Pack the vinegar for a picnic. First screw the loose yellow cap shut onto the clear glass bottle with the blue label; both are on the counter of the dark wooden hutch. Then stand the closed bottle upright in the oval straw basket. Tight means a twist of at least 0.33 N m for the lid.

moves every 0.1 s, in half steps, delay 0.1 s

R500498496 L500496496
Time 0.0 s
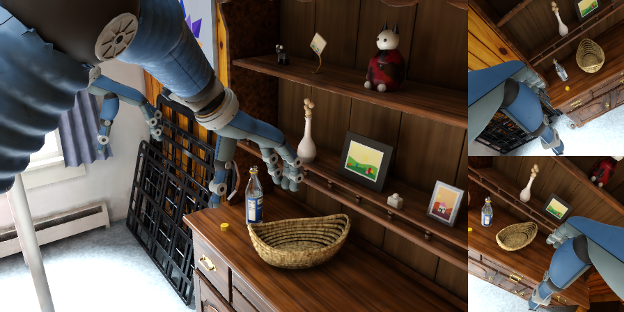C523 R507614462497600497585504553153t526483696i537667699m507668700r478668694e467505340 L418615549500600500417500445154t526517696i537333698m507332700r478331694e321483481

hold
Li501500500m501500500r500517502
Li503500500m502500500r500566490
R498496497 L498496497i504500500m503500500r502593454
Lm503500500r504577417
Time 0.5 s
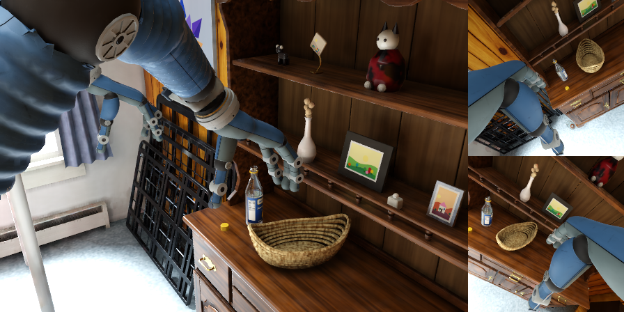C523 R507614462497600497585504553153t526483696i537667699m507668700r478668694e467505340 L418615549500600500417499445154t526517696i539333699m509332700r478381690e321483481

Lr504534428
hold
Lr500499490
Rt500501500i500499500m500499500r500499500 Lt500499500i501502501m500501500
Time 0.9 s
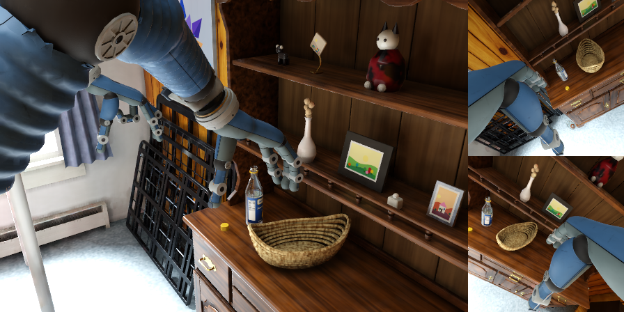C523 R507614462497600497585504553153t526483696i537667699m507668700r478668694e467505340 L418615549500600500417500445154t526518696i541333699m511332700r482436608e321483481

R497504502504502500500t500509502i500491501m500491500r500491500 L506500498501496497500t500491502i501513501m500509500r500500499
R492514510510506501500t500512502i500487501m500488500r500488500 L515506502499488491500t500486502i500515501m500512500
R486526519518510503500t500515501i500486501m500488500r500488500 L528514503498480485500t500486501i500511499m500512500
R480536525524514504500t500511500i500488500m500488500r500488500 L539520506497474481500i500510499m500512500
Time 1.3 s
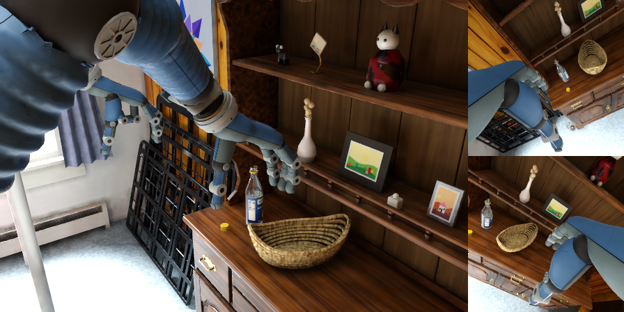C523 R506616463497600501586502551137t527493698i537655700m507658700r478658694e467505340 L420616549503600499419502441137t526508698i542348700m511343699r482435607e322483481

R476544529527518504500t500509499i500489500m500488500r500488500 L545524507495468477500i500512500m500512500
R474550533529520505500t500509500i500496500m500488500r500489500 L548526508496466474500t500500498i500514500m500512500
R472552537531520504500t500508500i500497500m500498500r500494500 L550526508496464474500t500497498i500514500m500512500
R470556538532520506500t500503500i500497500m500497500r500497500 L550528508497464473500t500490500i500513500m500512500
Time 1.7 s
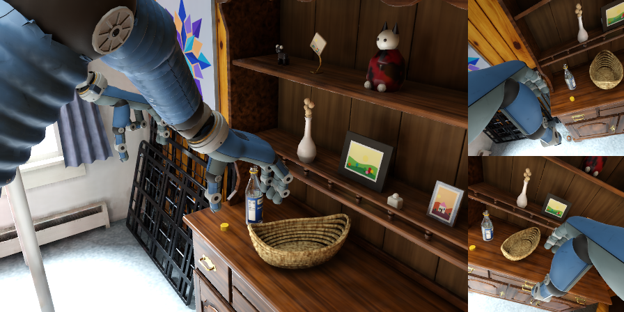C523 R502624471495598518591497541111t527507698i537644700m507643700r478643694e465504345 L429621551517599498433510426115t527501698i542363699m511358699r482435606e328485484

R468556539532520506500t500507500i500495500m500498500 L552530507496464474500t500488500i500512500m500512500
R470554538532520506500t500516500i500491500m500493499 L552530507494464473500t500488500i500505500m500512500
R470554538532520506500t500503500i500498500m500499500 L554528506494464473500t500489500i500504500m500505500
R468556539532520506500t500493500i500503500 L551528505496464474500t500489500m500505500
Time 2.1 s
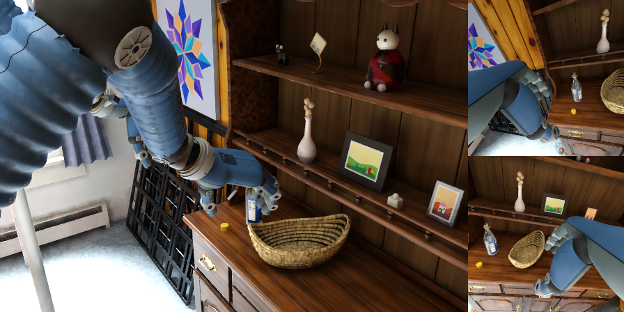C523 R497634480496593538596492528093t527519698i537636700m507639699r478642694e468509353 L440626553533594501455516412087t527487698i542375699m511373700r482435606e338488487

R469556541533520507500 L552530503496466474500t500489500m500503500
R469558541533520507500i500502500e558600553 L553530504497466473500t500498500i500502500
R472556542535520506500 L552530507497466473500t500490499i500506500m500507499r500500496
R471558540535520506500 L554530506494464473500t500499500i500501500m500501500r499500500
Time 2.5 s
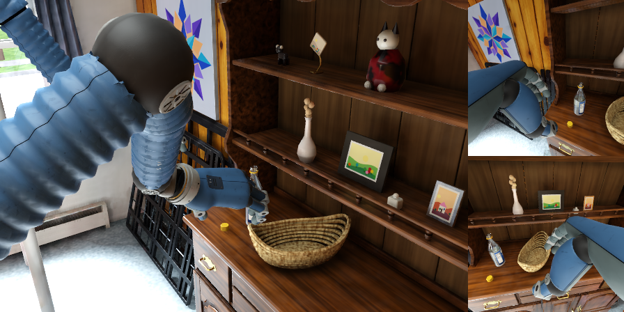C523 R492644490500583556599491514106t527509698i537641700m507641700r478642694e476522361 L451632555547588507479520404074t527477698i542378699m511377700r482435606e350494492

R469558541535520506500 L554532506494464473500t500489499i500503500m500504499r500500498
R468558542533520507500 L554530503494466473500t500501500i500496500m500497500r500500502
R469558544532520506500 L554530503496466474500
R470558543532520506500 L555528505496466474500r500500502
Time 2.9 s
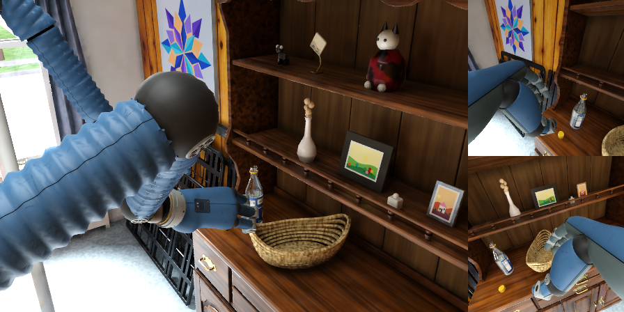C523 R487653499505570571600493499106t527509698i537641700m507641700r478642694e482540373 L462638557559579517504518402066t527471698i542379699m511379699r482435605e364502495

R471562544534520505500 L554530503496466474500
R472564546534520505500 L556530502496466474500
R474570552534518505500 L559530503496466474500
R479576556535516503500 L563532505494466473500
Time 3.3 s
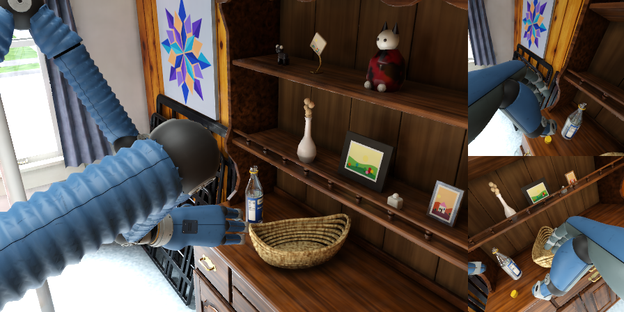C523 R483664509513555583599497486106t527509698i537641700m507641700r478642694e481560386 L473643559566570529529512405070t527473698i542377699m511377699r482435607e378512496

R488584560534512502500 L571538511496466474500
R495588560531510499500 L584544520496468474500
R503584557527506497500 L591544532497474481500
R506576551521504496500 L589540538499484487500
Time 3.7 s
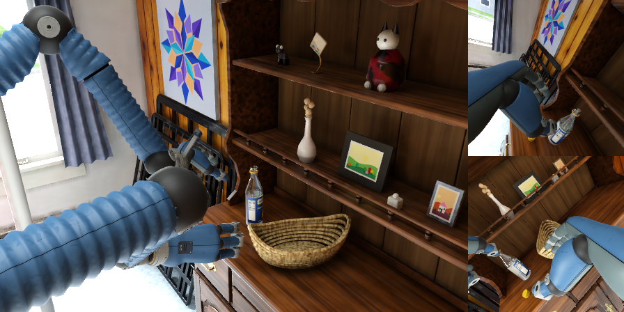C523 R481678521519537591598502478106t527509698i537641700m507641700r478642694e475585398 L487651563568560541551502414070t527473698i542377699m511377699r482435607e393526495

R509560540517502496500 L575530540500492493500
R508548531511502498500 L559522533
R508530516506500498500 L538512523
R504514507 L518502510
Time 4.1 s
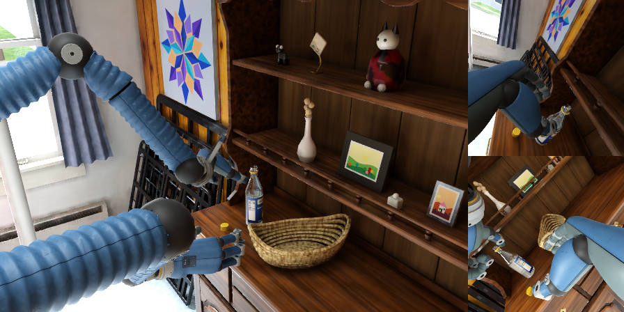C523 R483688530521526594597502478106t527509698i537641700m507641700r478642694e468603404 L501657571568558546556499417070t527473698i542377699m511377699r482435607e402541497

hold
hold
hold
hold
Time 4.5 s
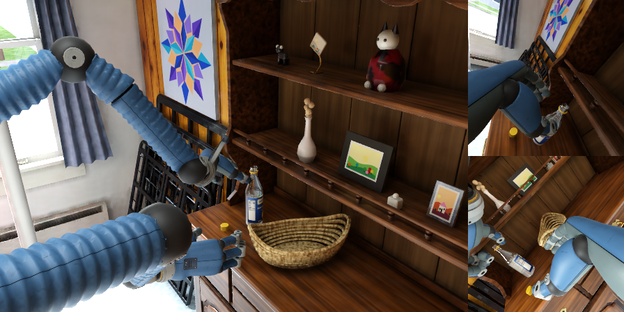C523 R483690530521526594598502478106t527509698i537641700m507641700r478642694e466605404 L502657571568557545556499417070t527473698i542377699m511377699r482435607e403543497

hold
hold
R501494494 L498492494
hold
hold
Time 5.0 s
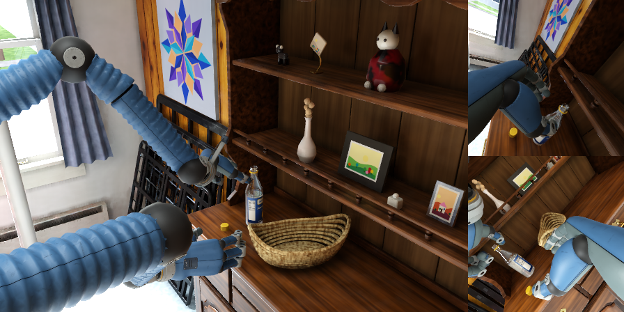C523 R483690530521526594598502478106t527509698i537641700m507641700r478642694e467605404 L502658572568558545555499417070t527473698i542377699m511377699r482435607e403543497

R501496497
hold
hold
L512502507t500499500
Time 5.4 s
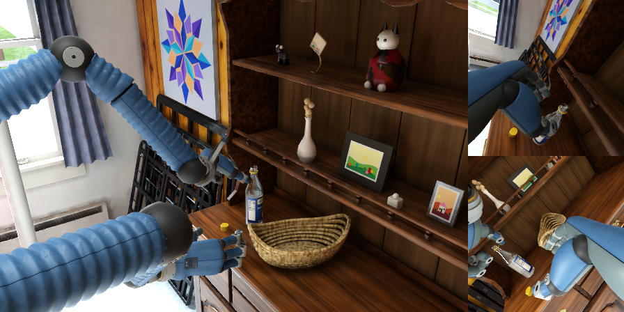C523 R484689530521526594597502478106t527509698i537641700m507641700r478642694e467605404 L502657571568558545555499417070t527473698i542377699m511377699r482435607e403543497

L524506515t500494500i500502500m500502500r500500499
L536512527t500496500i500503500r501500500
L543512530t500496500i500504500m500504500r500500501
L541512531t500497500i500504500m500504500r500500501
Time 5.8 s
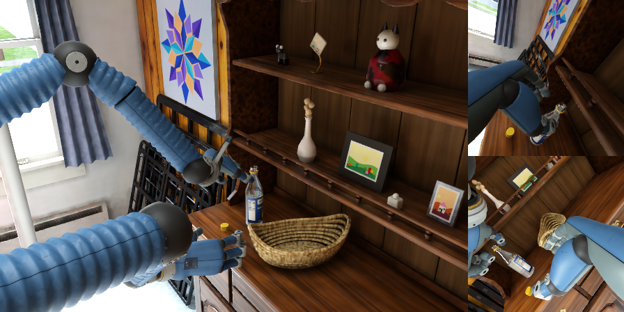C523 R484689530521526594597502478106t527509698i537641700m507641700r478642694e467605404 L506659574568558545555499417065t527469698i542379699m511379699r482435606e404547498

L538512526t500497500i500504500m500504500
L530510521t500497500i500504500m500504500
L524506515t500497500i500504500m500504500
Lt500501500i500499500m500499500
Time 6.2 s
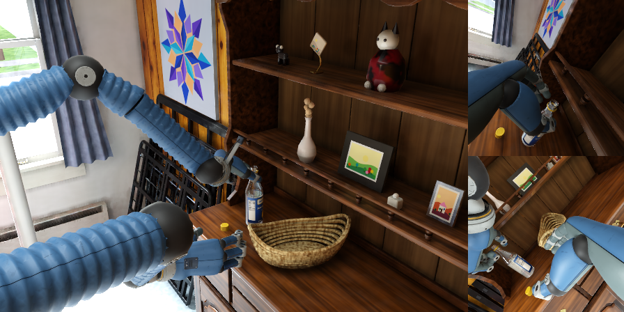C523 R484689530521526594597502478106t527509698i537641700m507641700r478642694e467605404 L513662580568558545555499417057t527466698i542384699m511384699r482435607e407556499

L504496502t500493499i500503500m500502500r500500497
Lt499498500i500502500r500500499
Lt500496500r500500499
Lt501489498i499506499m500506499r500499496
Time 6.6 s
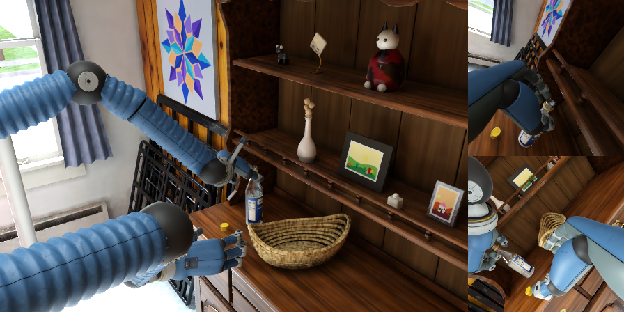C523 R484689530521526594598502478106t527509698i537641700m507641700r478642694e467605404 L515663581568558545555499417049t527462697i542387699m511386699r482435605e407558499

Lt500497500i500504500m501504500r500500501
L500496496t499499501
Lt499502502i501502501m500503501
Lt499498501i500504501m500504501
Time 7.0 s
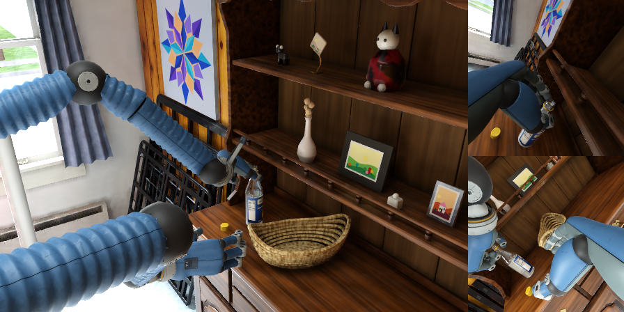C523 R484689530521526594598502478106t527509698i537641700m507641700r478642694e467605404 L515663581568558545555499417041t527458697i541391699m511391699r482435606e407558499

Lt500495500i500505500m500504500
Lt500494500i500506500m500505500
Lt500495500i500506500m500505500
Lt500495500i500506500m500505500
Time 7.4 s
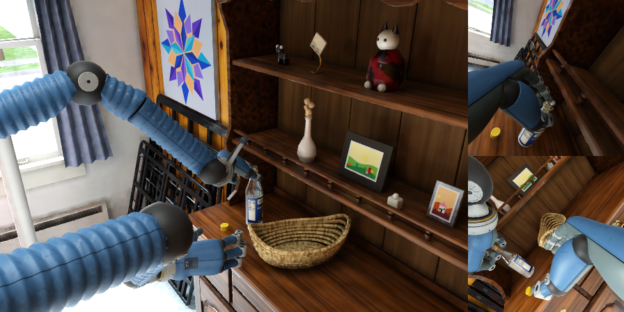C523 R484689530521526594597502478106t527509698i537641700m507641700r478642694e467605404 L515663581568558545555499417032t527454698i542396700m511396699r482435606e407558499

Lt500500499i500506500m500505500
Li500506500m500505500
Lt500501500i500506500m500499500
Li500506499m500499499
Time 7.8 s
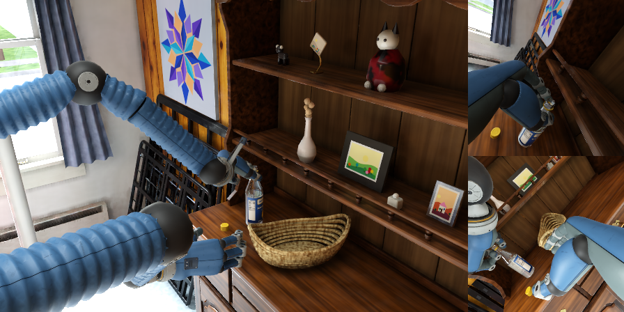C523 R484689530521526594597502478106t527509698i537641700m507641700r478642694e467605404 L515663581568558545555500417024t527453698i542404700m511401700r482435606e407558499

Li500504499
Lt501489497i499505498m499507498r500500498
Lt502480494i498509497m499511497r500500495
Lt502474492i498512496m499513496
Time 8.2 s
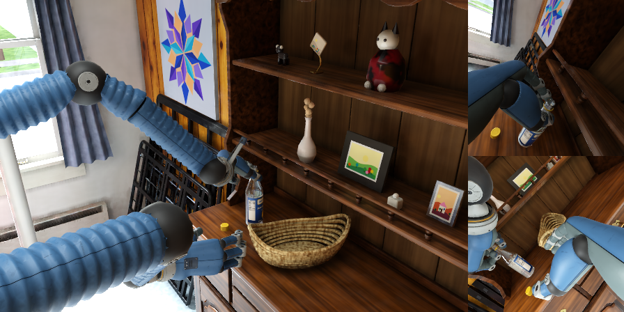C523 R484689530521526594598502478106t527509698i537641700m507641700r478642694e467605404 L515663581568558545555499417022t527452698i542408700m511401699r482435606e407558499

Lt502476493r500500495
Lt503474492i497513495m499513495r500500495
Lt503473491
Lr500499496
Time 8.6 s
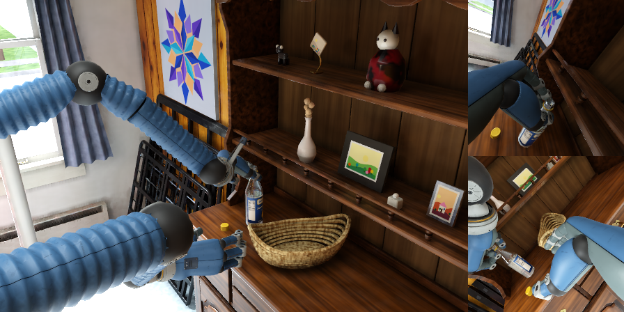C523 R484689530521526594598502478106t527509698i537641700m507641700r478642694e467605404 L515663581568558545555500417019t526451698i542409699m511403699r482435599e408558499

Lr500499496
L497496495
Lr500499496
hold
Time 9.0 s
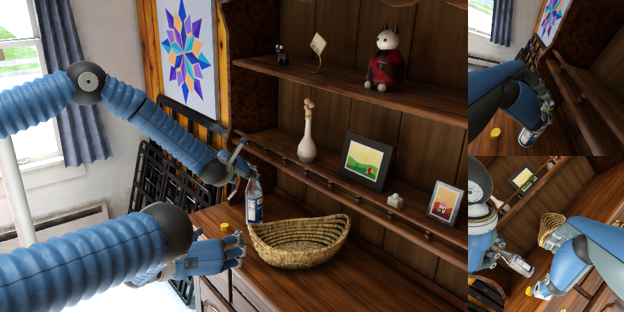C523 R484689530521526594598502478106t527509698i537641700m507641700r478642694e467605404 L515663581568558545555500417019t526450697i541409699m510403699r482434594e407558499

Lr500498497
hold
hold
L494484490
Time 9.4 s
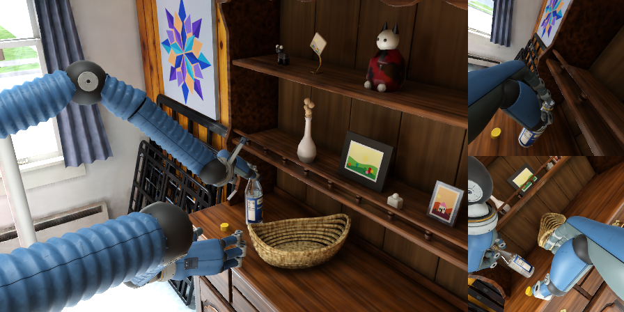C523 R484689530521526594598502478106t527509698i537641700m507641700r478642694e467605404 L515663581568558545555500417019t526450697i541409699m510403699r482432590e407558499

L486472483
L474466471
L465466460
L453470442t504475492m500514494r499499500
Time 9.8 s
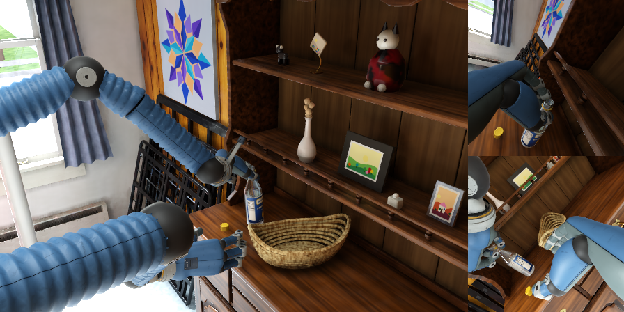C523 R484690530521526594598502478106t527509698i537641700m507641700r478642694e467605404 L513661579568558545555500417018t525449697i541409699m510403699r482432590e406554499

L448482429
L440488422
L438494418
L437494417e501474476
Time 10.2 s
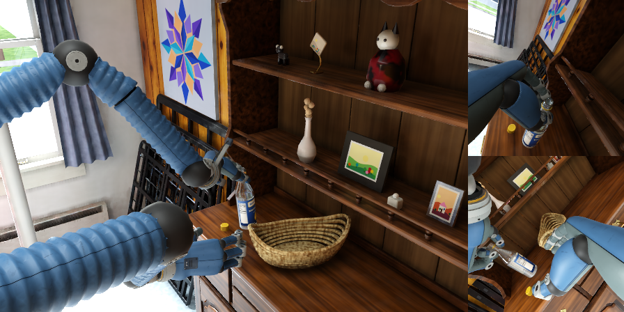C523 R484689530521526594598502478106t527509698i537641700m507641700r478642694e467605404 L504659567569557545555499416017t525449697i541409699m511403699r481431590e404544496

L440494417e502476473
L443494422e502480477
L450494432e503488482
L468502449496500505500e504496491
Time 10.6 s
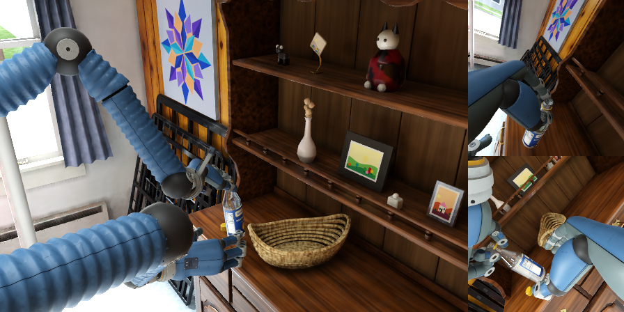C523 R484689530521526594598502478106t527509698i537641700m507641700r478642694e467605404 L493659553569557545555500416017t525449697i541409699m511403699r481431590e403537490

L484506468494500509500
L500508486492500510500
L508506497494500509500
L507502500
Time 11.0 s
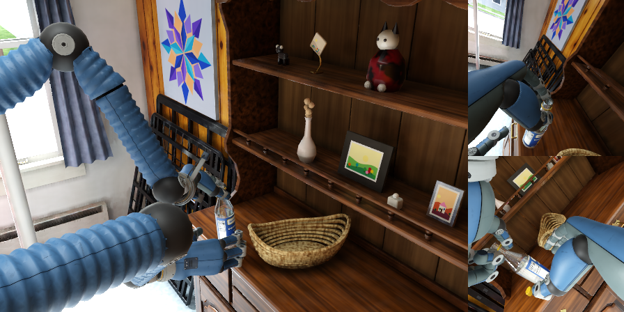C523 R484689530521526594598502478106t527509698i537641700m507641700r478642694e467605404 L489661546566561543555499416017t525449697i541409699m511403699r481431590e403535489

hold
hold
L498498497t505475492i498511496m499514494
hold
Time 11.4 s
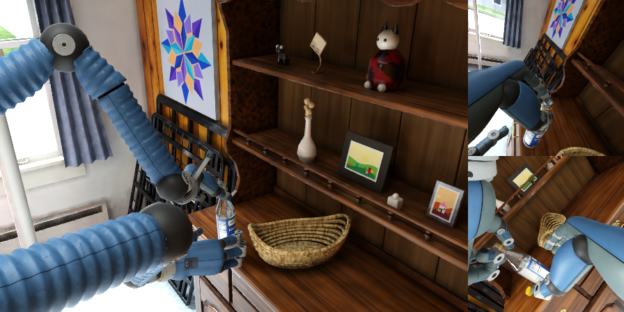C523 R484689530521526594598502478106t527509698i537641700m507641700r478642694e467605404 L490662547565564542555499416017t525449697i541410699m511403699r481431590e403535489

R500496500 L501500497t504481495i499509497m499511496
R502498515500502500500 L501500497t501494499i500503499m500504499
R505500535500504500500e482542505 Lt499501500i500499500m500499500
R512504556e472564508 Lt499502500i499498500m500498500
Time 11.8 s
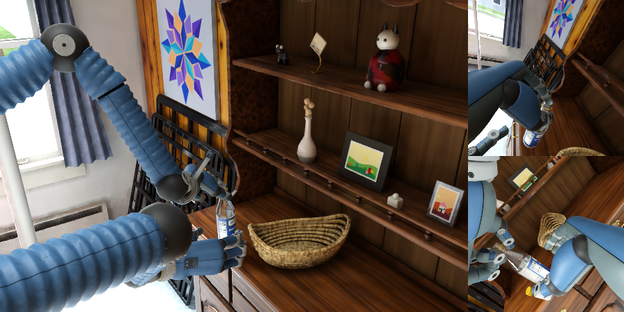C523 R484689531521526594597502478106t527509698i537641700m507641700r478642694e466605404 L490662547565563542555500416018t526450697i542409699m511403699r481431590e403536489

R517506567500506500500t500502500i500498500m500498500r500498500e456568516 L496496498t500502500i499497500m500496500
R521504577t500504500m500499500e447574517 L489474490t500503500i500496500m500496500
R523502580t500503500i500498500m500497500r500497500e436572522 L479446485500500500500t501512500i500483500m500488500r500503507
R526500571500502500500t500504500i500496500m500495500r500495500 L470418479500504504500t501521500i500482500m500483500r500502508
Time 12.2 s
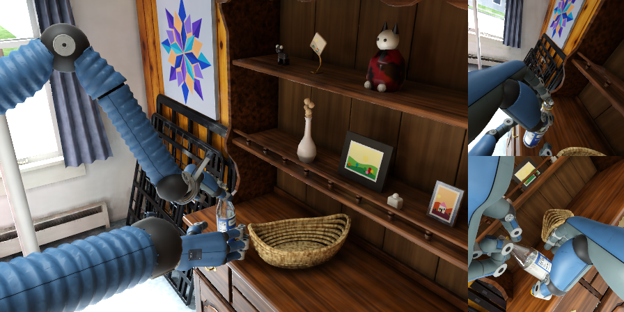C523 R487691544524526594597502475103t527510698i537639700m507640700r478640694e460616407 L489662547565563542555499416026t525454698i541405699m511399699r481431590e403535489

R525498562t500504500i500496500m500495500r500495500 L465410482503512508500t501520499i500481500r501501509
R520496549i500496500m500495500r500495500 L476432496504522514500t501506500i501490500r501501508
R514496536t500504500i500496500m500495500r500495500e440554510 L489464512506532517500t500497500r500502507
R511496517i500495500m500495500r500495500e462548500 L498488523508536521500t500494501r500502505
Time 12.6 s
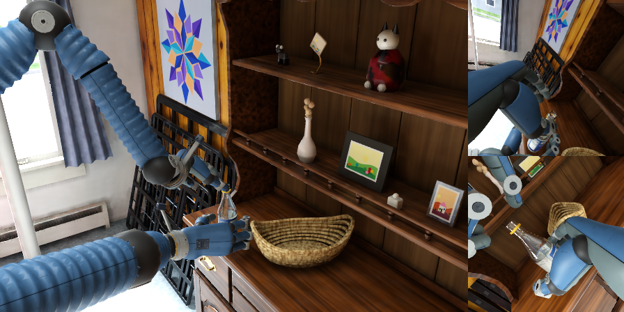C523 R492692557524526594597502474094t527515698i537635700m507634700r478635694e448624411 L484648544565565539549502413065t526474697i541384699m511382699r482434601e394522488

Rt500504500i500495500m500495500r500495500 L502492522508540521500
Rt499504500i500495500m500495500r500495500 L501492521508538521500
R497496492t499504500i500495500m500495500r500495500 L498490520508538521500r500500501
Rt500504500i500495500m500495500r500495500 L499490520510538520500
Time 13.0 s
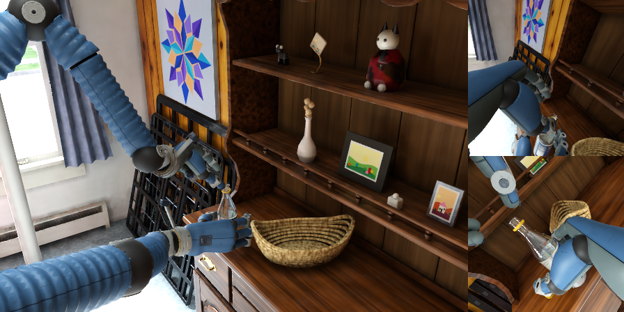C523 R493692560525527593597502474083t527519698i537629700m507628700r478628694e446629411 L484647548564572526526512404060t526468698i542383699m511382699r482436606e388517491

R497496495t500504500i500495500m500495500r500495500 L498492523510540520500
Rt500504500i500495500m500495500r500495500 L501494523508540521500
Rt500504500i500494500m500495500r500495500 L502492522508538521500
Rt500504500i500494500m500495500r500495500 L501492521510538522500
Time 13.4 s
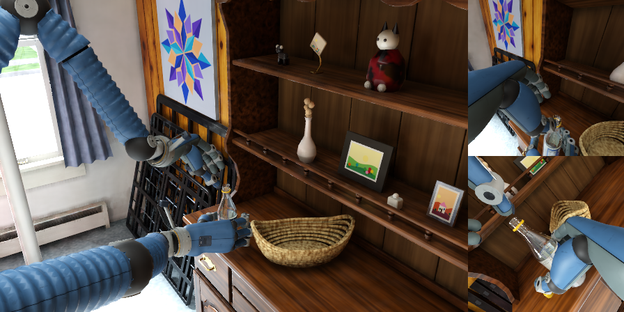C523 R493692560524526593597502474072t526524698i537623700m507621700r478622694e445629411 L484647551559579514499519402060t526468698i542383699m511382699r482436607e381515496

Rt500505500i500494500m500495500r500495500 L503492519511538521500
Rt500505500i500494500m500495500r500495500 L501490521510538520500
Rt500505500i500494500m500495500r500495500 L502490522510538520500
Rt500505500i500494500m500495500r500495500 L501492521510538520500
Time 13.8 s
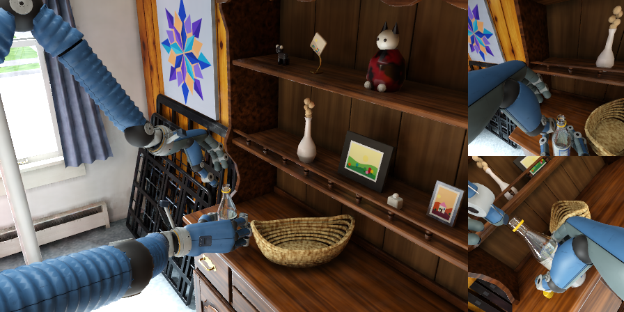C523 R493692560525526593597502474060t527529698i537615700m507615700r478616694e446629411 L484647555550587505472522407060t526468698i542383699m511382699r482436607e375513501

Rt500505500i500494500m500495500r500495500 L503492519510538520500
Rt500505500i500494500m500495500r500495500 L503492519510538520500
Rt500506500i500494500m500495500r500495500 L506490520509538518500
Rt500506500i500494500m500495500r500495500 L506492520509538518500
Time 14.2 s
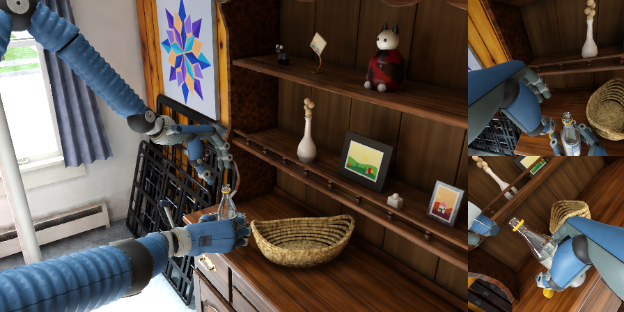C523 R493692560525526593597502474046t527535698i537607700m507608700r478609694e446629411 L483647559538592499447521418060t526468698i542383699m511382699r482436607e370514505

Rt500506500i500494500m500495500r499500500 L506494520509538518500
Rt500506500i500494500m500495500r500501500 L505494518510538520500
Rt499506500i500497500m500495500 L504492517510538520500
Rt499506500i500500499m500495500 L505492516509538518500
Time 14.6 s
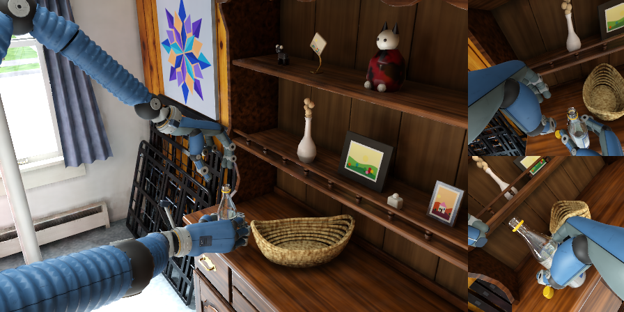C523 R493692560525526593597502474033t527542698i537600700m507602700r478608694e446629411 L484647563525597496426516435060t526468698i542383699m511382699r482436607e367517511

Rt500501500m500495500 L504494517509538518500
Rm500495500 L505496518509538518500
Rm500495500 L505500518509538518500
Ri500501501m500495500 L504528514510534515500
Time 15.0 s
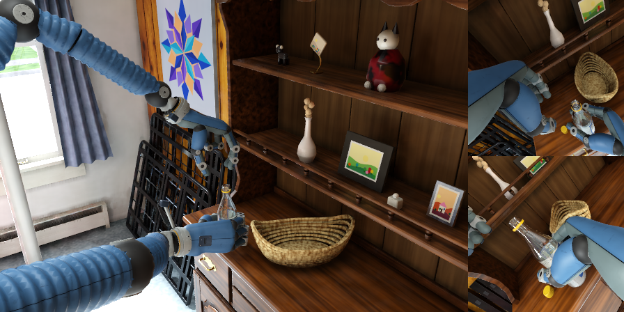C523 R493692560524527593597502474027t527545698i537601699m507596700r478608694e446629411 L484647567510599496410508456060t526468698i542383699m511382699r482436607e366522517

Rm500495500 L503560512509530513500
Rm500495500 L502596506505520508500
Rt500508498i500495498m500499499r500498499 L503616505
Rt501519495i500489496m500497497r500497499 L504626502
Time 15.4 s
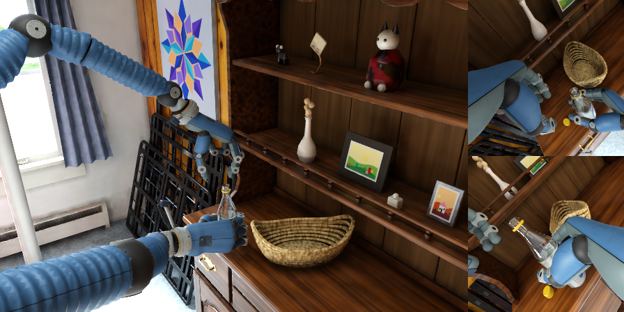C523 R493692560524527593597502474025t527545698i537602700m507590700r478608694e446629411 L484656571499600500403499476060t526468698i542383699m511382699r482436607e370534523

Rt502528492i500485495m500494496r500496499 L506626501
Rt502526492i500486496m500492496r500496499 L509620504
Rt502522494r500495499 L511610502
Rt502518495r500495499 L511590502
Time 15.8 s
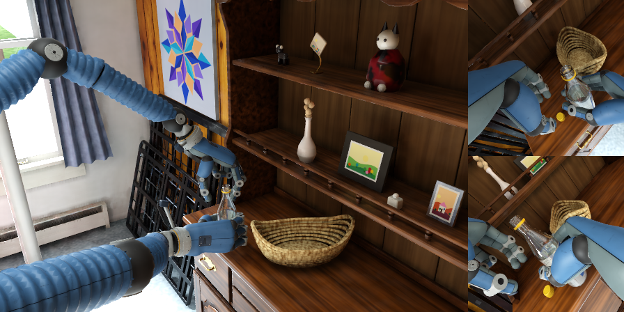C523 R493692560525526593597502474011t527556695i537597698m507589698r478606693e446629411 L485679572498600500403498477060t526468698i542383699m511382699r482436607e375549528

R500494493 L508568502
L504538500
hold
L501498494
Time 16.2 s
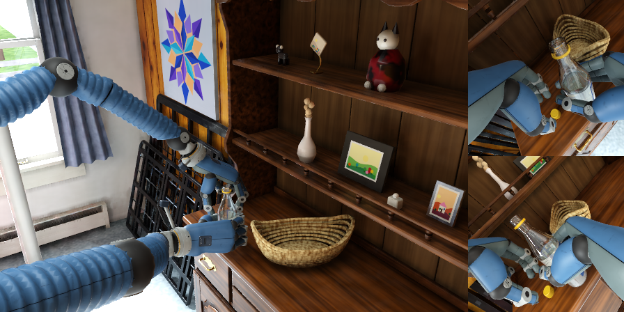C523 R493692560525526593597502474012t527555696i537597698m507588698r478605693e446629411 L487694573498600500403498476060t526468698i542383699m511382699r482436607e378561530

hold
hold
hold
hold
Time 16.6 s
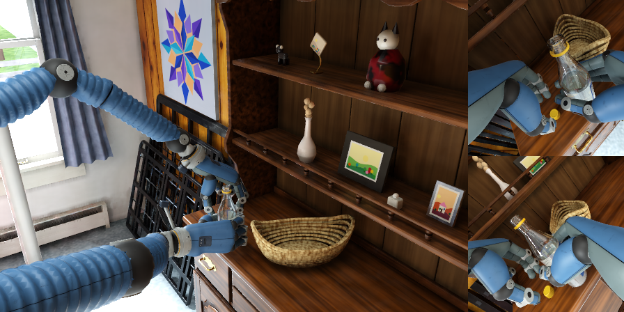C523 R493692560525526593597502474012t527555696i537597698m507588698r478605693e446629411 L487694573499600500403500476060t526468698i542383699m511382699r482436607e378561531

L500514496t500498499
L500534496t501492499i499503500m500503500r500499497
L498552497t500496500i500504500m500504500r500499500
Rt500519495r501495499 L498556497t500497500i500504500m500504500r500500501
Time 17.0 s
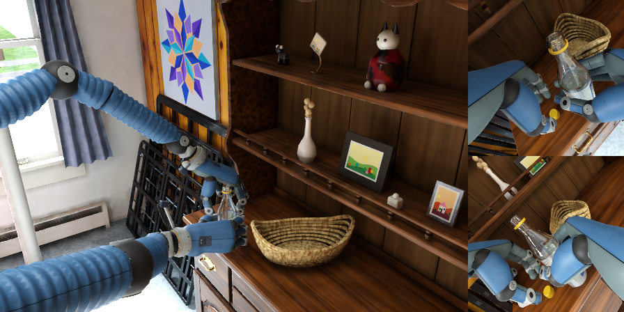C523 R493692560525526593597502474012t527555696i537597698m507588698r478605693e446629411 L487697573499600500403499476057t527466697i542383699m511383699r482435606e379564531

L501546497t499500500i501500500m500501500
L500534496t500492499i500503500m500503500r500500497
L500518496t500499500i500502500r500500499
Lt500496500i499503500m500503500r500500499
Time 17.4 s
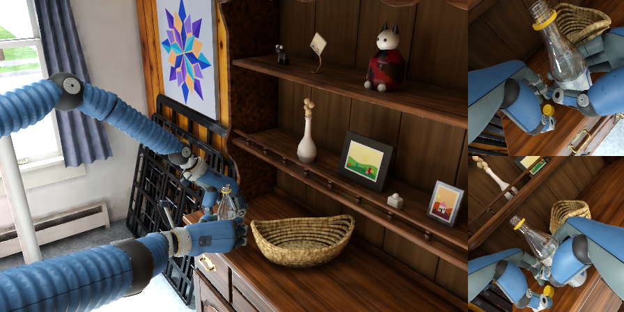C523 R493692560525526593597502474012t527554696i537597698m507588698r479605693e446629411 L487707573499600500403499476049t527461697i542386699m511386699r482435606e380572532

Lt500503501i500499500m500499500r500500502
Lt500499500i500503500m500503500
Lt500498500i500504500m500504500
Rr500494498 Lt500497500
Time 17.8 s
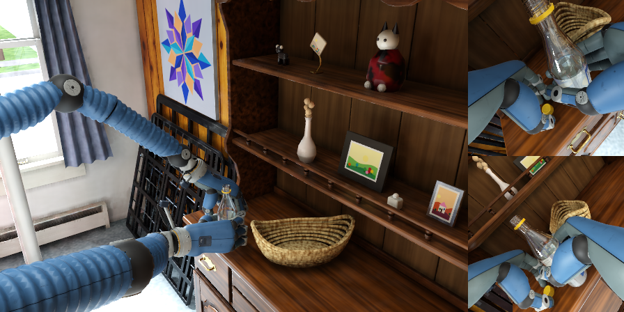C523 R493692560525526593597502474012t527554696i537597698m507588698r479605693e446629411 L487707573500600500403500476045t527459698i542389699m511388699r482435606e380572532

Li500504500m500504500
Lt500497500i500504500m500504500
Lt500497500i500504500m500504500
L500494496t500496500i500504500m500504500
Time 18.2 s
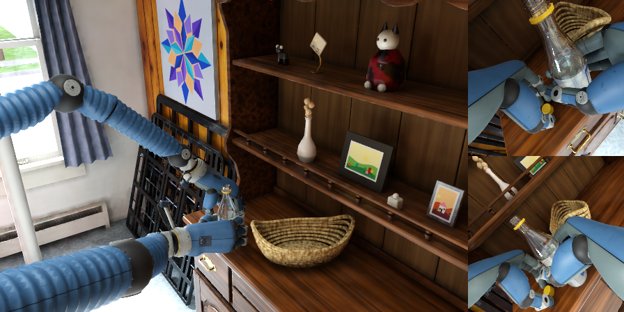C523 R493692560525526593597502474012t527554696i537597698m507588698r478604693e445629411 L487707573499600500403499476037t527457698i542394699m511395699r482435606e380572532

L498476494502494499500i500504500m500504500
L498452494502488499500t500496500i500504500m500504500
L496418493502482499500t499497500i500504500m500504500
L495392492500476500500t499496500i500504500m500504500
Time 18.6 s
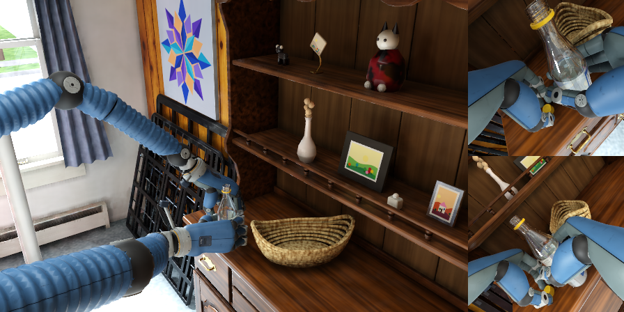C523 R493692560525526593597502474012t527554696i537597698m507588698r478604693e446629411 L487705573500600500404500473028t527453698i542400699m511400699r482435606e380568531

L492376491499472503500t500496500i500504500m500504500
L492366491499468503500t500496500i500504500m500504500
L492364491500464504500t500496500i500504500m500504500
L492368488500460504500t500496500i500505500m500504500
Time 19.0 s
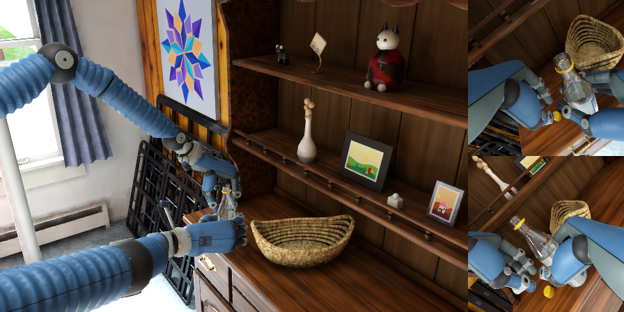C523 R493692560525526593597502474012t527554696i537597698m507588698r478604693e445629411 L486685571502600500410502457018t527448698i542405700m511405699r482435606e383547521

L496386486499456506500t500496500i500505500m500504500
L499404487500456507500t500496500i500505500m500504500
L502424485502454506500t500496500i500505500m500504500
L504436483502454506500t500496500i500505500m500504500
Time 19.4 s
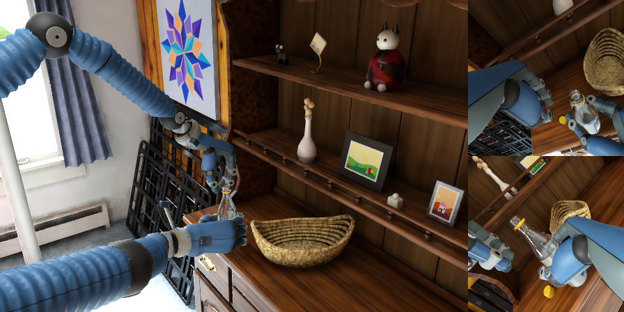C523 R493692560525526593597502474012t527554696i537597698m507588698r478604693e445629411 L485665569502600499424501434008t527444698i542411700m511410699r482435606e391529500

L503442482503454505500t500496500i500504500m500505500
L502442485503454505500t500496500
L501442483503454505500t500496500
L503442479502454503500t499496500
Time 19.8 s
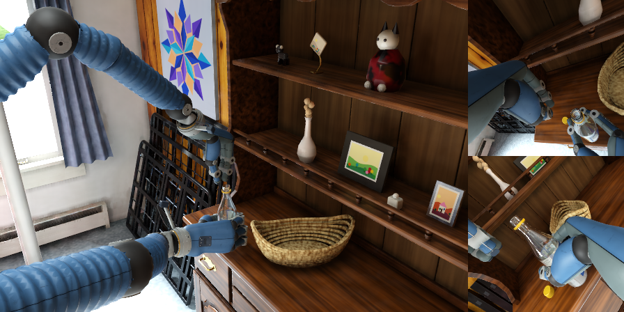C523 R493692560525526593597502474012t527554696i537597698m507588698r478604693e445629411 L486655567501600499447500415000t527439698i542416700m511415699r482435606e404526475

L504442476502454503500t500496499i499503499m500502499r500500499e554552413
L504444476502456503500t501486495i498508497m499507497r500500496e541546438
L503450475502454503500t503476490i497512495m499512494r500500495e526534467
L502460470502454503500t503475490i497513495m499512494r500500495e517526489
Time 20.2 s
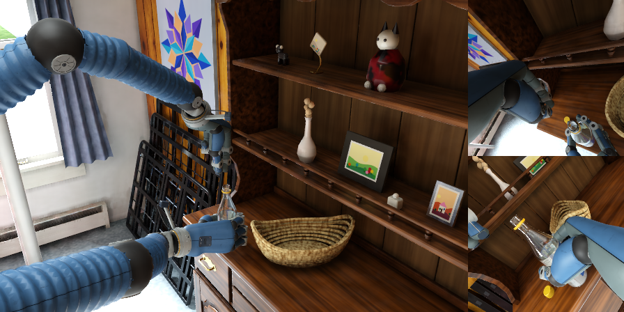C523 R493692560525526593597502474012t527554696i537597698m507588698r478604693e445629411 L487645564501600499473499404000t527434697i541417699m511417699r482435605e412531456

L505476459502454503500r500500495e510522505
L507488451500456504500r500499495e511524514
L508496445499456503500r500499496e513528520
L508498442499456503500r500499496e515532524
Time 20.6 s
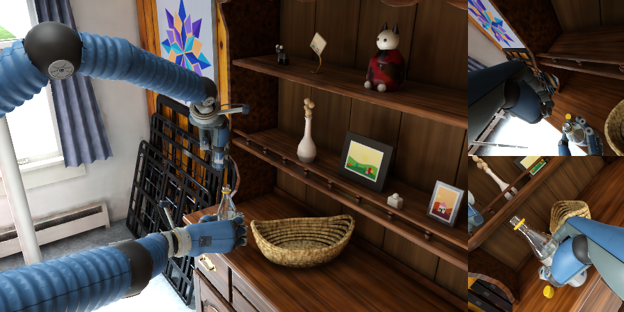C523 R493692560525526593597502474012t527554696i537597698m507588698r478604693e445629411 L488641558501600500502500400000t527433697i541418699m511419698r482435598e413532452

L508502442498458501500r500499496e516536528
Ri499488497m501495498r500493497 L506502446498460501500r500499496e518540531
L504504455498468501500r500499497e518540536
L505502463498476501500r500498497e517538534
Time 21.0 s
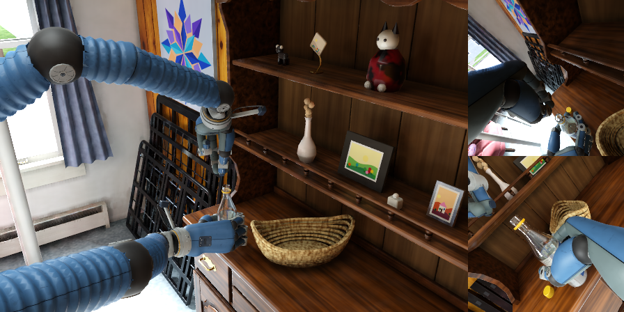C523 R493692560525526593597502474012t527554696i537597698m507588698r478604693e445629411 L490641549501600501530501404000t527433697i541418699m511419698r482433593e414534451

L502500477497486502500
L500498486
hold
hold
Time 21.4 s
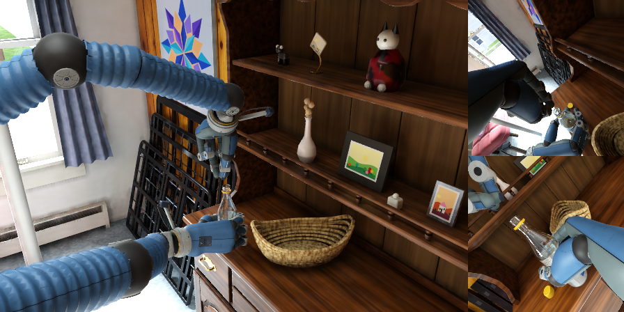C523 R493692560525526593597502474012t527554696i536597698m508588698r478604693e445629411 L491642544500600501540501409000t527433697i541418699m511419698r482431590e416537453

hold
L498494508500508500500i497511495m498510495e497508535
L495494522500518500500t502490495i500499499m499500498r500501504e490496547
L492494536500528500500t500516501i501487501m500484501r500502508e478482559
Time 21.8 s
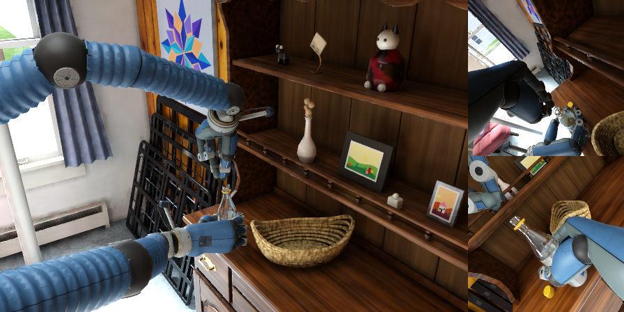C523 R493692560525526594597502474012t526554696i536597698m508588698r478604693e445629411 L491642544499600500539500408000t527433697i541418699m511419698r482431590e415536454

L490494544499536498500t501526502i501473501m500475502r500504515e472474568
L491492549501540497500i501473501m500471502e464470578
L492492550501542497500t499520501i500481500r500501508e461472584
L492492550501544497500
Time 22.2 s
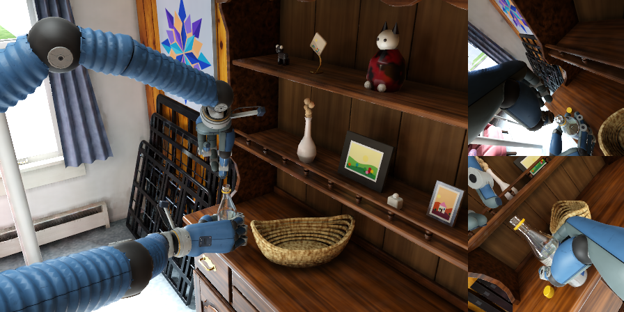C523 R493692560525526593597502474012t526554696i536597698m508588698r478604693e445629411 L489642553499600500519500402035t527454698i542394700m511394700r482436604e409529463

L492492550499544498500r500500501
L493498545501544497500i500499500
L493508538501542497500t500501500
L496522527501542497500
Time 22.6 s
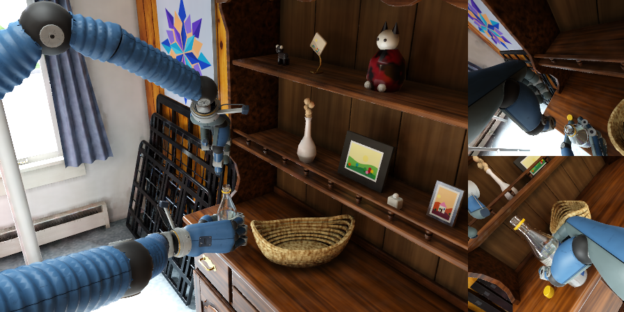C523 R493692560525526593597502474012t526554696i536597698m508588698r478604693e445629411 L487641562499600499491499400053t526465698i542386700m511386699r482435607e401522474

L496532517501542497500
L498540508501544497500
L499544506501544497500
L498544504501542497500
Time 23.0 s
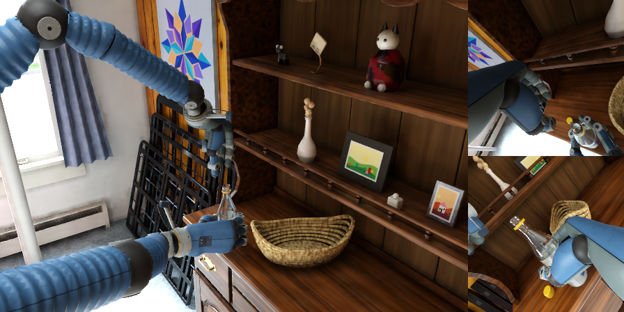C523 R493692560525526593597502474012t526554696i536597698m508588698r478604693e445629411 L487647567499600500465499407054t526465698i542386700m511386699r482435607e396521484

Rt501518495m500496499 L499544506501542497500
L498546504501542497500
L499548506499544498500
L499548506499544498500
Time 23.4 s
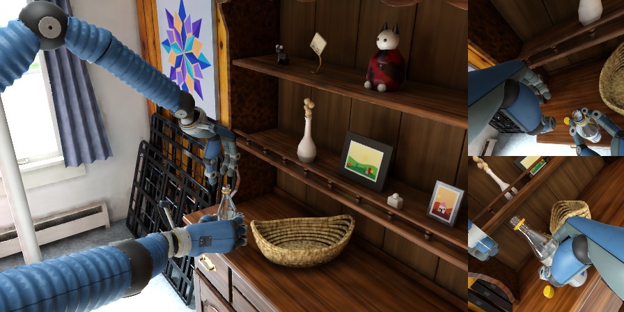C523 R493692560525526593597502474012t526554696i536597698m508588698r478604693e445629411 L486656569499600500440500420054t526465698i542386700m511386699r482435607e391524495

L499550506499544498500
L499562506501542497500
L499576506500542496500
L502596506500538496500
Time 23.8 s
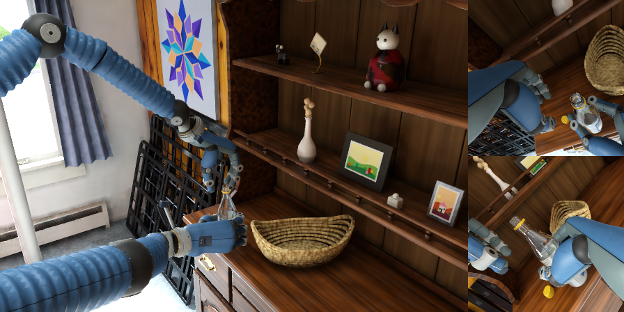C523 R493692560525526593597502474012t526554696i536597698m508588698r478604693e445629411 L486666570498600501420499439054t526465698i542386700m511386699r482435607e382533513

L502612506498534497500
L502614503498528497500
L502606503500522496500
L503584501500516493500
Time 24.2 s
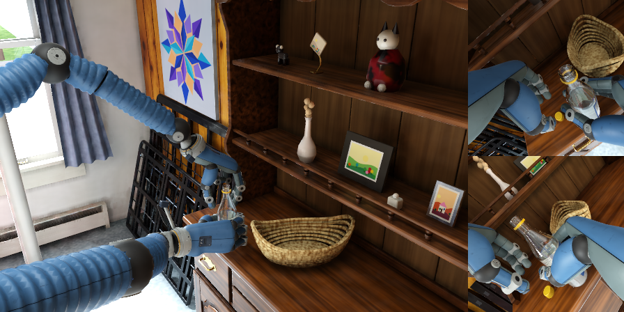C523 R493692560525526593597502474012t526554696i536597698m508588698r478604693e446629411 L487685572497600500409497459054t526465698i542386700m511386699r482435607e375554530

L501566497500512496500
L500538496500508496500
L498516494
hold
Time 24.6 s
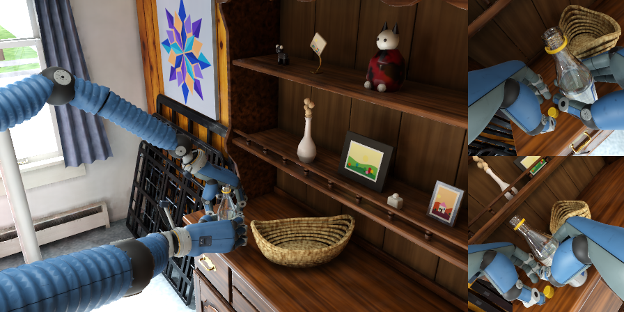C523 R493692560525526593597502474012t526554696i536597698m508588698r478604693e446629411 L487699573498600500405498468054t526465698i542386700m511386699r482435607e373569536

hold
hold
L501508494t500499500i500501500
L500520496t501495499i500503499m500502499r500500499
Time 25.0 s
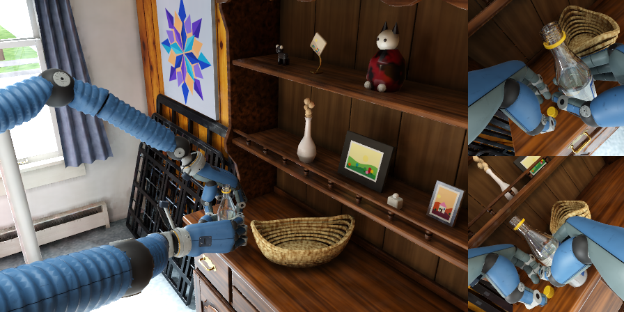C523 R493692560525526593597502474012t526554696i536597698m508588698r478604693e446629411 L487699573500600500405500468054t526465698i542386700m511386699r482435607e372569536

L500530493t500497500i500503500m500502500r500500499
L501530494t500494499i500503499m500502499r500500498
L500524493t501490498i499505499m500505499r500500495
L498518494t500499500i500501500m501500500r500500501
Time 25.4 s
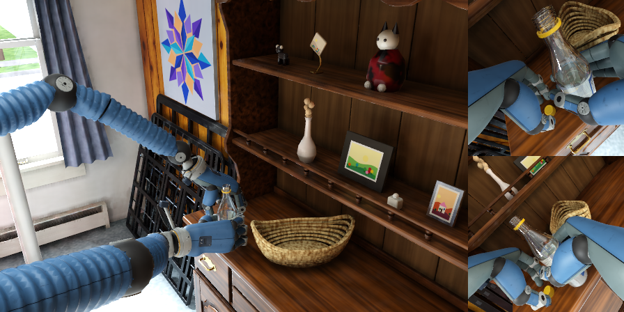C523 R493692560525526593597502474012t526554696i536597698m508588698r478604693e446629411 L487705573499600500405499468047t527461698i542389699m511387699r482435606e374574536

L500506496t500505501i500498501m500499501
Lm500498501
hold
Lt500497500i500504500m500504500
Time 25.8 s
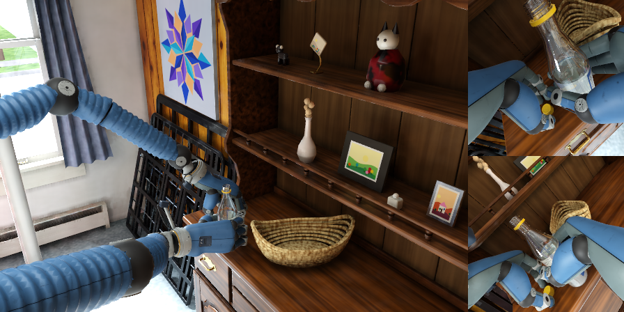C523 R493692560525526593597502474012t526554696i536597698m508588698r478604693e446629411 L488707573500600500405500468046t527460698i542389700m511388699r482435606e374576536

Lt500496500
Li500505500m500505500
Lt500496500i500505500m500504500
L498498494i500505500m500504500
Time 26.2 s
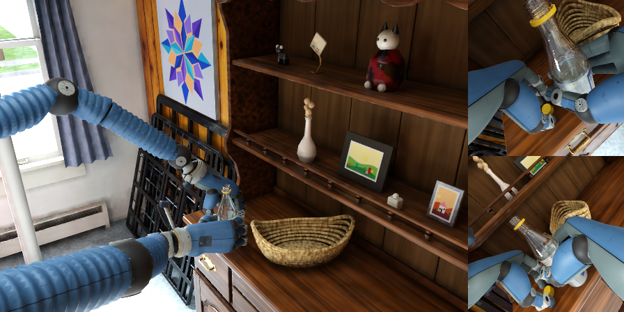C523 R493692560525526593597502474012t526554696i536597698m508588698r478604693e445629411 L487707573499600500405499468040t527459698i542393700m511392699r482435606e374576536

Lt500496500i500505500m500504500
Lt500496500i500505500m500504500
Lt500495500i500505500m500504500
L500498493t499495500i500505500m500504500
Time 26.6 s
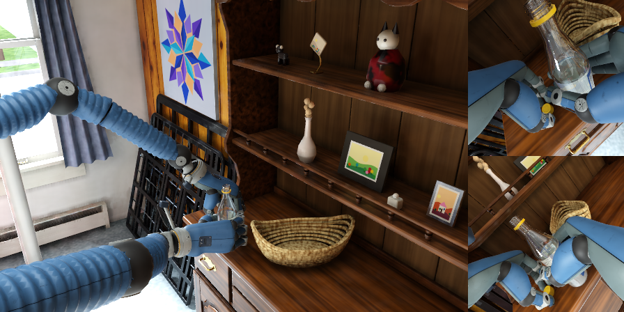C523 R493692560525526593597502474012t526554696i536597698m508588698r478604693e445629411 L487707573499600500405499468032t527456698i542399700m511397699r482435606e374576536

Lt499495500i500505500m500504500
Lt500494500i500505500m500504500
Lt500498499i500501499m500505500
L498496494t500496499i500502499m501500500
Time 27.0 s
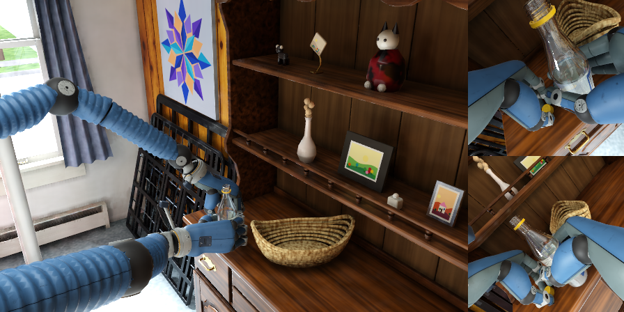C523 R493692560525526593597502474012t526554696i536597698m508588698r478604693e445629411 L487707573499600500405499468024t526453699i542405700m511402699r482435606e374576536

L498488494t501486496i499506498m500504498r500500498
L497472495502498499500t502475494i498511497m499508496r500500495
L497450495502494499500t503469490i497515495m499513494e501484497
L497430492502490499500t504471491r500500495
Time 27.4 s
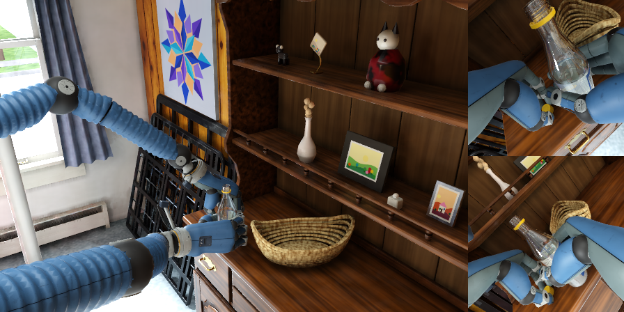C523 R493692560525526593597502474012t526554696i536597698m508588698r478604693e446629411 L487706573499600500405499468021t526451698i542405700m511403699r482435604e374574536

L497412488500484500500i497516495m499514494r500500495
L495398484499478503500r500499495
L496382486499470503500r500499496
L496374486500466504500r500499496
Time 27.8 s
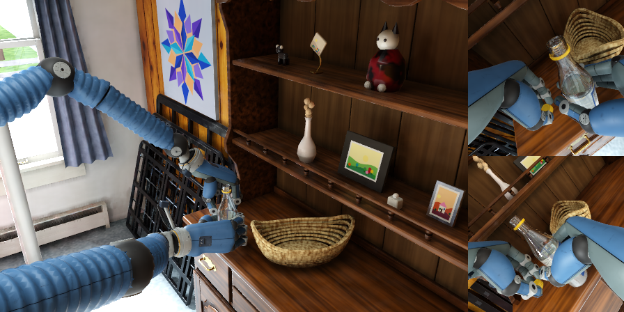C523 R493692560525526593597502474012t526554696i536597698m508588698r478604693e446629411 L486693573501600500409501459019t526450698i542406700m510403699r482435597e376558531

L496374486502462506500r500499496
L496382483502460506500
L498400482502458506500m500513494r500498497
L500418481502456506500
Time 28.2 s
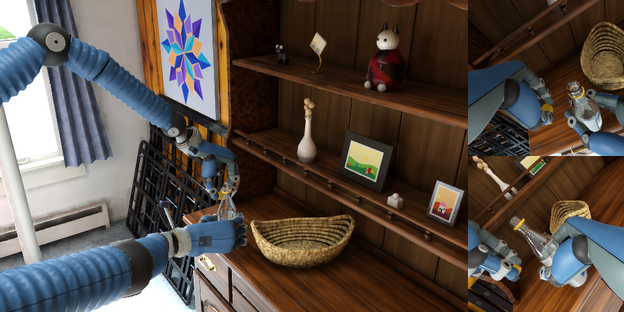C523 R493692560525525594597502474012t526554696i536597698m508588698r478604693e445629411 L486671571502600499421501439019t526450698i542406700m510403699r482434593e384535513

L501432480502456506500e553478416
L503440479500456504500e550490423
L503442482502456503500e547498429
L503446482502458503500e545504436
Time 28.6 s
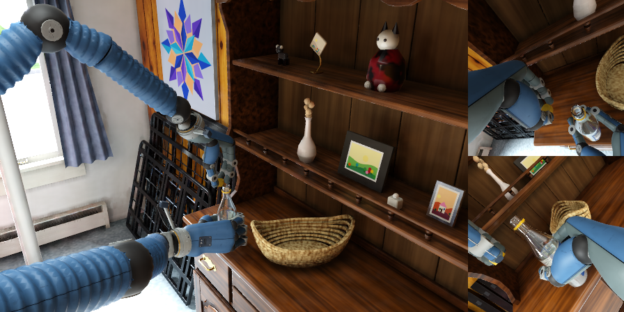C523 R493692560525526593597502474012t526554696i536597698m508588698r478604693e445629411 L486658568501600499441500419019t526450698i542406700m510403699r482432591e392525494

L503444482502458503500
Rt502517495i500488497r501493497 L503446482500458504500
L503446482500456504500
L503446479501456502500
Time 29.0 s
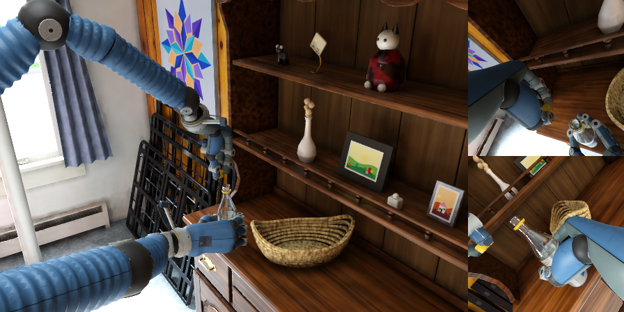C523 R493692560525526593597502474012t526554696i536597698m508588698r478604693e445629411 L486649566501600500465500406019t526450698i542406700m510403699r482432591e398522481

L503454472501456502500
L503464465501458502500
L507480451499458503500
L509492444499458503500e542550480
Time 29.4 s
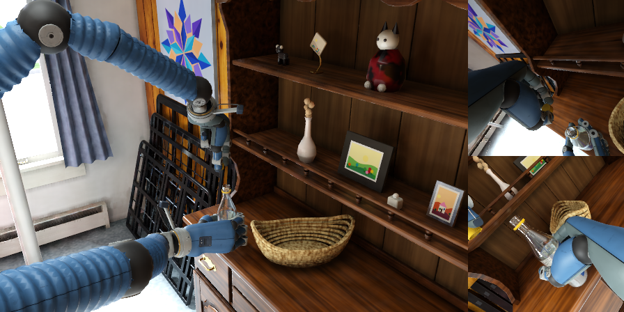C523 R493692560525525594597502474012t527554696i537597698m508587698r478604692e445629411 L487641562501600500493500400019t526450698i542406700m510403699r482432591e403523471

L510502437499458503500e536552493
L510504437499458503500e533554507
L506506442499462503500e528552518
L507502448498466501500e525550524
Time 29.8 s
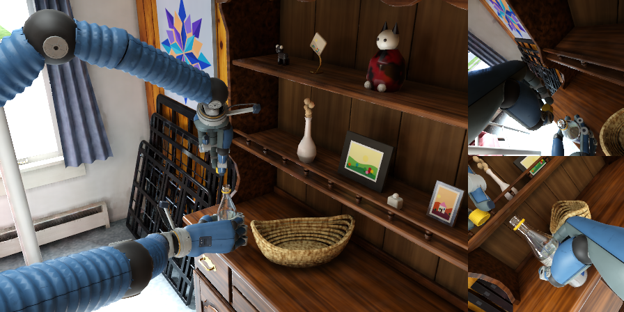C523 R493692560525525594597502474012t527554696i537597698m508587698r478604692e445629411 L489641553501600500520500402019t526450698i542406700m510403699r482432591e408527465

L505504456498472501500e521548529
L503502465498480501500e518544529
L502500477498488501500
hold
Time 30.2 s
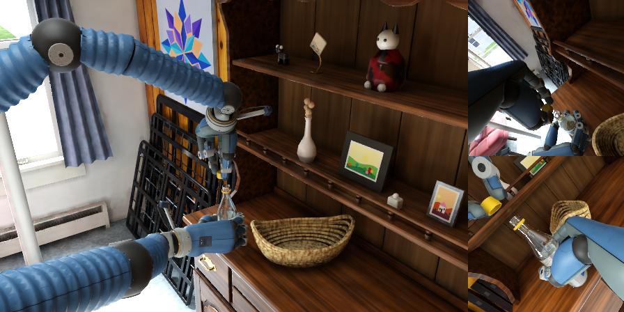C523 R493692560525525594597502474012t527554696i537597698m508587698r478604692e445629411 L491641546500600501538501408019t526450698i542406700m510403699r482432591e410531465

hold
L498498494
hold
hold
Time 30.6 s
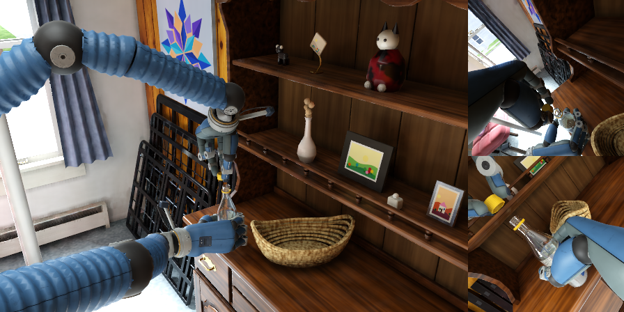C523 R493692560525525594597502474012t527554696i537597698m508587698r478604692e445629411 L491642545500600501541501409019t526450698i542406700m510403699r482432591e410532466

hold
L498504497507500488500e500502507
L498514497514500477500e492484498
L494526494517500468500e488474489
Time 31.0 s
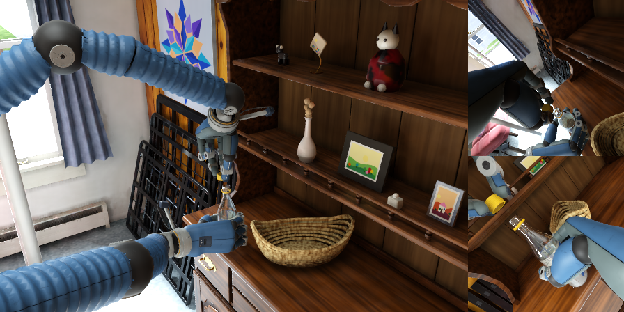C523 R493692560525525594597502474012t527554696i537597698m508587698r478604692e445629411 L491642545501600501541500409019t526450698i542406700m510403699r482432591e410531466

L492530491517500468500e495484484
L494528490512500478500e502502496
L497520492e507518515
L502512496e508524531
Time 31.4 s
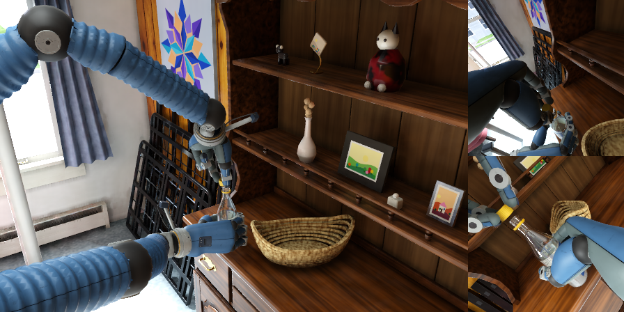C523 R493692560525525594597502474012t527554696i537597698m508587698r478604692e445630411 L491648545520597511540502408019t526450698i542406700m510403699r482432591e407524461

Le506524539
L506500501e507526541
L511498502498500501500e506528546
L515498505495500508500e508540564
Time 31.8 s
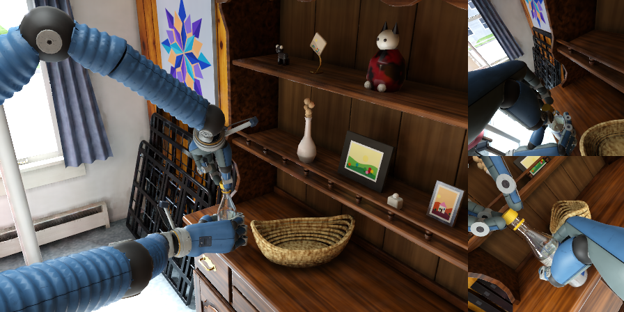C523 R493692560525526593597502474012t527554696i537597698m508587698r478603692e445629411 L492649545521597512541503409019t526450698i542406700m510403699r482432591e406525464

L512498504491500515500e513554572
L512498504485500524500e520572573
L509502504482500528500e526588564
L504504500485502524500e526582552
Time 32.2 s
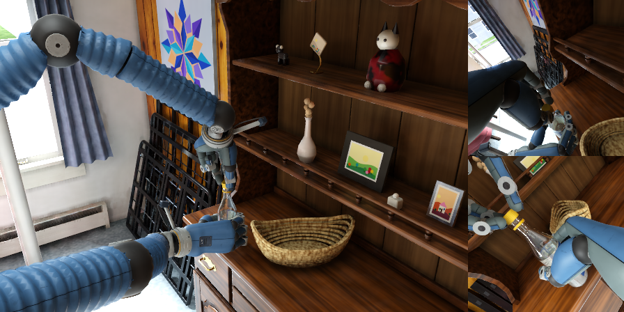C523 R493692560524526593597502474012t527554696i537597698m508587698r478603692e445629411 L494650546512599507541502409019t526450698i542406700m510404699r482432591e407531473

L498506497490502514500
L494502494494502506500t505472492i497516494r500499499
hold
hold
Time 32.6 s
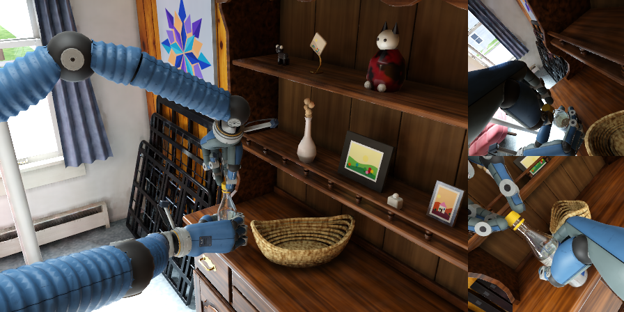C523 R493692560524526593597502474012t527554696i537597698m508587698r478603692e445629411 L494651546500600499541500409019t526450698i542406700m510404699r482432590e410539479

hold
L500496496502500499500
hold
hold
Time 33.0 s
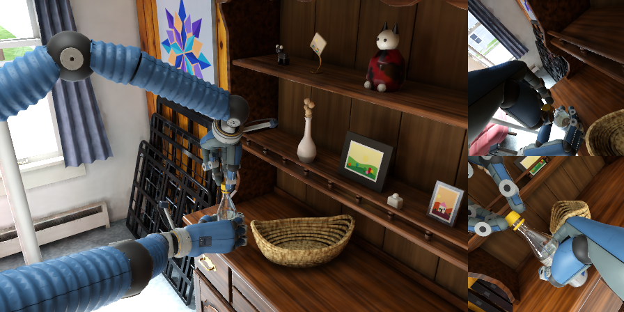C523 R493692560525526594597502474012t527554696i537597698m508587698r478603692e445629411 L494651546500600499540499409019t526450698i543406700m510404699r482431590e410538479

L498500497
L498502497
L498506497
L498504497500504500500
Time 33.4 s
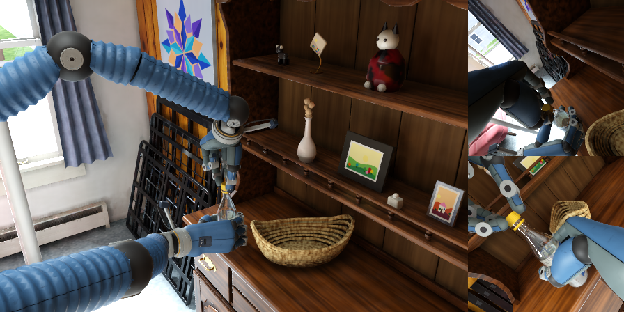C523 R493692560525526593597502474012t527554696i537597698m508587698r478603692e445629411 L494652546500600500540500409019t526450698i543406700m510404699r482431590e410539479

L498502497500524500500
L498502497500550500500
L496500498502582499500e452440526
L496500498502606499500
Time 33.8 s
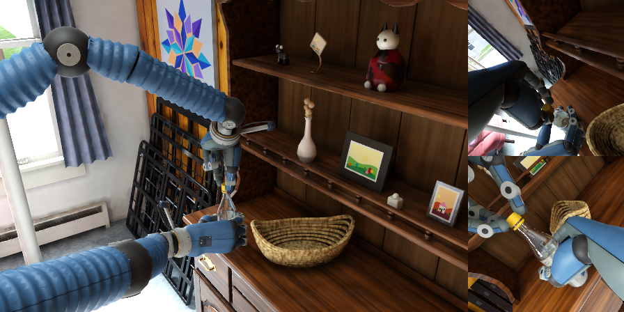C523 R493692560525526593597502474012t527554696i537597698m508587698r478603692e445629411 L494652546500600500528500404019t527450698i543407700m510404699r482431590e408535479

L495502496500620500500
L496502493500622500500e413462598
L496500493499606498500
L497502495498588497500
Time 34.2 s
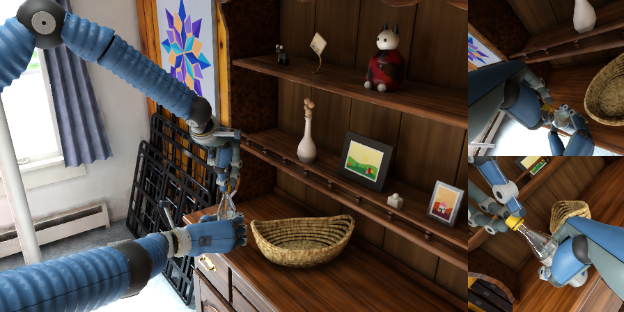C523 R493692560525526593597502474012t527554696i537597698m508587698r478603692e444630411 L492652547498600500459500409019t527450698i543407700m510404699r482431590e393520487

L497502495498574497500
L500502496499568498500
L498502497499564498500
L496502498498560497500
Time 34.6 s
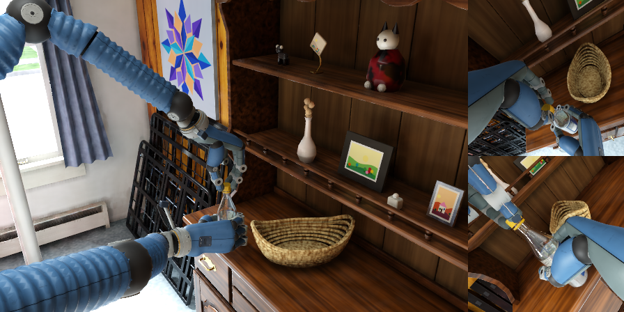C523 R493692560525526593597502474012t527554696i537597698m508587698r478603692e445629411 L492652546498600501419499441019t527450698i543407700m510404699r482431590e378522507

L497502499498558497500
R498494494 L497502499498558497500
L497502499496558498500
L497502499495558496500
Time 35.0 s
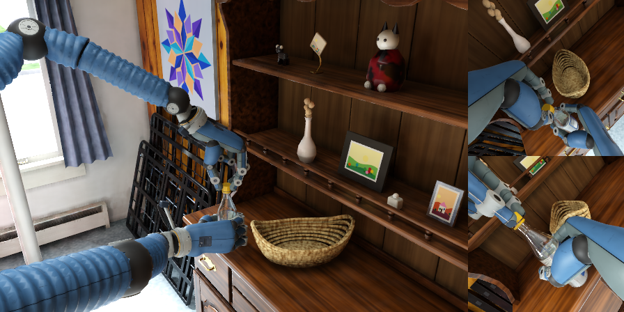C523 R493692560525526593597502474012t527554696i537597698m508587698r478603692e445629411 L491652547498600502403498475019t527450698i543407700m510404699r482431590e364537529

L496502500495556496500
L496502500497558495500e497628544
L497502499498562497500t503472491i496516494
L497502499498568497500
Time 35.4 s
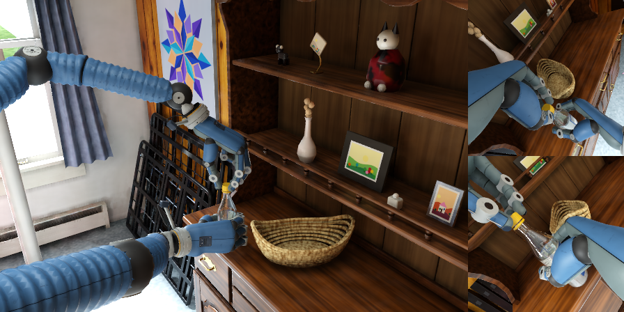C523 R493692560524526593597502474012t527554696i537597698m508587698r478603692e446629411 L491652548499600502401498512019t527450698i543407700m510404699r482431590e358556540

R498494494 L499502498497570499500
L498502497497570499500
L498502497498568501500
L497502495498556501500t501484496i498509497m500507498
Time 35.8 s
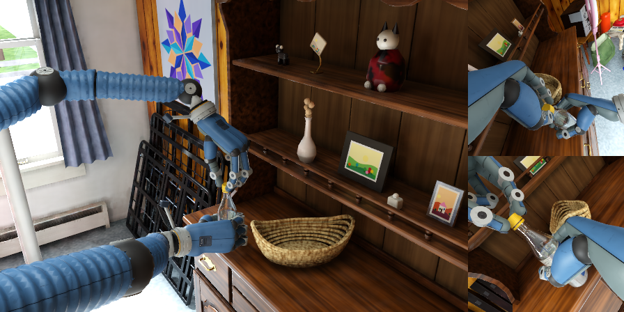C523 R493692560525526593597502474012t527554696i537597698m508587698r478603692e446629411 L491652549500600501415499553019t527450698i542407700m510404699r482431590e366571540

L497502495500532500500t500499500i500501500m500501500
L496502493501512502500t500501500i500499500m500499500
Lt500502500i500498500m500497500
R497494495 Lt500503500i500497500m500496500
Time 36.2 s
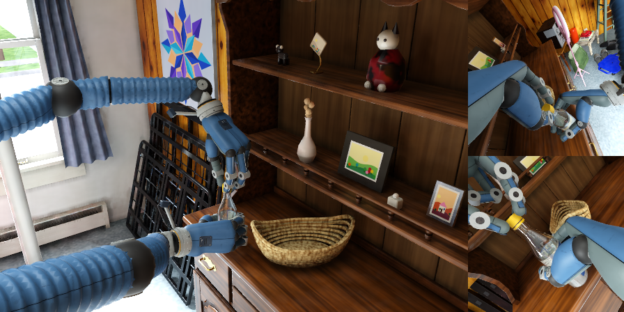C523 R493692560524526593597502474011t527554696i537597698m508587698r478603692e446629411 L492652549501600500431501572022t527452699i543405700m510403699r482431590e376576535

Rt501516497m500496498r501495498 L498500497t500506500i500490500m500492500r500501503
Lt500515499i499481499m500485500r500503509
R498494494 Lt500510499i499485499m501488500r500504510
Rt502518495r500495498 Li499492500r500503510
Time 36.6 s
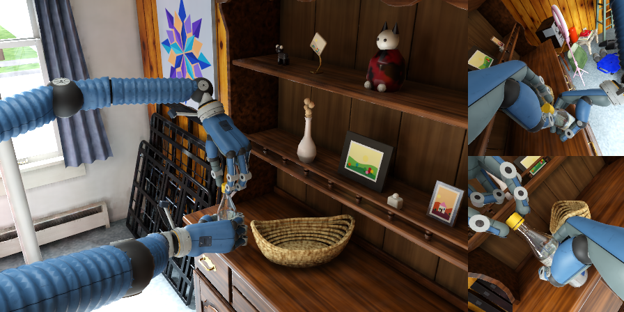C523 R493692560525526593597502474012t527553696i537597698m508586697r479603692e446629411 L492653549500600500431500572040t527459698i543394700m510393699r482433594e377576534

Lr500501508
L497496495t500499500
L497498495r500500503
L498500497500490500500
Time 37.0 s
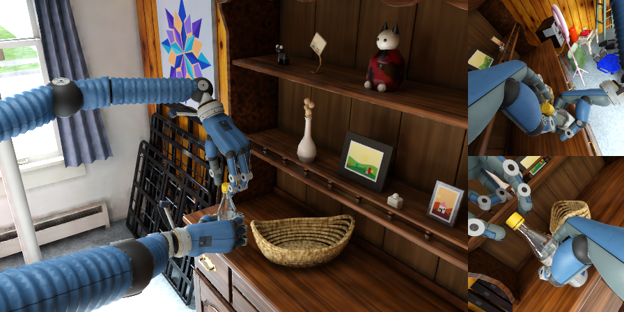C523 R493692560525526593597502474012t527554696i537597698m508586697r479603692e446629411 L492653549500600500431500572053t526465698i542386700m511387699r482435605e377576535

L498500497500468500500e470506517
L496496498502446499500
L497492495501434497500
L498490494500430496500
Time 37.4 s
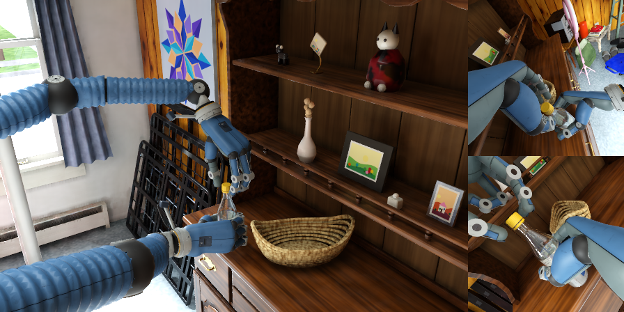C523 R493692560525526593597502474012t527554696i537597698m508586697r479603692e446629411 L491654550498600501420498560052t527464698i542386700m511386699r482436606e370574538

L498492494500428496500
L498492494500432496500
L497492492501438497500e490436488
L498492494501442497500
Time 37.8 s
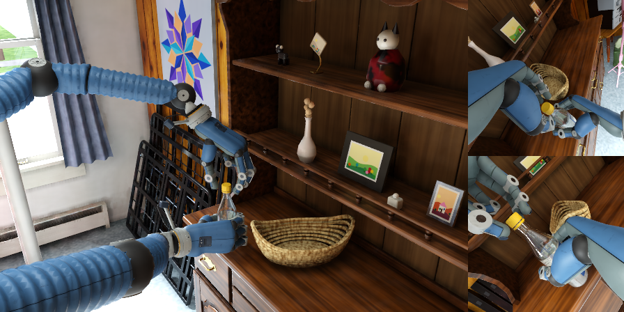C523 R493692560525525594597502474012t527554696i537597698m508586697r479603692e446629411 L491654549499600500402499519052t527464698i542386700m511386699r482436606e359561541

L500494493502444499500
L500494493502446499500
L500494493503446501500
L498494494503444501500
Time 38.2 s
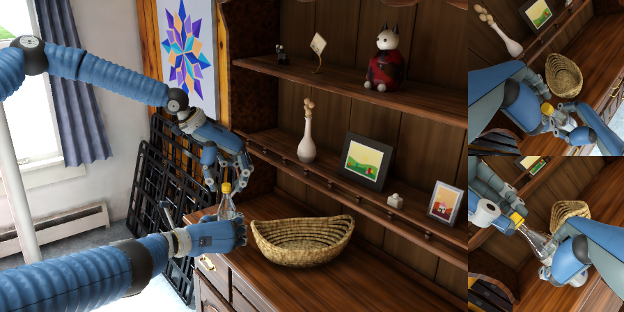C523 R493692560525525594597502474012t527554696i537597698m508586697r479603692e446629411 L491654548500600499402500482052t527464698i542386700m511386699r482436606e360544534

L500492496503444501500e584424401
L498492497504442502500e590440392
L498492497502438503500e598456385
L500496496503432505500e603472379
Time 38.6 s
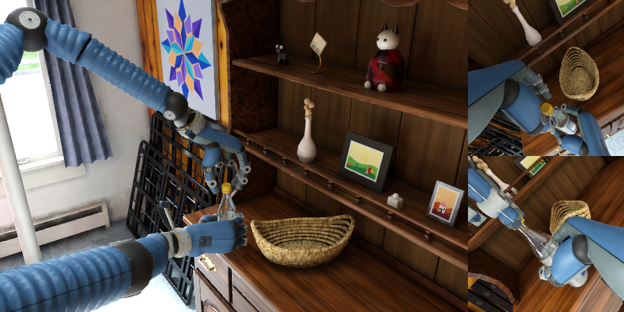C523 R493692560525525594597502474012t527554696i537597698m508586697r479603692e445629411 L491654547501600498414500449052t527464698i542386700m511386699r482436606e372526516

L500494496505428504500
L502494496505412504500e602516392
L501494497504394502500
L500496496504382502500e609574421
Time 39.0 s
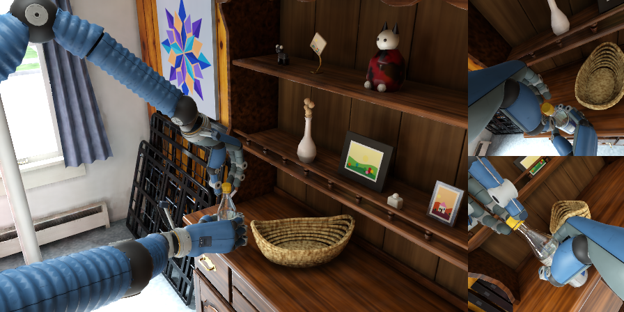C523 R493692560525525594597502474012t527554696i537597698m508586697r479603692e445629411 L492653547501600498446499416052t526464698i542386700m511386699r482436606e388520494

L500496493505378504500t500499500i500502500m500502500
L501498490503392505500t500496500i500505500m500504500
L501500487502414503500i500505500e580620487
L500500488501448502500t500497500i500505500m500504500
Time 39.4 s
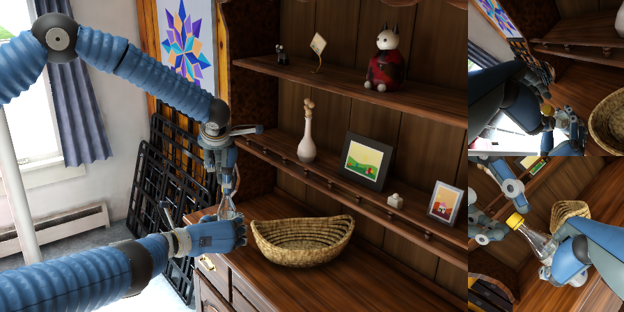C523 R493692560525526594597502474012t527554696i537597698m508586697r479603692e445629411 L493653547501600499518499402049t527463698i542388700m511388699r482436606e405531481

R497494495 L497498492501476502500t500497500i500505500m500504500
Lt500497500i500505500m500504500
Lt500497500i500505500m500504500
Lt500497500i500505500m500504500
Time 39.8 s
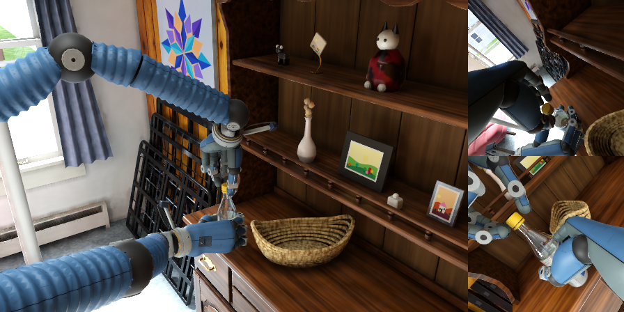C523 R493692560525526593597502474012t527554696i537597698m508586697r479603692e445629411 L494654546500600500541500409038t527459698i542395700m511394699r482436606e410540480

R498494494 L500496496t499497500i500505500m500504500
Lt499496500i500505500m500504500
Lt500496500i500505500m500504500
Lt500496500i500505500m500504500
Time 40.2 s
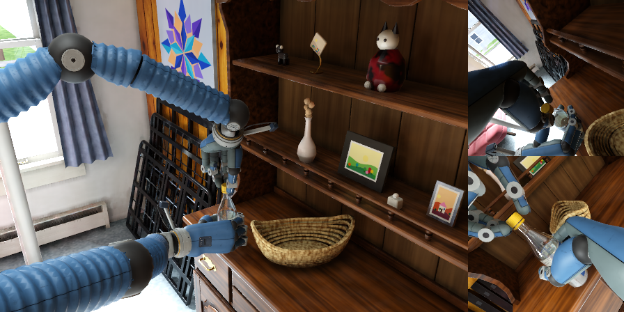C523 R493692560525525594597502474012t527554696i537597698m508586697r479603692e445629411 L494654546500600500541500409029t526455698i542401700m511399699r482436606e410540480

Lt500496500i500506500m500504500
Lt500501500i500500499m500504500
Lt500499500i500502499m500499500
Lt501490498i499506498m500502499r500500499
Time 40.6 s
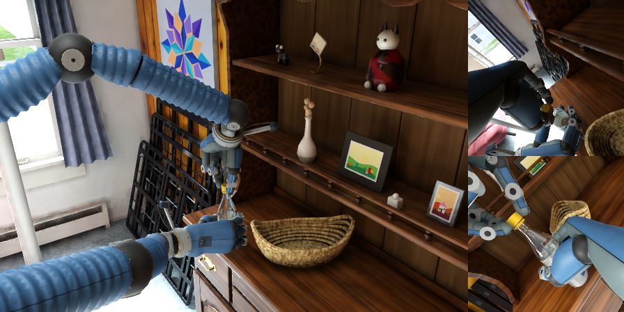C523 R493692560525525594597502474012t527554696i537597698m508586697r479603692e445629411 L494653546500600500541500409023t526453698i542405700m511403699r482436606e410540480

Rt501517495i500488496m500497499 L498496497500502500500t502480495i498510497m500507497r500500495
L498496497500520500500t502479494i498511497m499509496
L498496497500544500500t502479494i498512496m499509496r500500495
R498494494 L499496498500576500500t502479494m499509496r500500495
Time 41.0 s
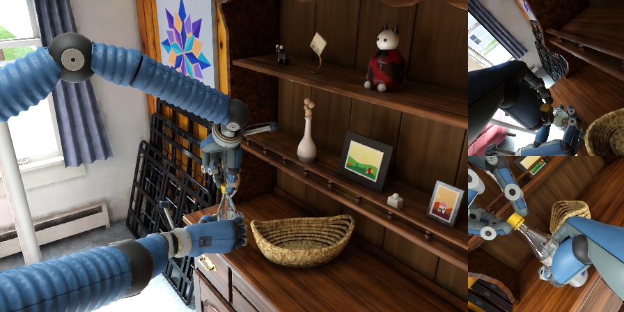C523 R493692560525525594597502474011t527554696i537595698m508586698r479603692e445629411 L494654546500600500538500407020t527451698i542406700m511403699r482435602e409539480

L496496498500600500500t502476493i498513496m500510496e434432542
L496496498500616500500t502473491i497514495m500511495r500499496
L497496495499622498500t503472491i497514495m500512495r500499496e410456593
L497496495499610498500r500499496
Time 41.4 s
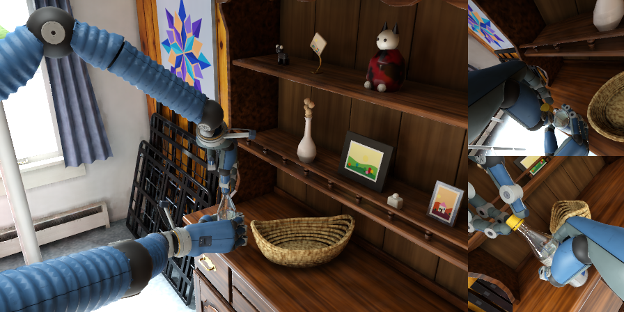C523 R493692560525526593597502474011t527554696i537595698m507586698r479603691e445629411 L493654546498600500482500402019t526450698i542407700m511404699r482435597e398524484

L497496495498592497500r500499496e417510622
L497496495498578497500
L498496497498570497500r500498498
L498496497499564498500
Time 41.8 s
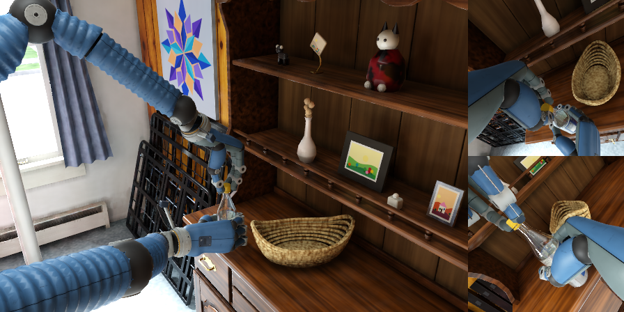C523 R493692560525526593597502474011t527554696i537595697m507586698r479603691e445629411 L492654546498600501427499431019t527450697i542407700m511404699r482434592e382521502

L499496498498558497500r500498499
L499496498498556497500e415628642
L497496499496556498500
L497496502496556498500
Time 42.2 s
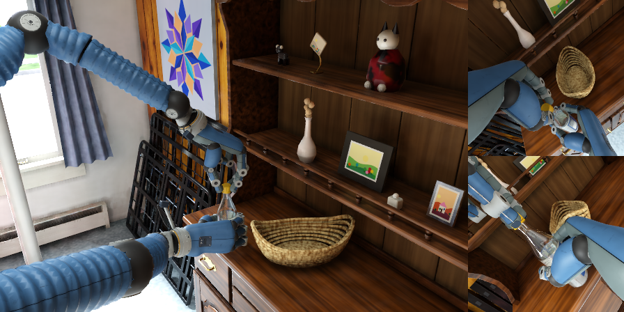C523 R493692559525526593596502474011t527554696i537595697m507586698r479603691e446629411 L492654546498600502407499464019t528450698i542407700m511404698r482431590e368532523

L497496502496558498500
R498494494 L497496499497558495500t498472491i497516495m499510496
L497496499497558495500
L497496499496560498500
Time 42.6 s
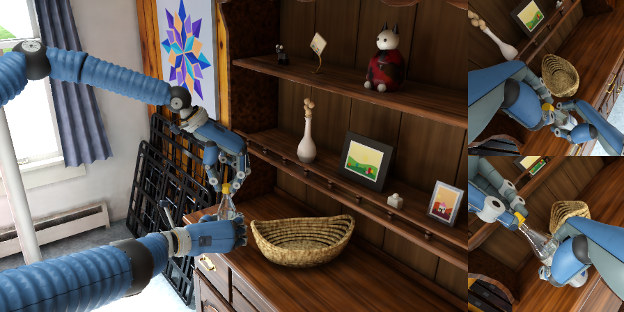C523 R493692560525526593596502473010t527554696i537595697m507586697r479603691e446629411 L491654548498600502400498499019t532451698i542405700m511407698r482431590e359552538

L497496499496564498500t493473491i497518494m500507496
L497498499497566499500
R500494493t500514496i500489497m500499499r499504503 L497498499499566498500
L499498498500566500500
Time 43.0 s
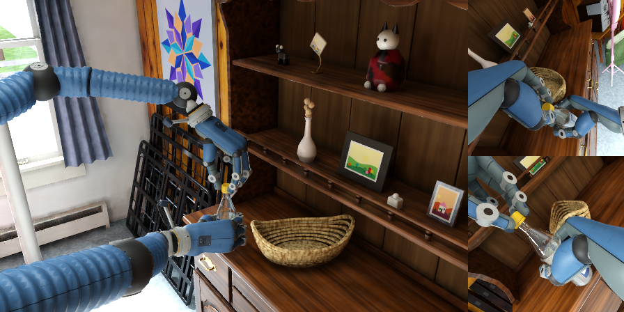C523 R493692560525526593596502473002t527559695i537591696m508584697r479599690e446629411 L491653549500600501407499537019t533450698i542404701m510407698r482431590e361568542

L498498497500566500500t491473491
Rt501514496r500499500 L497498495501550502500
L496498493501528502500t488475491
hold
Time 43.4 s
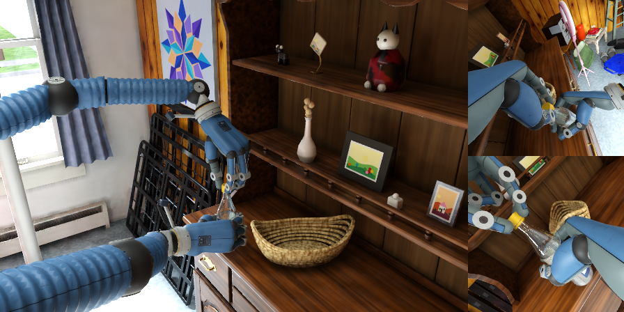C523 R493692560526526593596503473002t527558695i537591696m508583696r478603693e445629411 L492654550501600500428501569017t535448697i542404701m510407698r482431590e374577536

Lt486475491m501507497
R498494494
Lt488479493i497516495m501506498
Lt494491498i499507498m500503499
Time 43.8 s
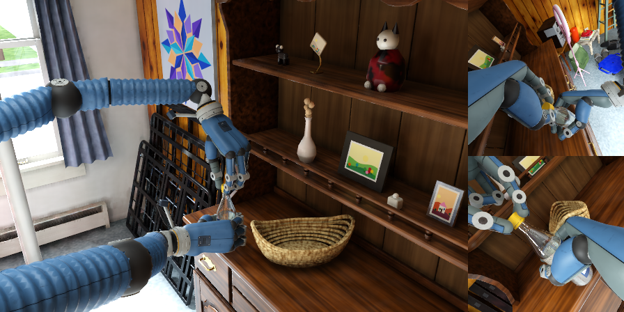C523 R493692560526526593596503472002t526559695i537591696m508583696r478601693e445629411 L491654549500600500430501571017t535448697i542404701m510407698r482431590e376577535

Lt500501500i500499500m499500500
Lt500502500i500498500m500498500
R500494493 Lt499502500i500497500m500496500
Lt498503500i500497500m500495500
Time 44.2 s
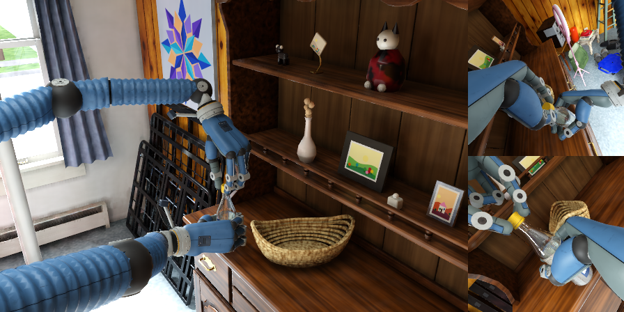C523 R493692560525526593596503473002t526559695i537591696m508583696r478601693e445629411 L492654549500600500430500572021t536451698i543402701m510406698r482431590e376577535

L497496495t495510500i499490499m500487501r500502506
Lt493517500i499486499m501482501r500502508
Lt494511500i499483499r500502508
Lt496505500i500491500r500501508
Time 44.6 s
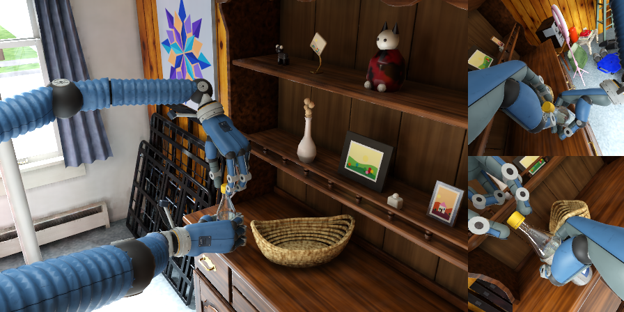C523 R493692560525526593596503474002t526559695i537591696m508583696r478601693e446629411 L492654549500600500431500572043t531461698i542392700m510392699r482433596e376577535

Li500498500m500497500r500502508
R500494496 Lt498500500
hold
L495498496503506493500r500500501
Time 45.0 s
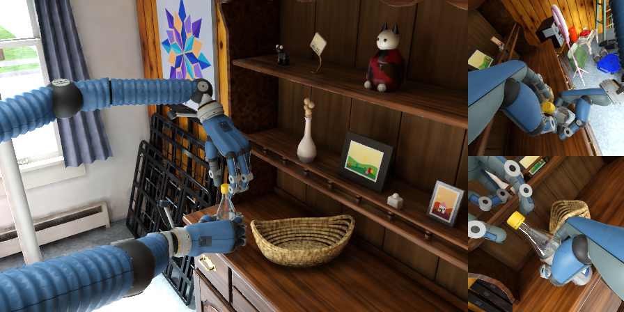C523 R493692560525526593596503474002t526559695i537591696m508583696r478601693e446629411 L492654549500600500431500572056t527466698i542384700m511384699r482435605e377577535

L494500494506512484500e492524510
L490504495508520476500e472530520
L490506495508524471500e464536521
Rt503515496r500499500 L488506496508526469500e469538522
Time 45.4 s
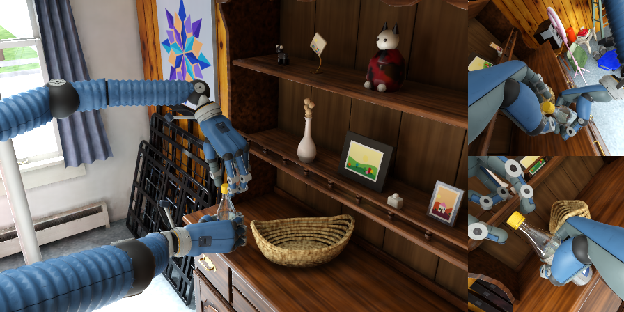C523 R493692560525526593596503474002t526559695i537591696m508583696r478601693e446629411 L492655549508600503436502577056t526466698i542384700m511384699r482435606e372578538

L488504496508526469500e465542520
L488506496508528469500e469542515
L488508496508528469500
L489508498508528469500
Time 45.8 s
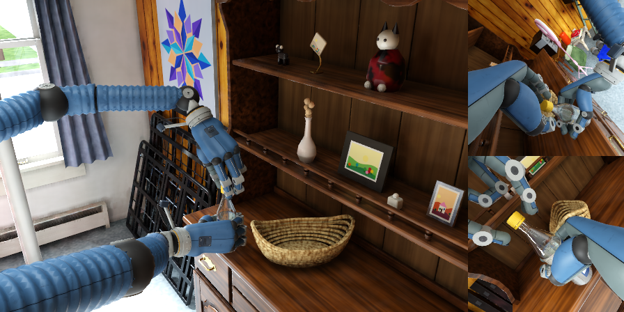C523 R493692560525526593596503474002t526559695i537591696m508583696r478601693e446629411 L491656550528596507451508587056t526466698i542384700m511384699r482435606e361582543

L489508498508526469500
L490508499508526469500
L490510499509528470500
L492510498509528470500
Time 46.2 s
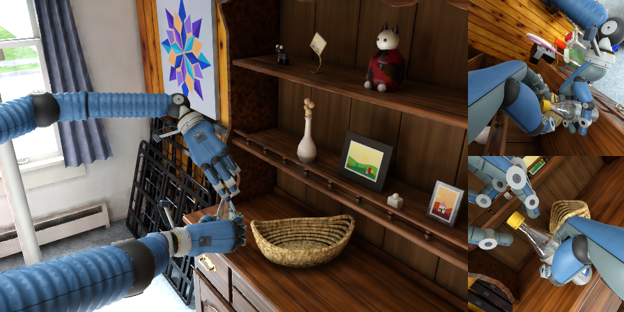C523 R493692560525526593596503474002t526559695i537591696m508583696r478601693e447629411 L491658550548588506468511594056t526466698i542384700m511384699r482435606e353588547

L492512498509528470500
L492510498508526469500
L491510501510526467500
L493510500511526469500
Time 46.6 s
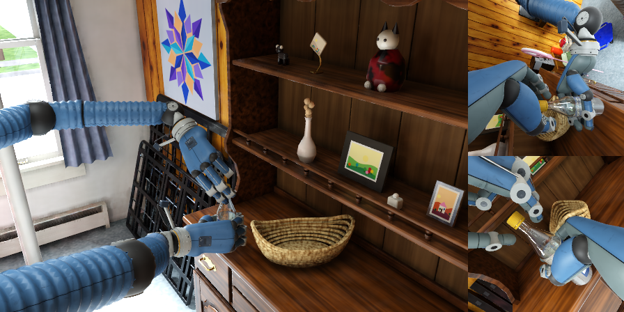C523 R493692560525526593596503474002t526559695i537591696m508583696r478601693e447629411 L490660550565576501488509599056t526466698i542384700m511384699r482435606e348595548

L493512500511526472500t500497500i500503500m500502500
L494510499507524474500t500495500i500506500m500504500
Rt504515496r500499500 L494508499507520477500t500495500
L496504498505512485500t500496500i500505500m500504500
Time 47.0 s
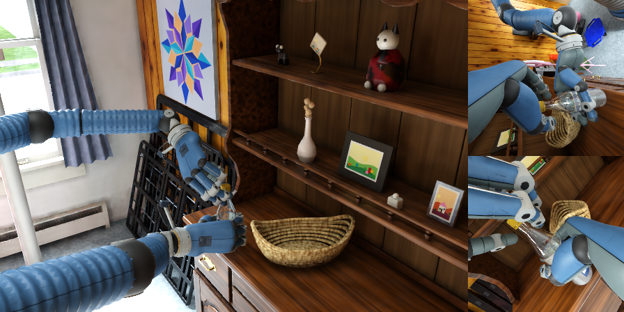C523 R493692560525526593596503474002t526559695i537591696m508583696r478601693e447629410 L490661551578562494505504600051t527464698i542387700m511386699r482435606e346602548

Lt500496500m500504500
Lt500501500i500501500m500499500
L500494496503500501500t500497499i500502499m501500500r500500499
Lt501490498i499506499m500504499r500500496
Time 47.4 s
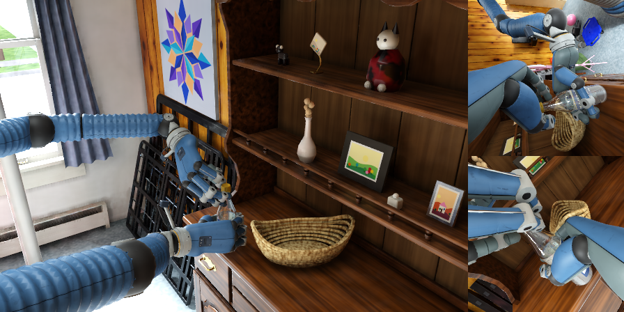C523 R493692560525526593597503474002t526559695i537591696m508583696r478600693e447629410 L490662550582557490511501599043t527459698i542391700m511390699r482435606e346604548

Lt502479495i499511497m500509497r500500495
Lt502476493i498513496m499511496r500500495
Lt501484495i499511497r500500495
Lt501485496i499514497m500507499r500499495
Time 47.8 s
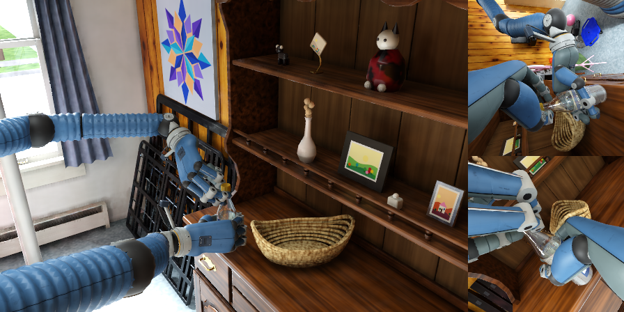C523 R493692560525526593597502474002t526559695i537591696m508583696r478600693e446629411 L490662550582557491511500599023t528445695i541396699m511397696r482435601e346604548

Lr500499496
L499496498t501484496i498515497m500507499r500499496
Rt503513496i499493498r500499500 Lt501482495i498516496m500508498r500499496
Rt501505498i500497499 Lr500499496
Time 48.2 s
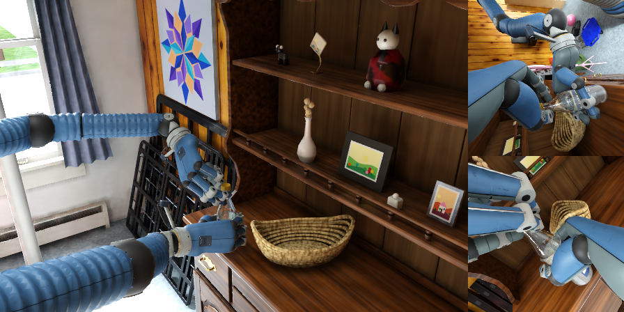C523 R493692560525526593597502474002t526559695i537591696m508583696r478600693e446629411 L490662550582557490511501599021t528445695i542397699m511399697r482434595e346604548

Rt500499500i500501500r500501500 Lt501480494i498517495m499509497r500499497
Rt500498500i500502500m500502500r500503500 Lr500498498
Rt500498500i500503500m500504500r500504500
Rt500497500i500503500m500505500r500505500
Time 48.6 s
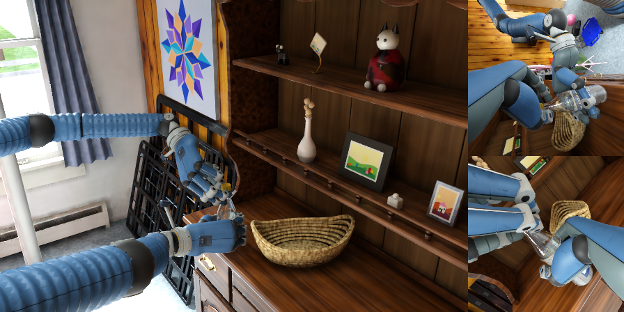C523 R493692560525526593596502474006t526556695i537593696m508583696r478600693e446629411 L490662550582557490511501599021t528445696i542397700m511400698r482432591e346604548

Rt500487502i500514502m500516502r500511501
Rt500473502i500525503m500525503r500515501
Rt500468502i500528503m500531503r500517501
Rt500471501i500529501m500530502r500524501
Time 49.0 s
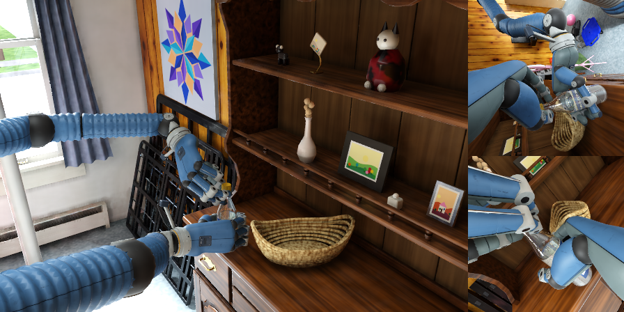C523 R493692559525526593596502474036t526542697i537608698m508601698r478612693e447629411 L490662550582557491511501599021t528446696i541398699m510401697r482432591e346604548

Rt500484500m500520501
Ri500508500m500514500r500511500
Ri500501500r500503499
hold
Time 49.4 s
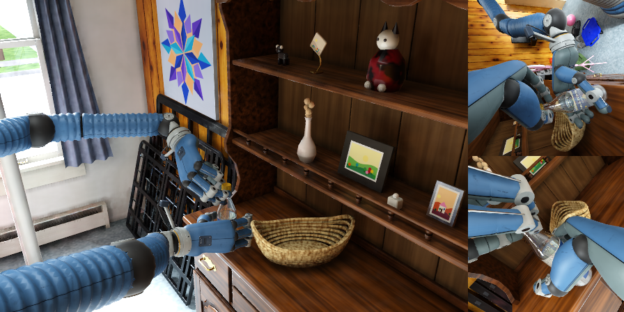C523 R493692560525526593597502474093t526515698i537636700m507631700r478636694e447629411 L490662550581557490511501599021t527446696i541398699m510401697r482432591e346604548

Rm500503500
hold
Rm499502500
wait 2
R492496477
R484496453
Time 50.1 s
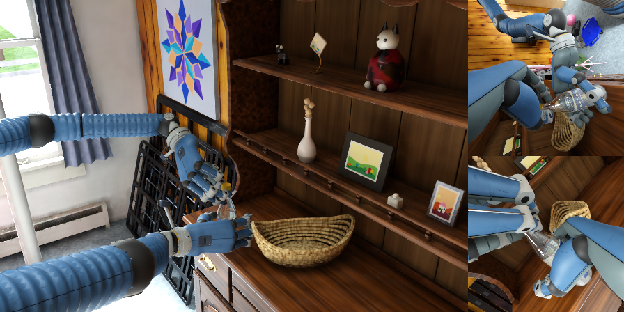C523 R493692560525526593597502474096t526514697i537635700m507636699r478636693e447629411 L490662550581557490511501599021t527446696i541398699m510401697r482432591e346604548

R474496429 L500486496
R466494417m500499500 L500474496
R454494413 L499460498e516496495
R448494415 L499444498t502477493i498515496m500509497r500499499e518496495
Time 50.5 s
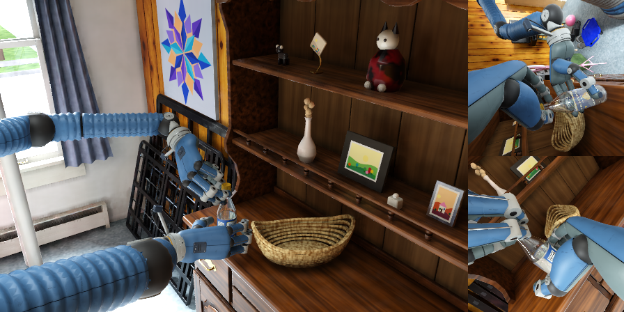C523 R489692549525527593596502473096t526514697i537635700m506637699r478636693e458625405 L490662550581558490511501599021t528446696i542399699m510400698r482432591e346604548

R447494425 L495438496e517492496
R454496435 L494444494t502476492m500511496e519490497
R468496457 L497458495e519490497
Le523500495
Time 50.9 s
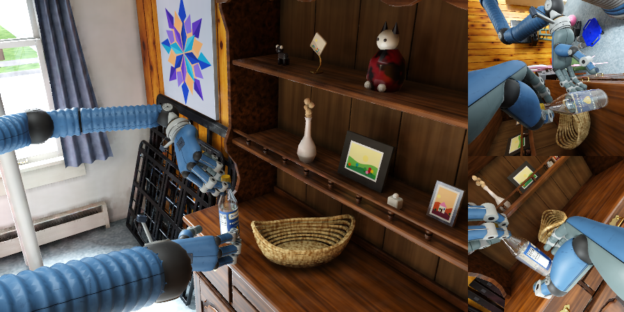C523 R480691535525527593596502474095t526514697i537635700m507636699r478636693e466622399 L490653551581557491511500599020t528446697i541401699m511400699r482431590e345601548

R494498494
hold
L498492497499500498500
hold
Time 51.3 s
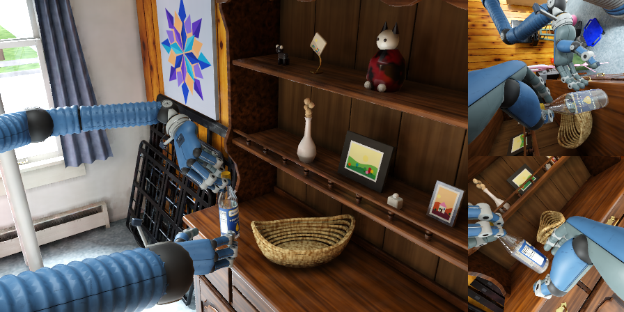C523 R478691533525526593596502474095t526514697i537635700m507636699r478636693e467622398 L490651551581558491511500599020t528446697i541401699m512400699r482431590e345600548

R500496496
Lm498512495
hold
R498496497
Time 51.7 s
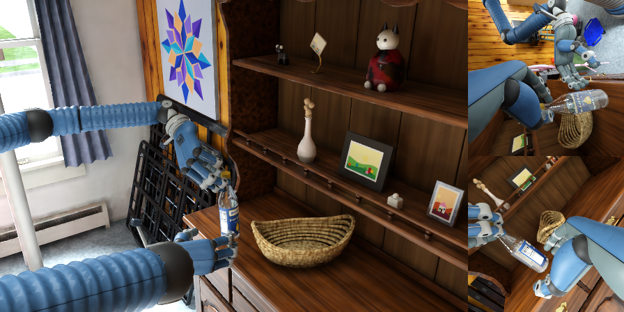C523 R478691533525526593597502474095t526514697i537635700m507636699r478636693e467622398 L490651551581557490511501599020t528446697i541401699m511400699r482431590e345601548

R497496495
hold
hold
hold
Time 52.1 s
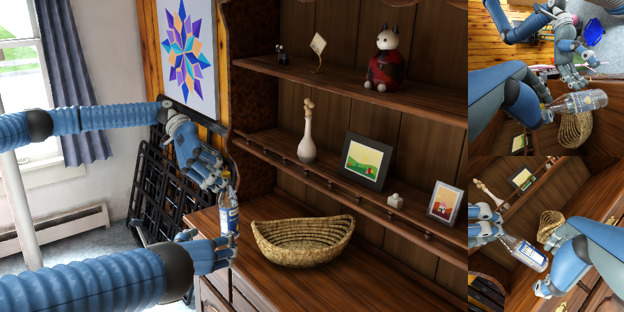C523 R478691533524526593597502474095t526514697i537635700m507636699r478636693e467622398 L490651551581557490511501599020t528446697i541401699m511400699r482431590e345601548

R487490473497504502500e504506495 L503472493500498500500
R472484445492508503500 L509450492500496500500
R458480420490510504500 L515424490502494499500
R454478409490512504500 L519410488502494499500
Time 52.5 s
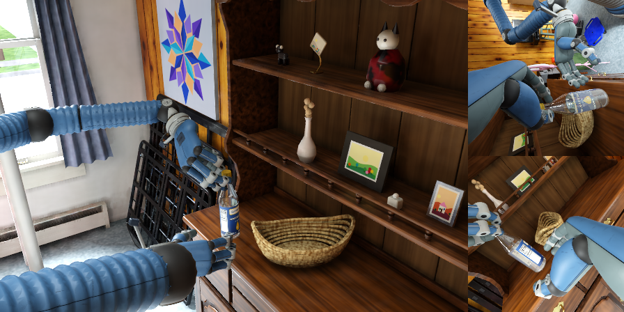C523 R476691529526529592596503472095t526514697i537635700m507636699r478636693e469622397 L491648550581557491510501599020t528446697i541401699m511400699r482431590e345599548

R452478407490514504500 L526402486500492500500
R454480409489514505500 L538400481499490498500
R457482418489512505500 L559410470499488498500
R463484427490512504500 L576428456501486497500
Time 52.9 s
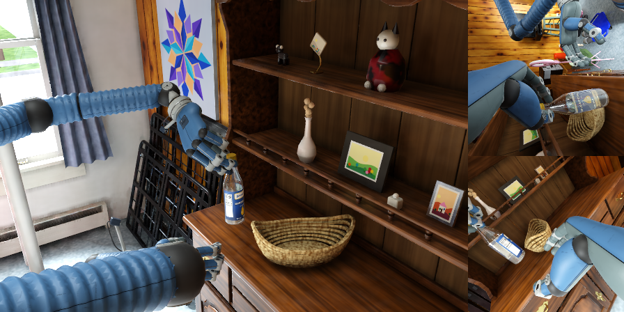C523 R468688512532536587593503464095t526514697i537635700m507636699r478636693e473619394 L496633549582558495505501600020t528446697i541401699m511400699r482431590e347592548

R470484438494510502500 L592456444501484497500
R475488450496508500500 L597476440501484497500
R482492469497506499500 L599488439501484497500
L599498439501484497500e583506463
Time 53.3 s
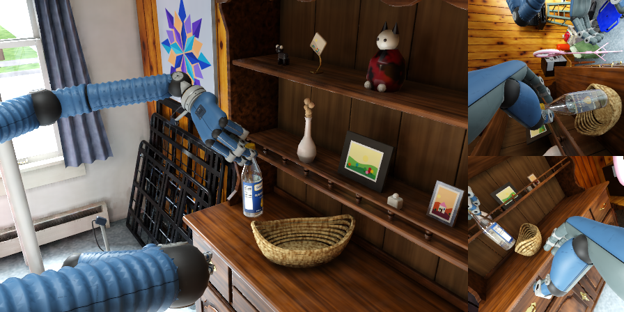C523 R463686500536542583591503459095t526514697i537635700m507636699r478636693e474619392 L512624541581558502496501600020t528446697i541401699m511400699r482431590e357586545

Re496510500 L595510441500486496500
R499496498500500500500 L589530450500488496500t500476492i499512497m500513494
L571562466501490494500
L550588485
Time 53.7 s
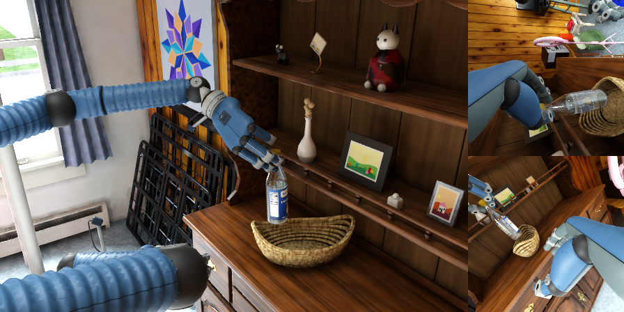C523 R462686498538543582590503457095t526514697i537635700m507636699r478636693e474620393 L529626532581558509488501599020t528446697i541401699m511400698r482431590e371586539

L528604499502496496500
L516604506
L508596505
L506584501
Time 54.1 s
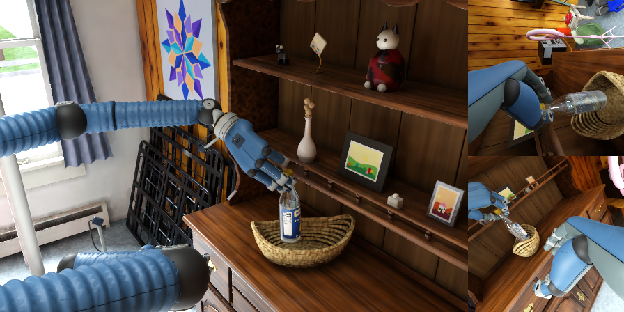C523 R462686498538543582590503457095t526514697i537635700m507636699r478636693e474620393 L537644531581558511485501599020t528446697i542402700m512400698r482431590e378595534

L509562499501500502500
L513542499500500507500
L516520499499498510500
L515506498500498512500
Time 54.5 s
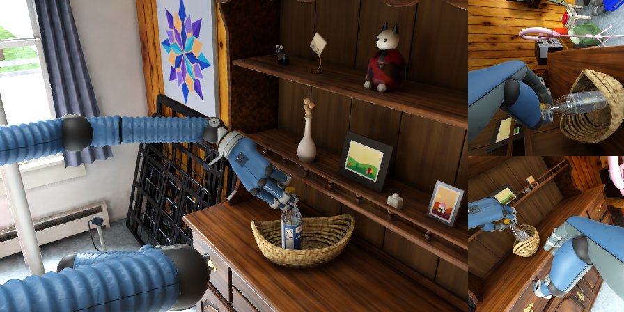C523 R462686498538543582590503457095t526514697i537635700m507636699r478636693e474620392 L540658532580559510486501599020t528446697i542402700m512400698r482431590e383602530

L510498496
hold
hold
hold
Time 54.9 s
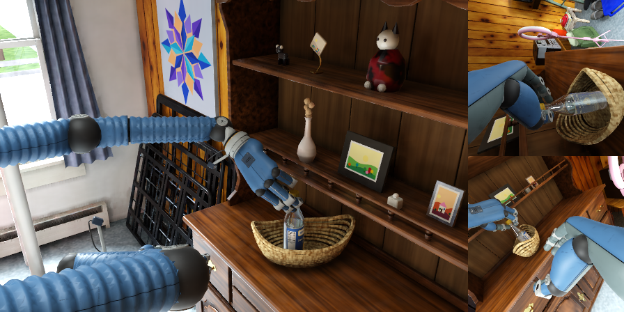C523 R462686498538543582590503457095t526514697i537635700m507636699r478636693e474620393 L542659532577563510486501599019t528446697i542402700m512400698r482431590e389600525

hold
L498498497t501481494i499508498m499510496
Lt500494498i500503499m500503499
Lt500501500i500499500m500499500
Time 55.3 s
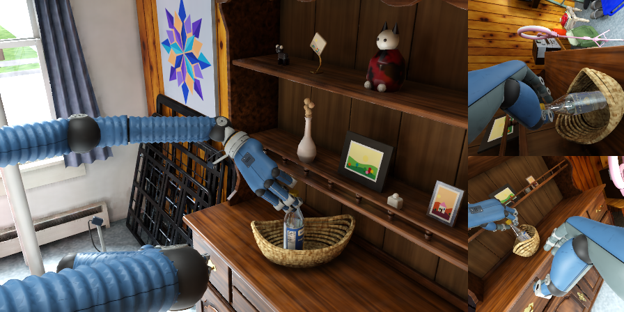C523 R462686498538543582590503457095t526514697i537635700m507636699r478636693e474620393 L542659532577563511485501599020t528446697i542402700m512400698r482431590e389600525

Lt500502500i500498500m500498500
Lt500503500i500497500m500497500
Lt500504500i500496500m500496500
Lt499513500i500486499m500487500r500503507
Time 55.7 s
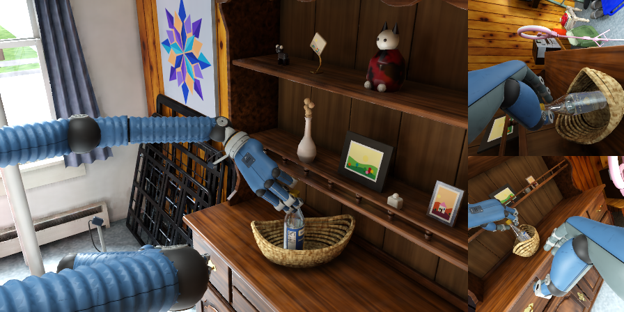C523 R462686498538543582590503457095t526514697i537635700m507636699r478636693e474620393 L542660532577563511485501599025t528449697i542399700m512398699r482431590e389600525

Lt499519501i499484499m499482500r500505510
Lt499516501i500484500m499482500r500503512
Li500492501m499493501r500501509
Li500498501m500500501r500500506
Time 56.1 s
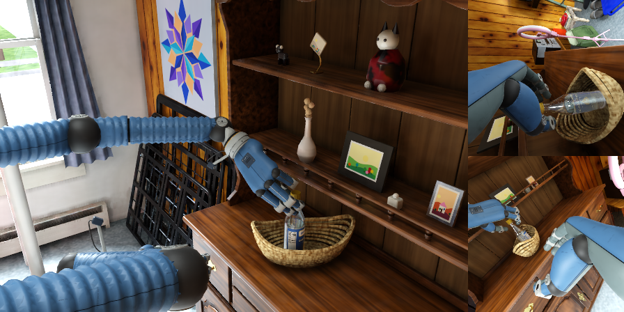C523 R462686498538543582590503457095t526514697i537635700m507636699r478636693e474620393 L542660532577563511485501599061t527467698i541382699m511379699r482435600e389601525

Lt500502500m500503500
Lt500501500m500502500r500500502
hold
L492494495
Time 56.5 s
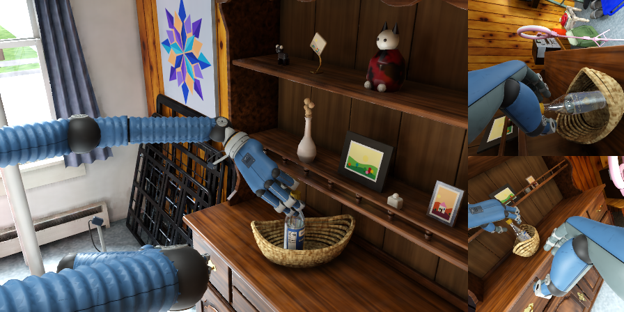C523 R462686498538543582590503457095t526514697i537635700m507636699r478636693e474620393 L542660532577563511485501599065t527470698i541380700m511379699r482435606e389601525

L474486493
L451476491
L425464486e426496555
L407454484
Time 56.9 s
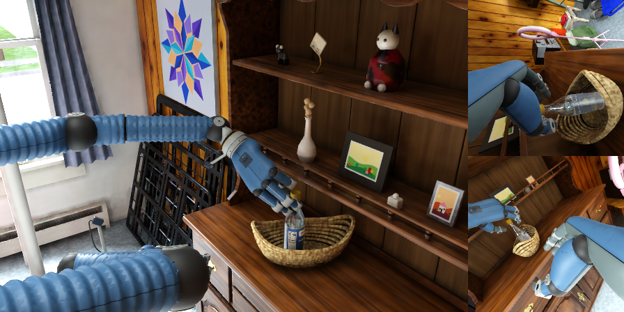C523 R462686498537543582590503457095t526514697i537635700m507636699r478636693e474620393 L539659532577563512485500599065t526470698i541380700m511380700r482435606e384599530

L396446481
L393442481
L397444480
L407450481
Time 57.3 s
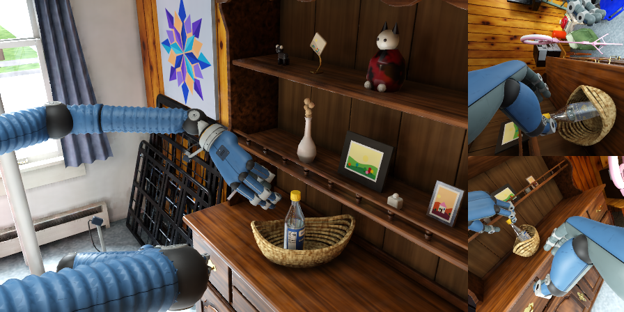C523 R462686498537543582590503457095t526514697i537635700m507636699r478636693e474620392 L521650530578562513483500599065t527470698i541380700m511380700r482435606e363594543

L424460485
L443470489
L465482494
L485490495
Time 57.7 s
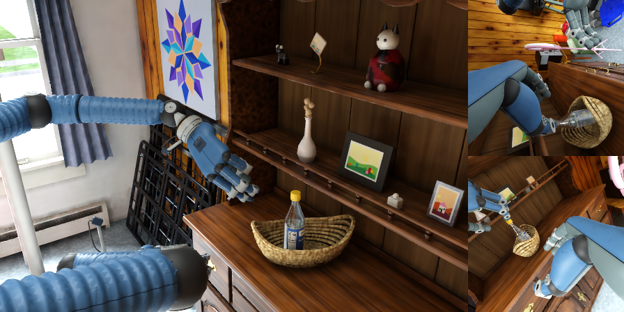C523 R462686498537543582590503457095t526514697i537635700m507636699r478636693e474620392 L507643527578562513484500599065t527470698i541380700m511380700r482435606e348589548

hold
L500496496
hold
hold
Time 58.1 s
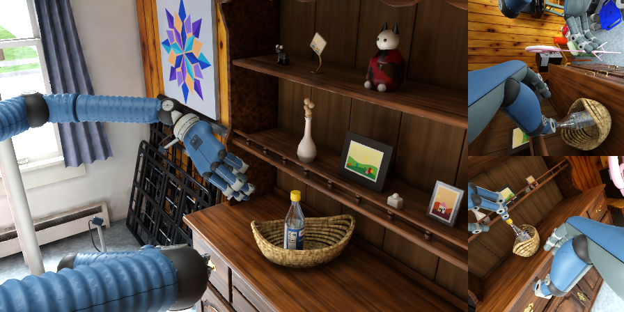C523 R462686498538543582590503457095t526514697i537635700m507636699r478636693e474620392 L505642527577562511485501599065t527470698i541380700m511380700r482435606e347588549

hold
hold
hold
hold
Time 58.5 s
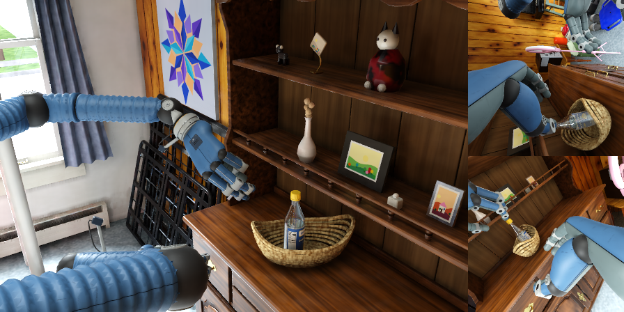C523 R462686498537543582590503457095t526514697i537635700m507636699r478636693e474620392 L505642527577563511485501599065t527470698i541380700m511380700r482435606e347588549

hold
hold
hold
hold
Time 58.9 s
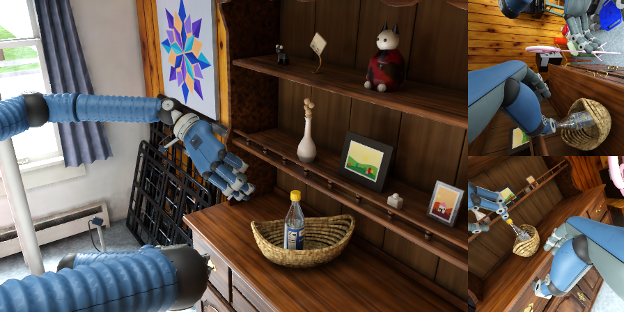C523 R462686498538543582590503457095t526514697i537635700m507636699r478636693e474620392 L505642527577563511485501599065t527470698i541380700m511380700r482435606e347588549

hold
hold
hold
hold
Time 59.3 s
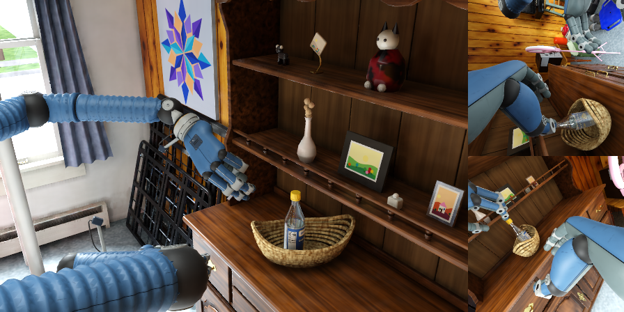C523 R462686498538543582590503457095t526514697i537635700m507636699r478636693e474620392 L505642527577563511485501599065t527470698i541380700m511380700r482435606e347588549

done
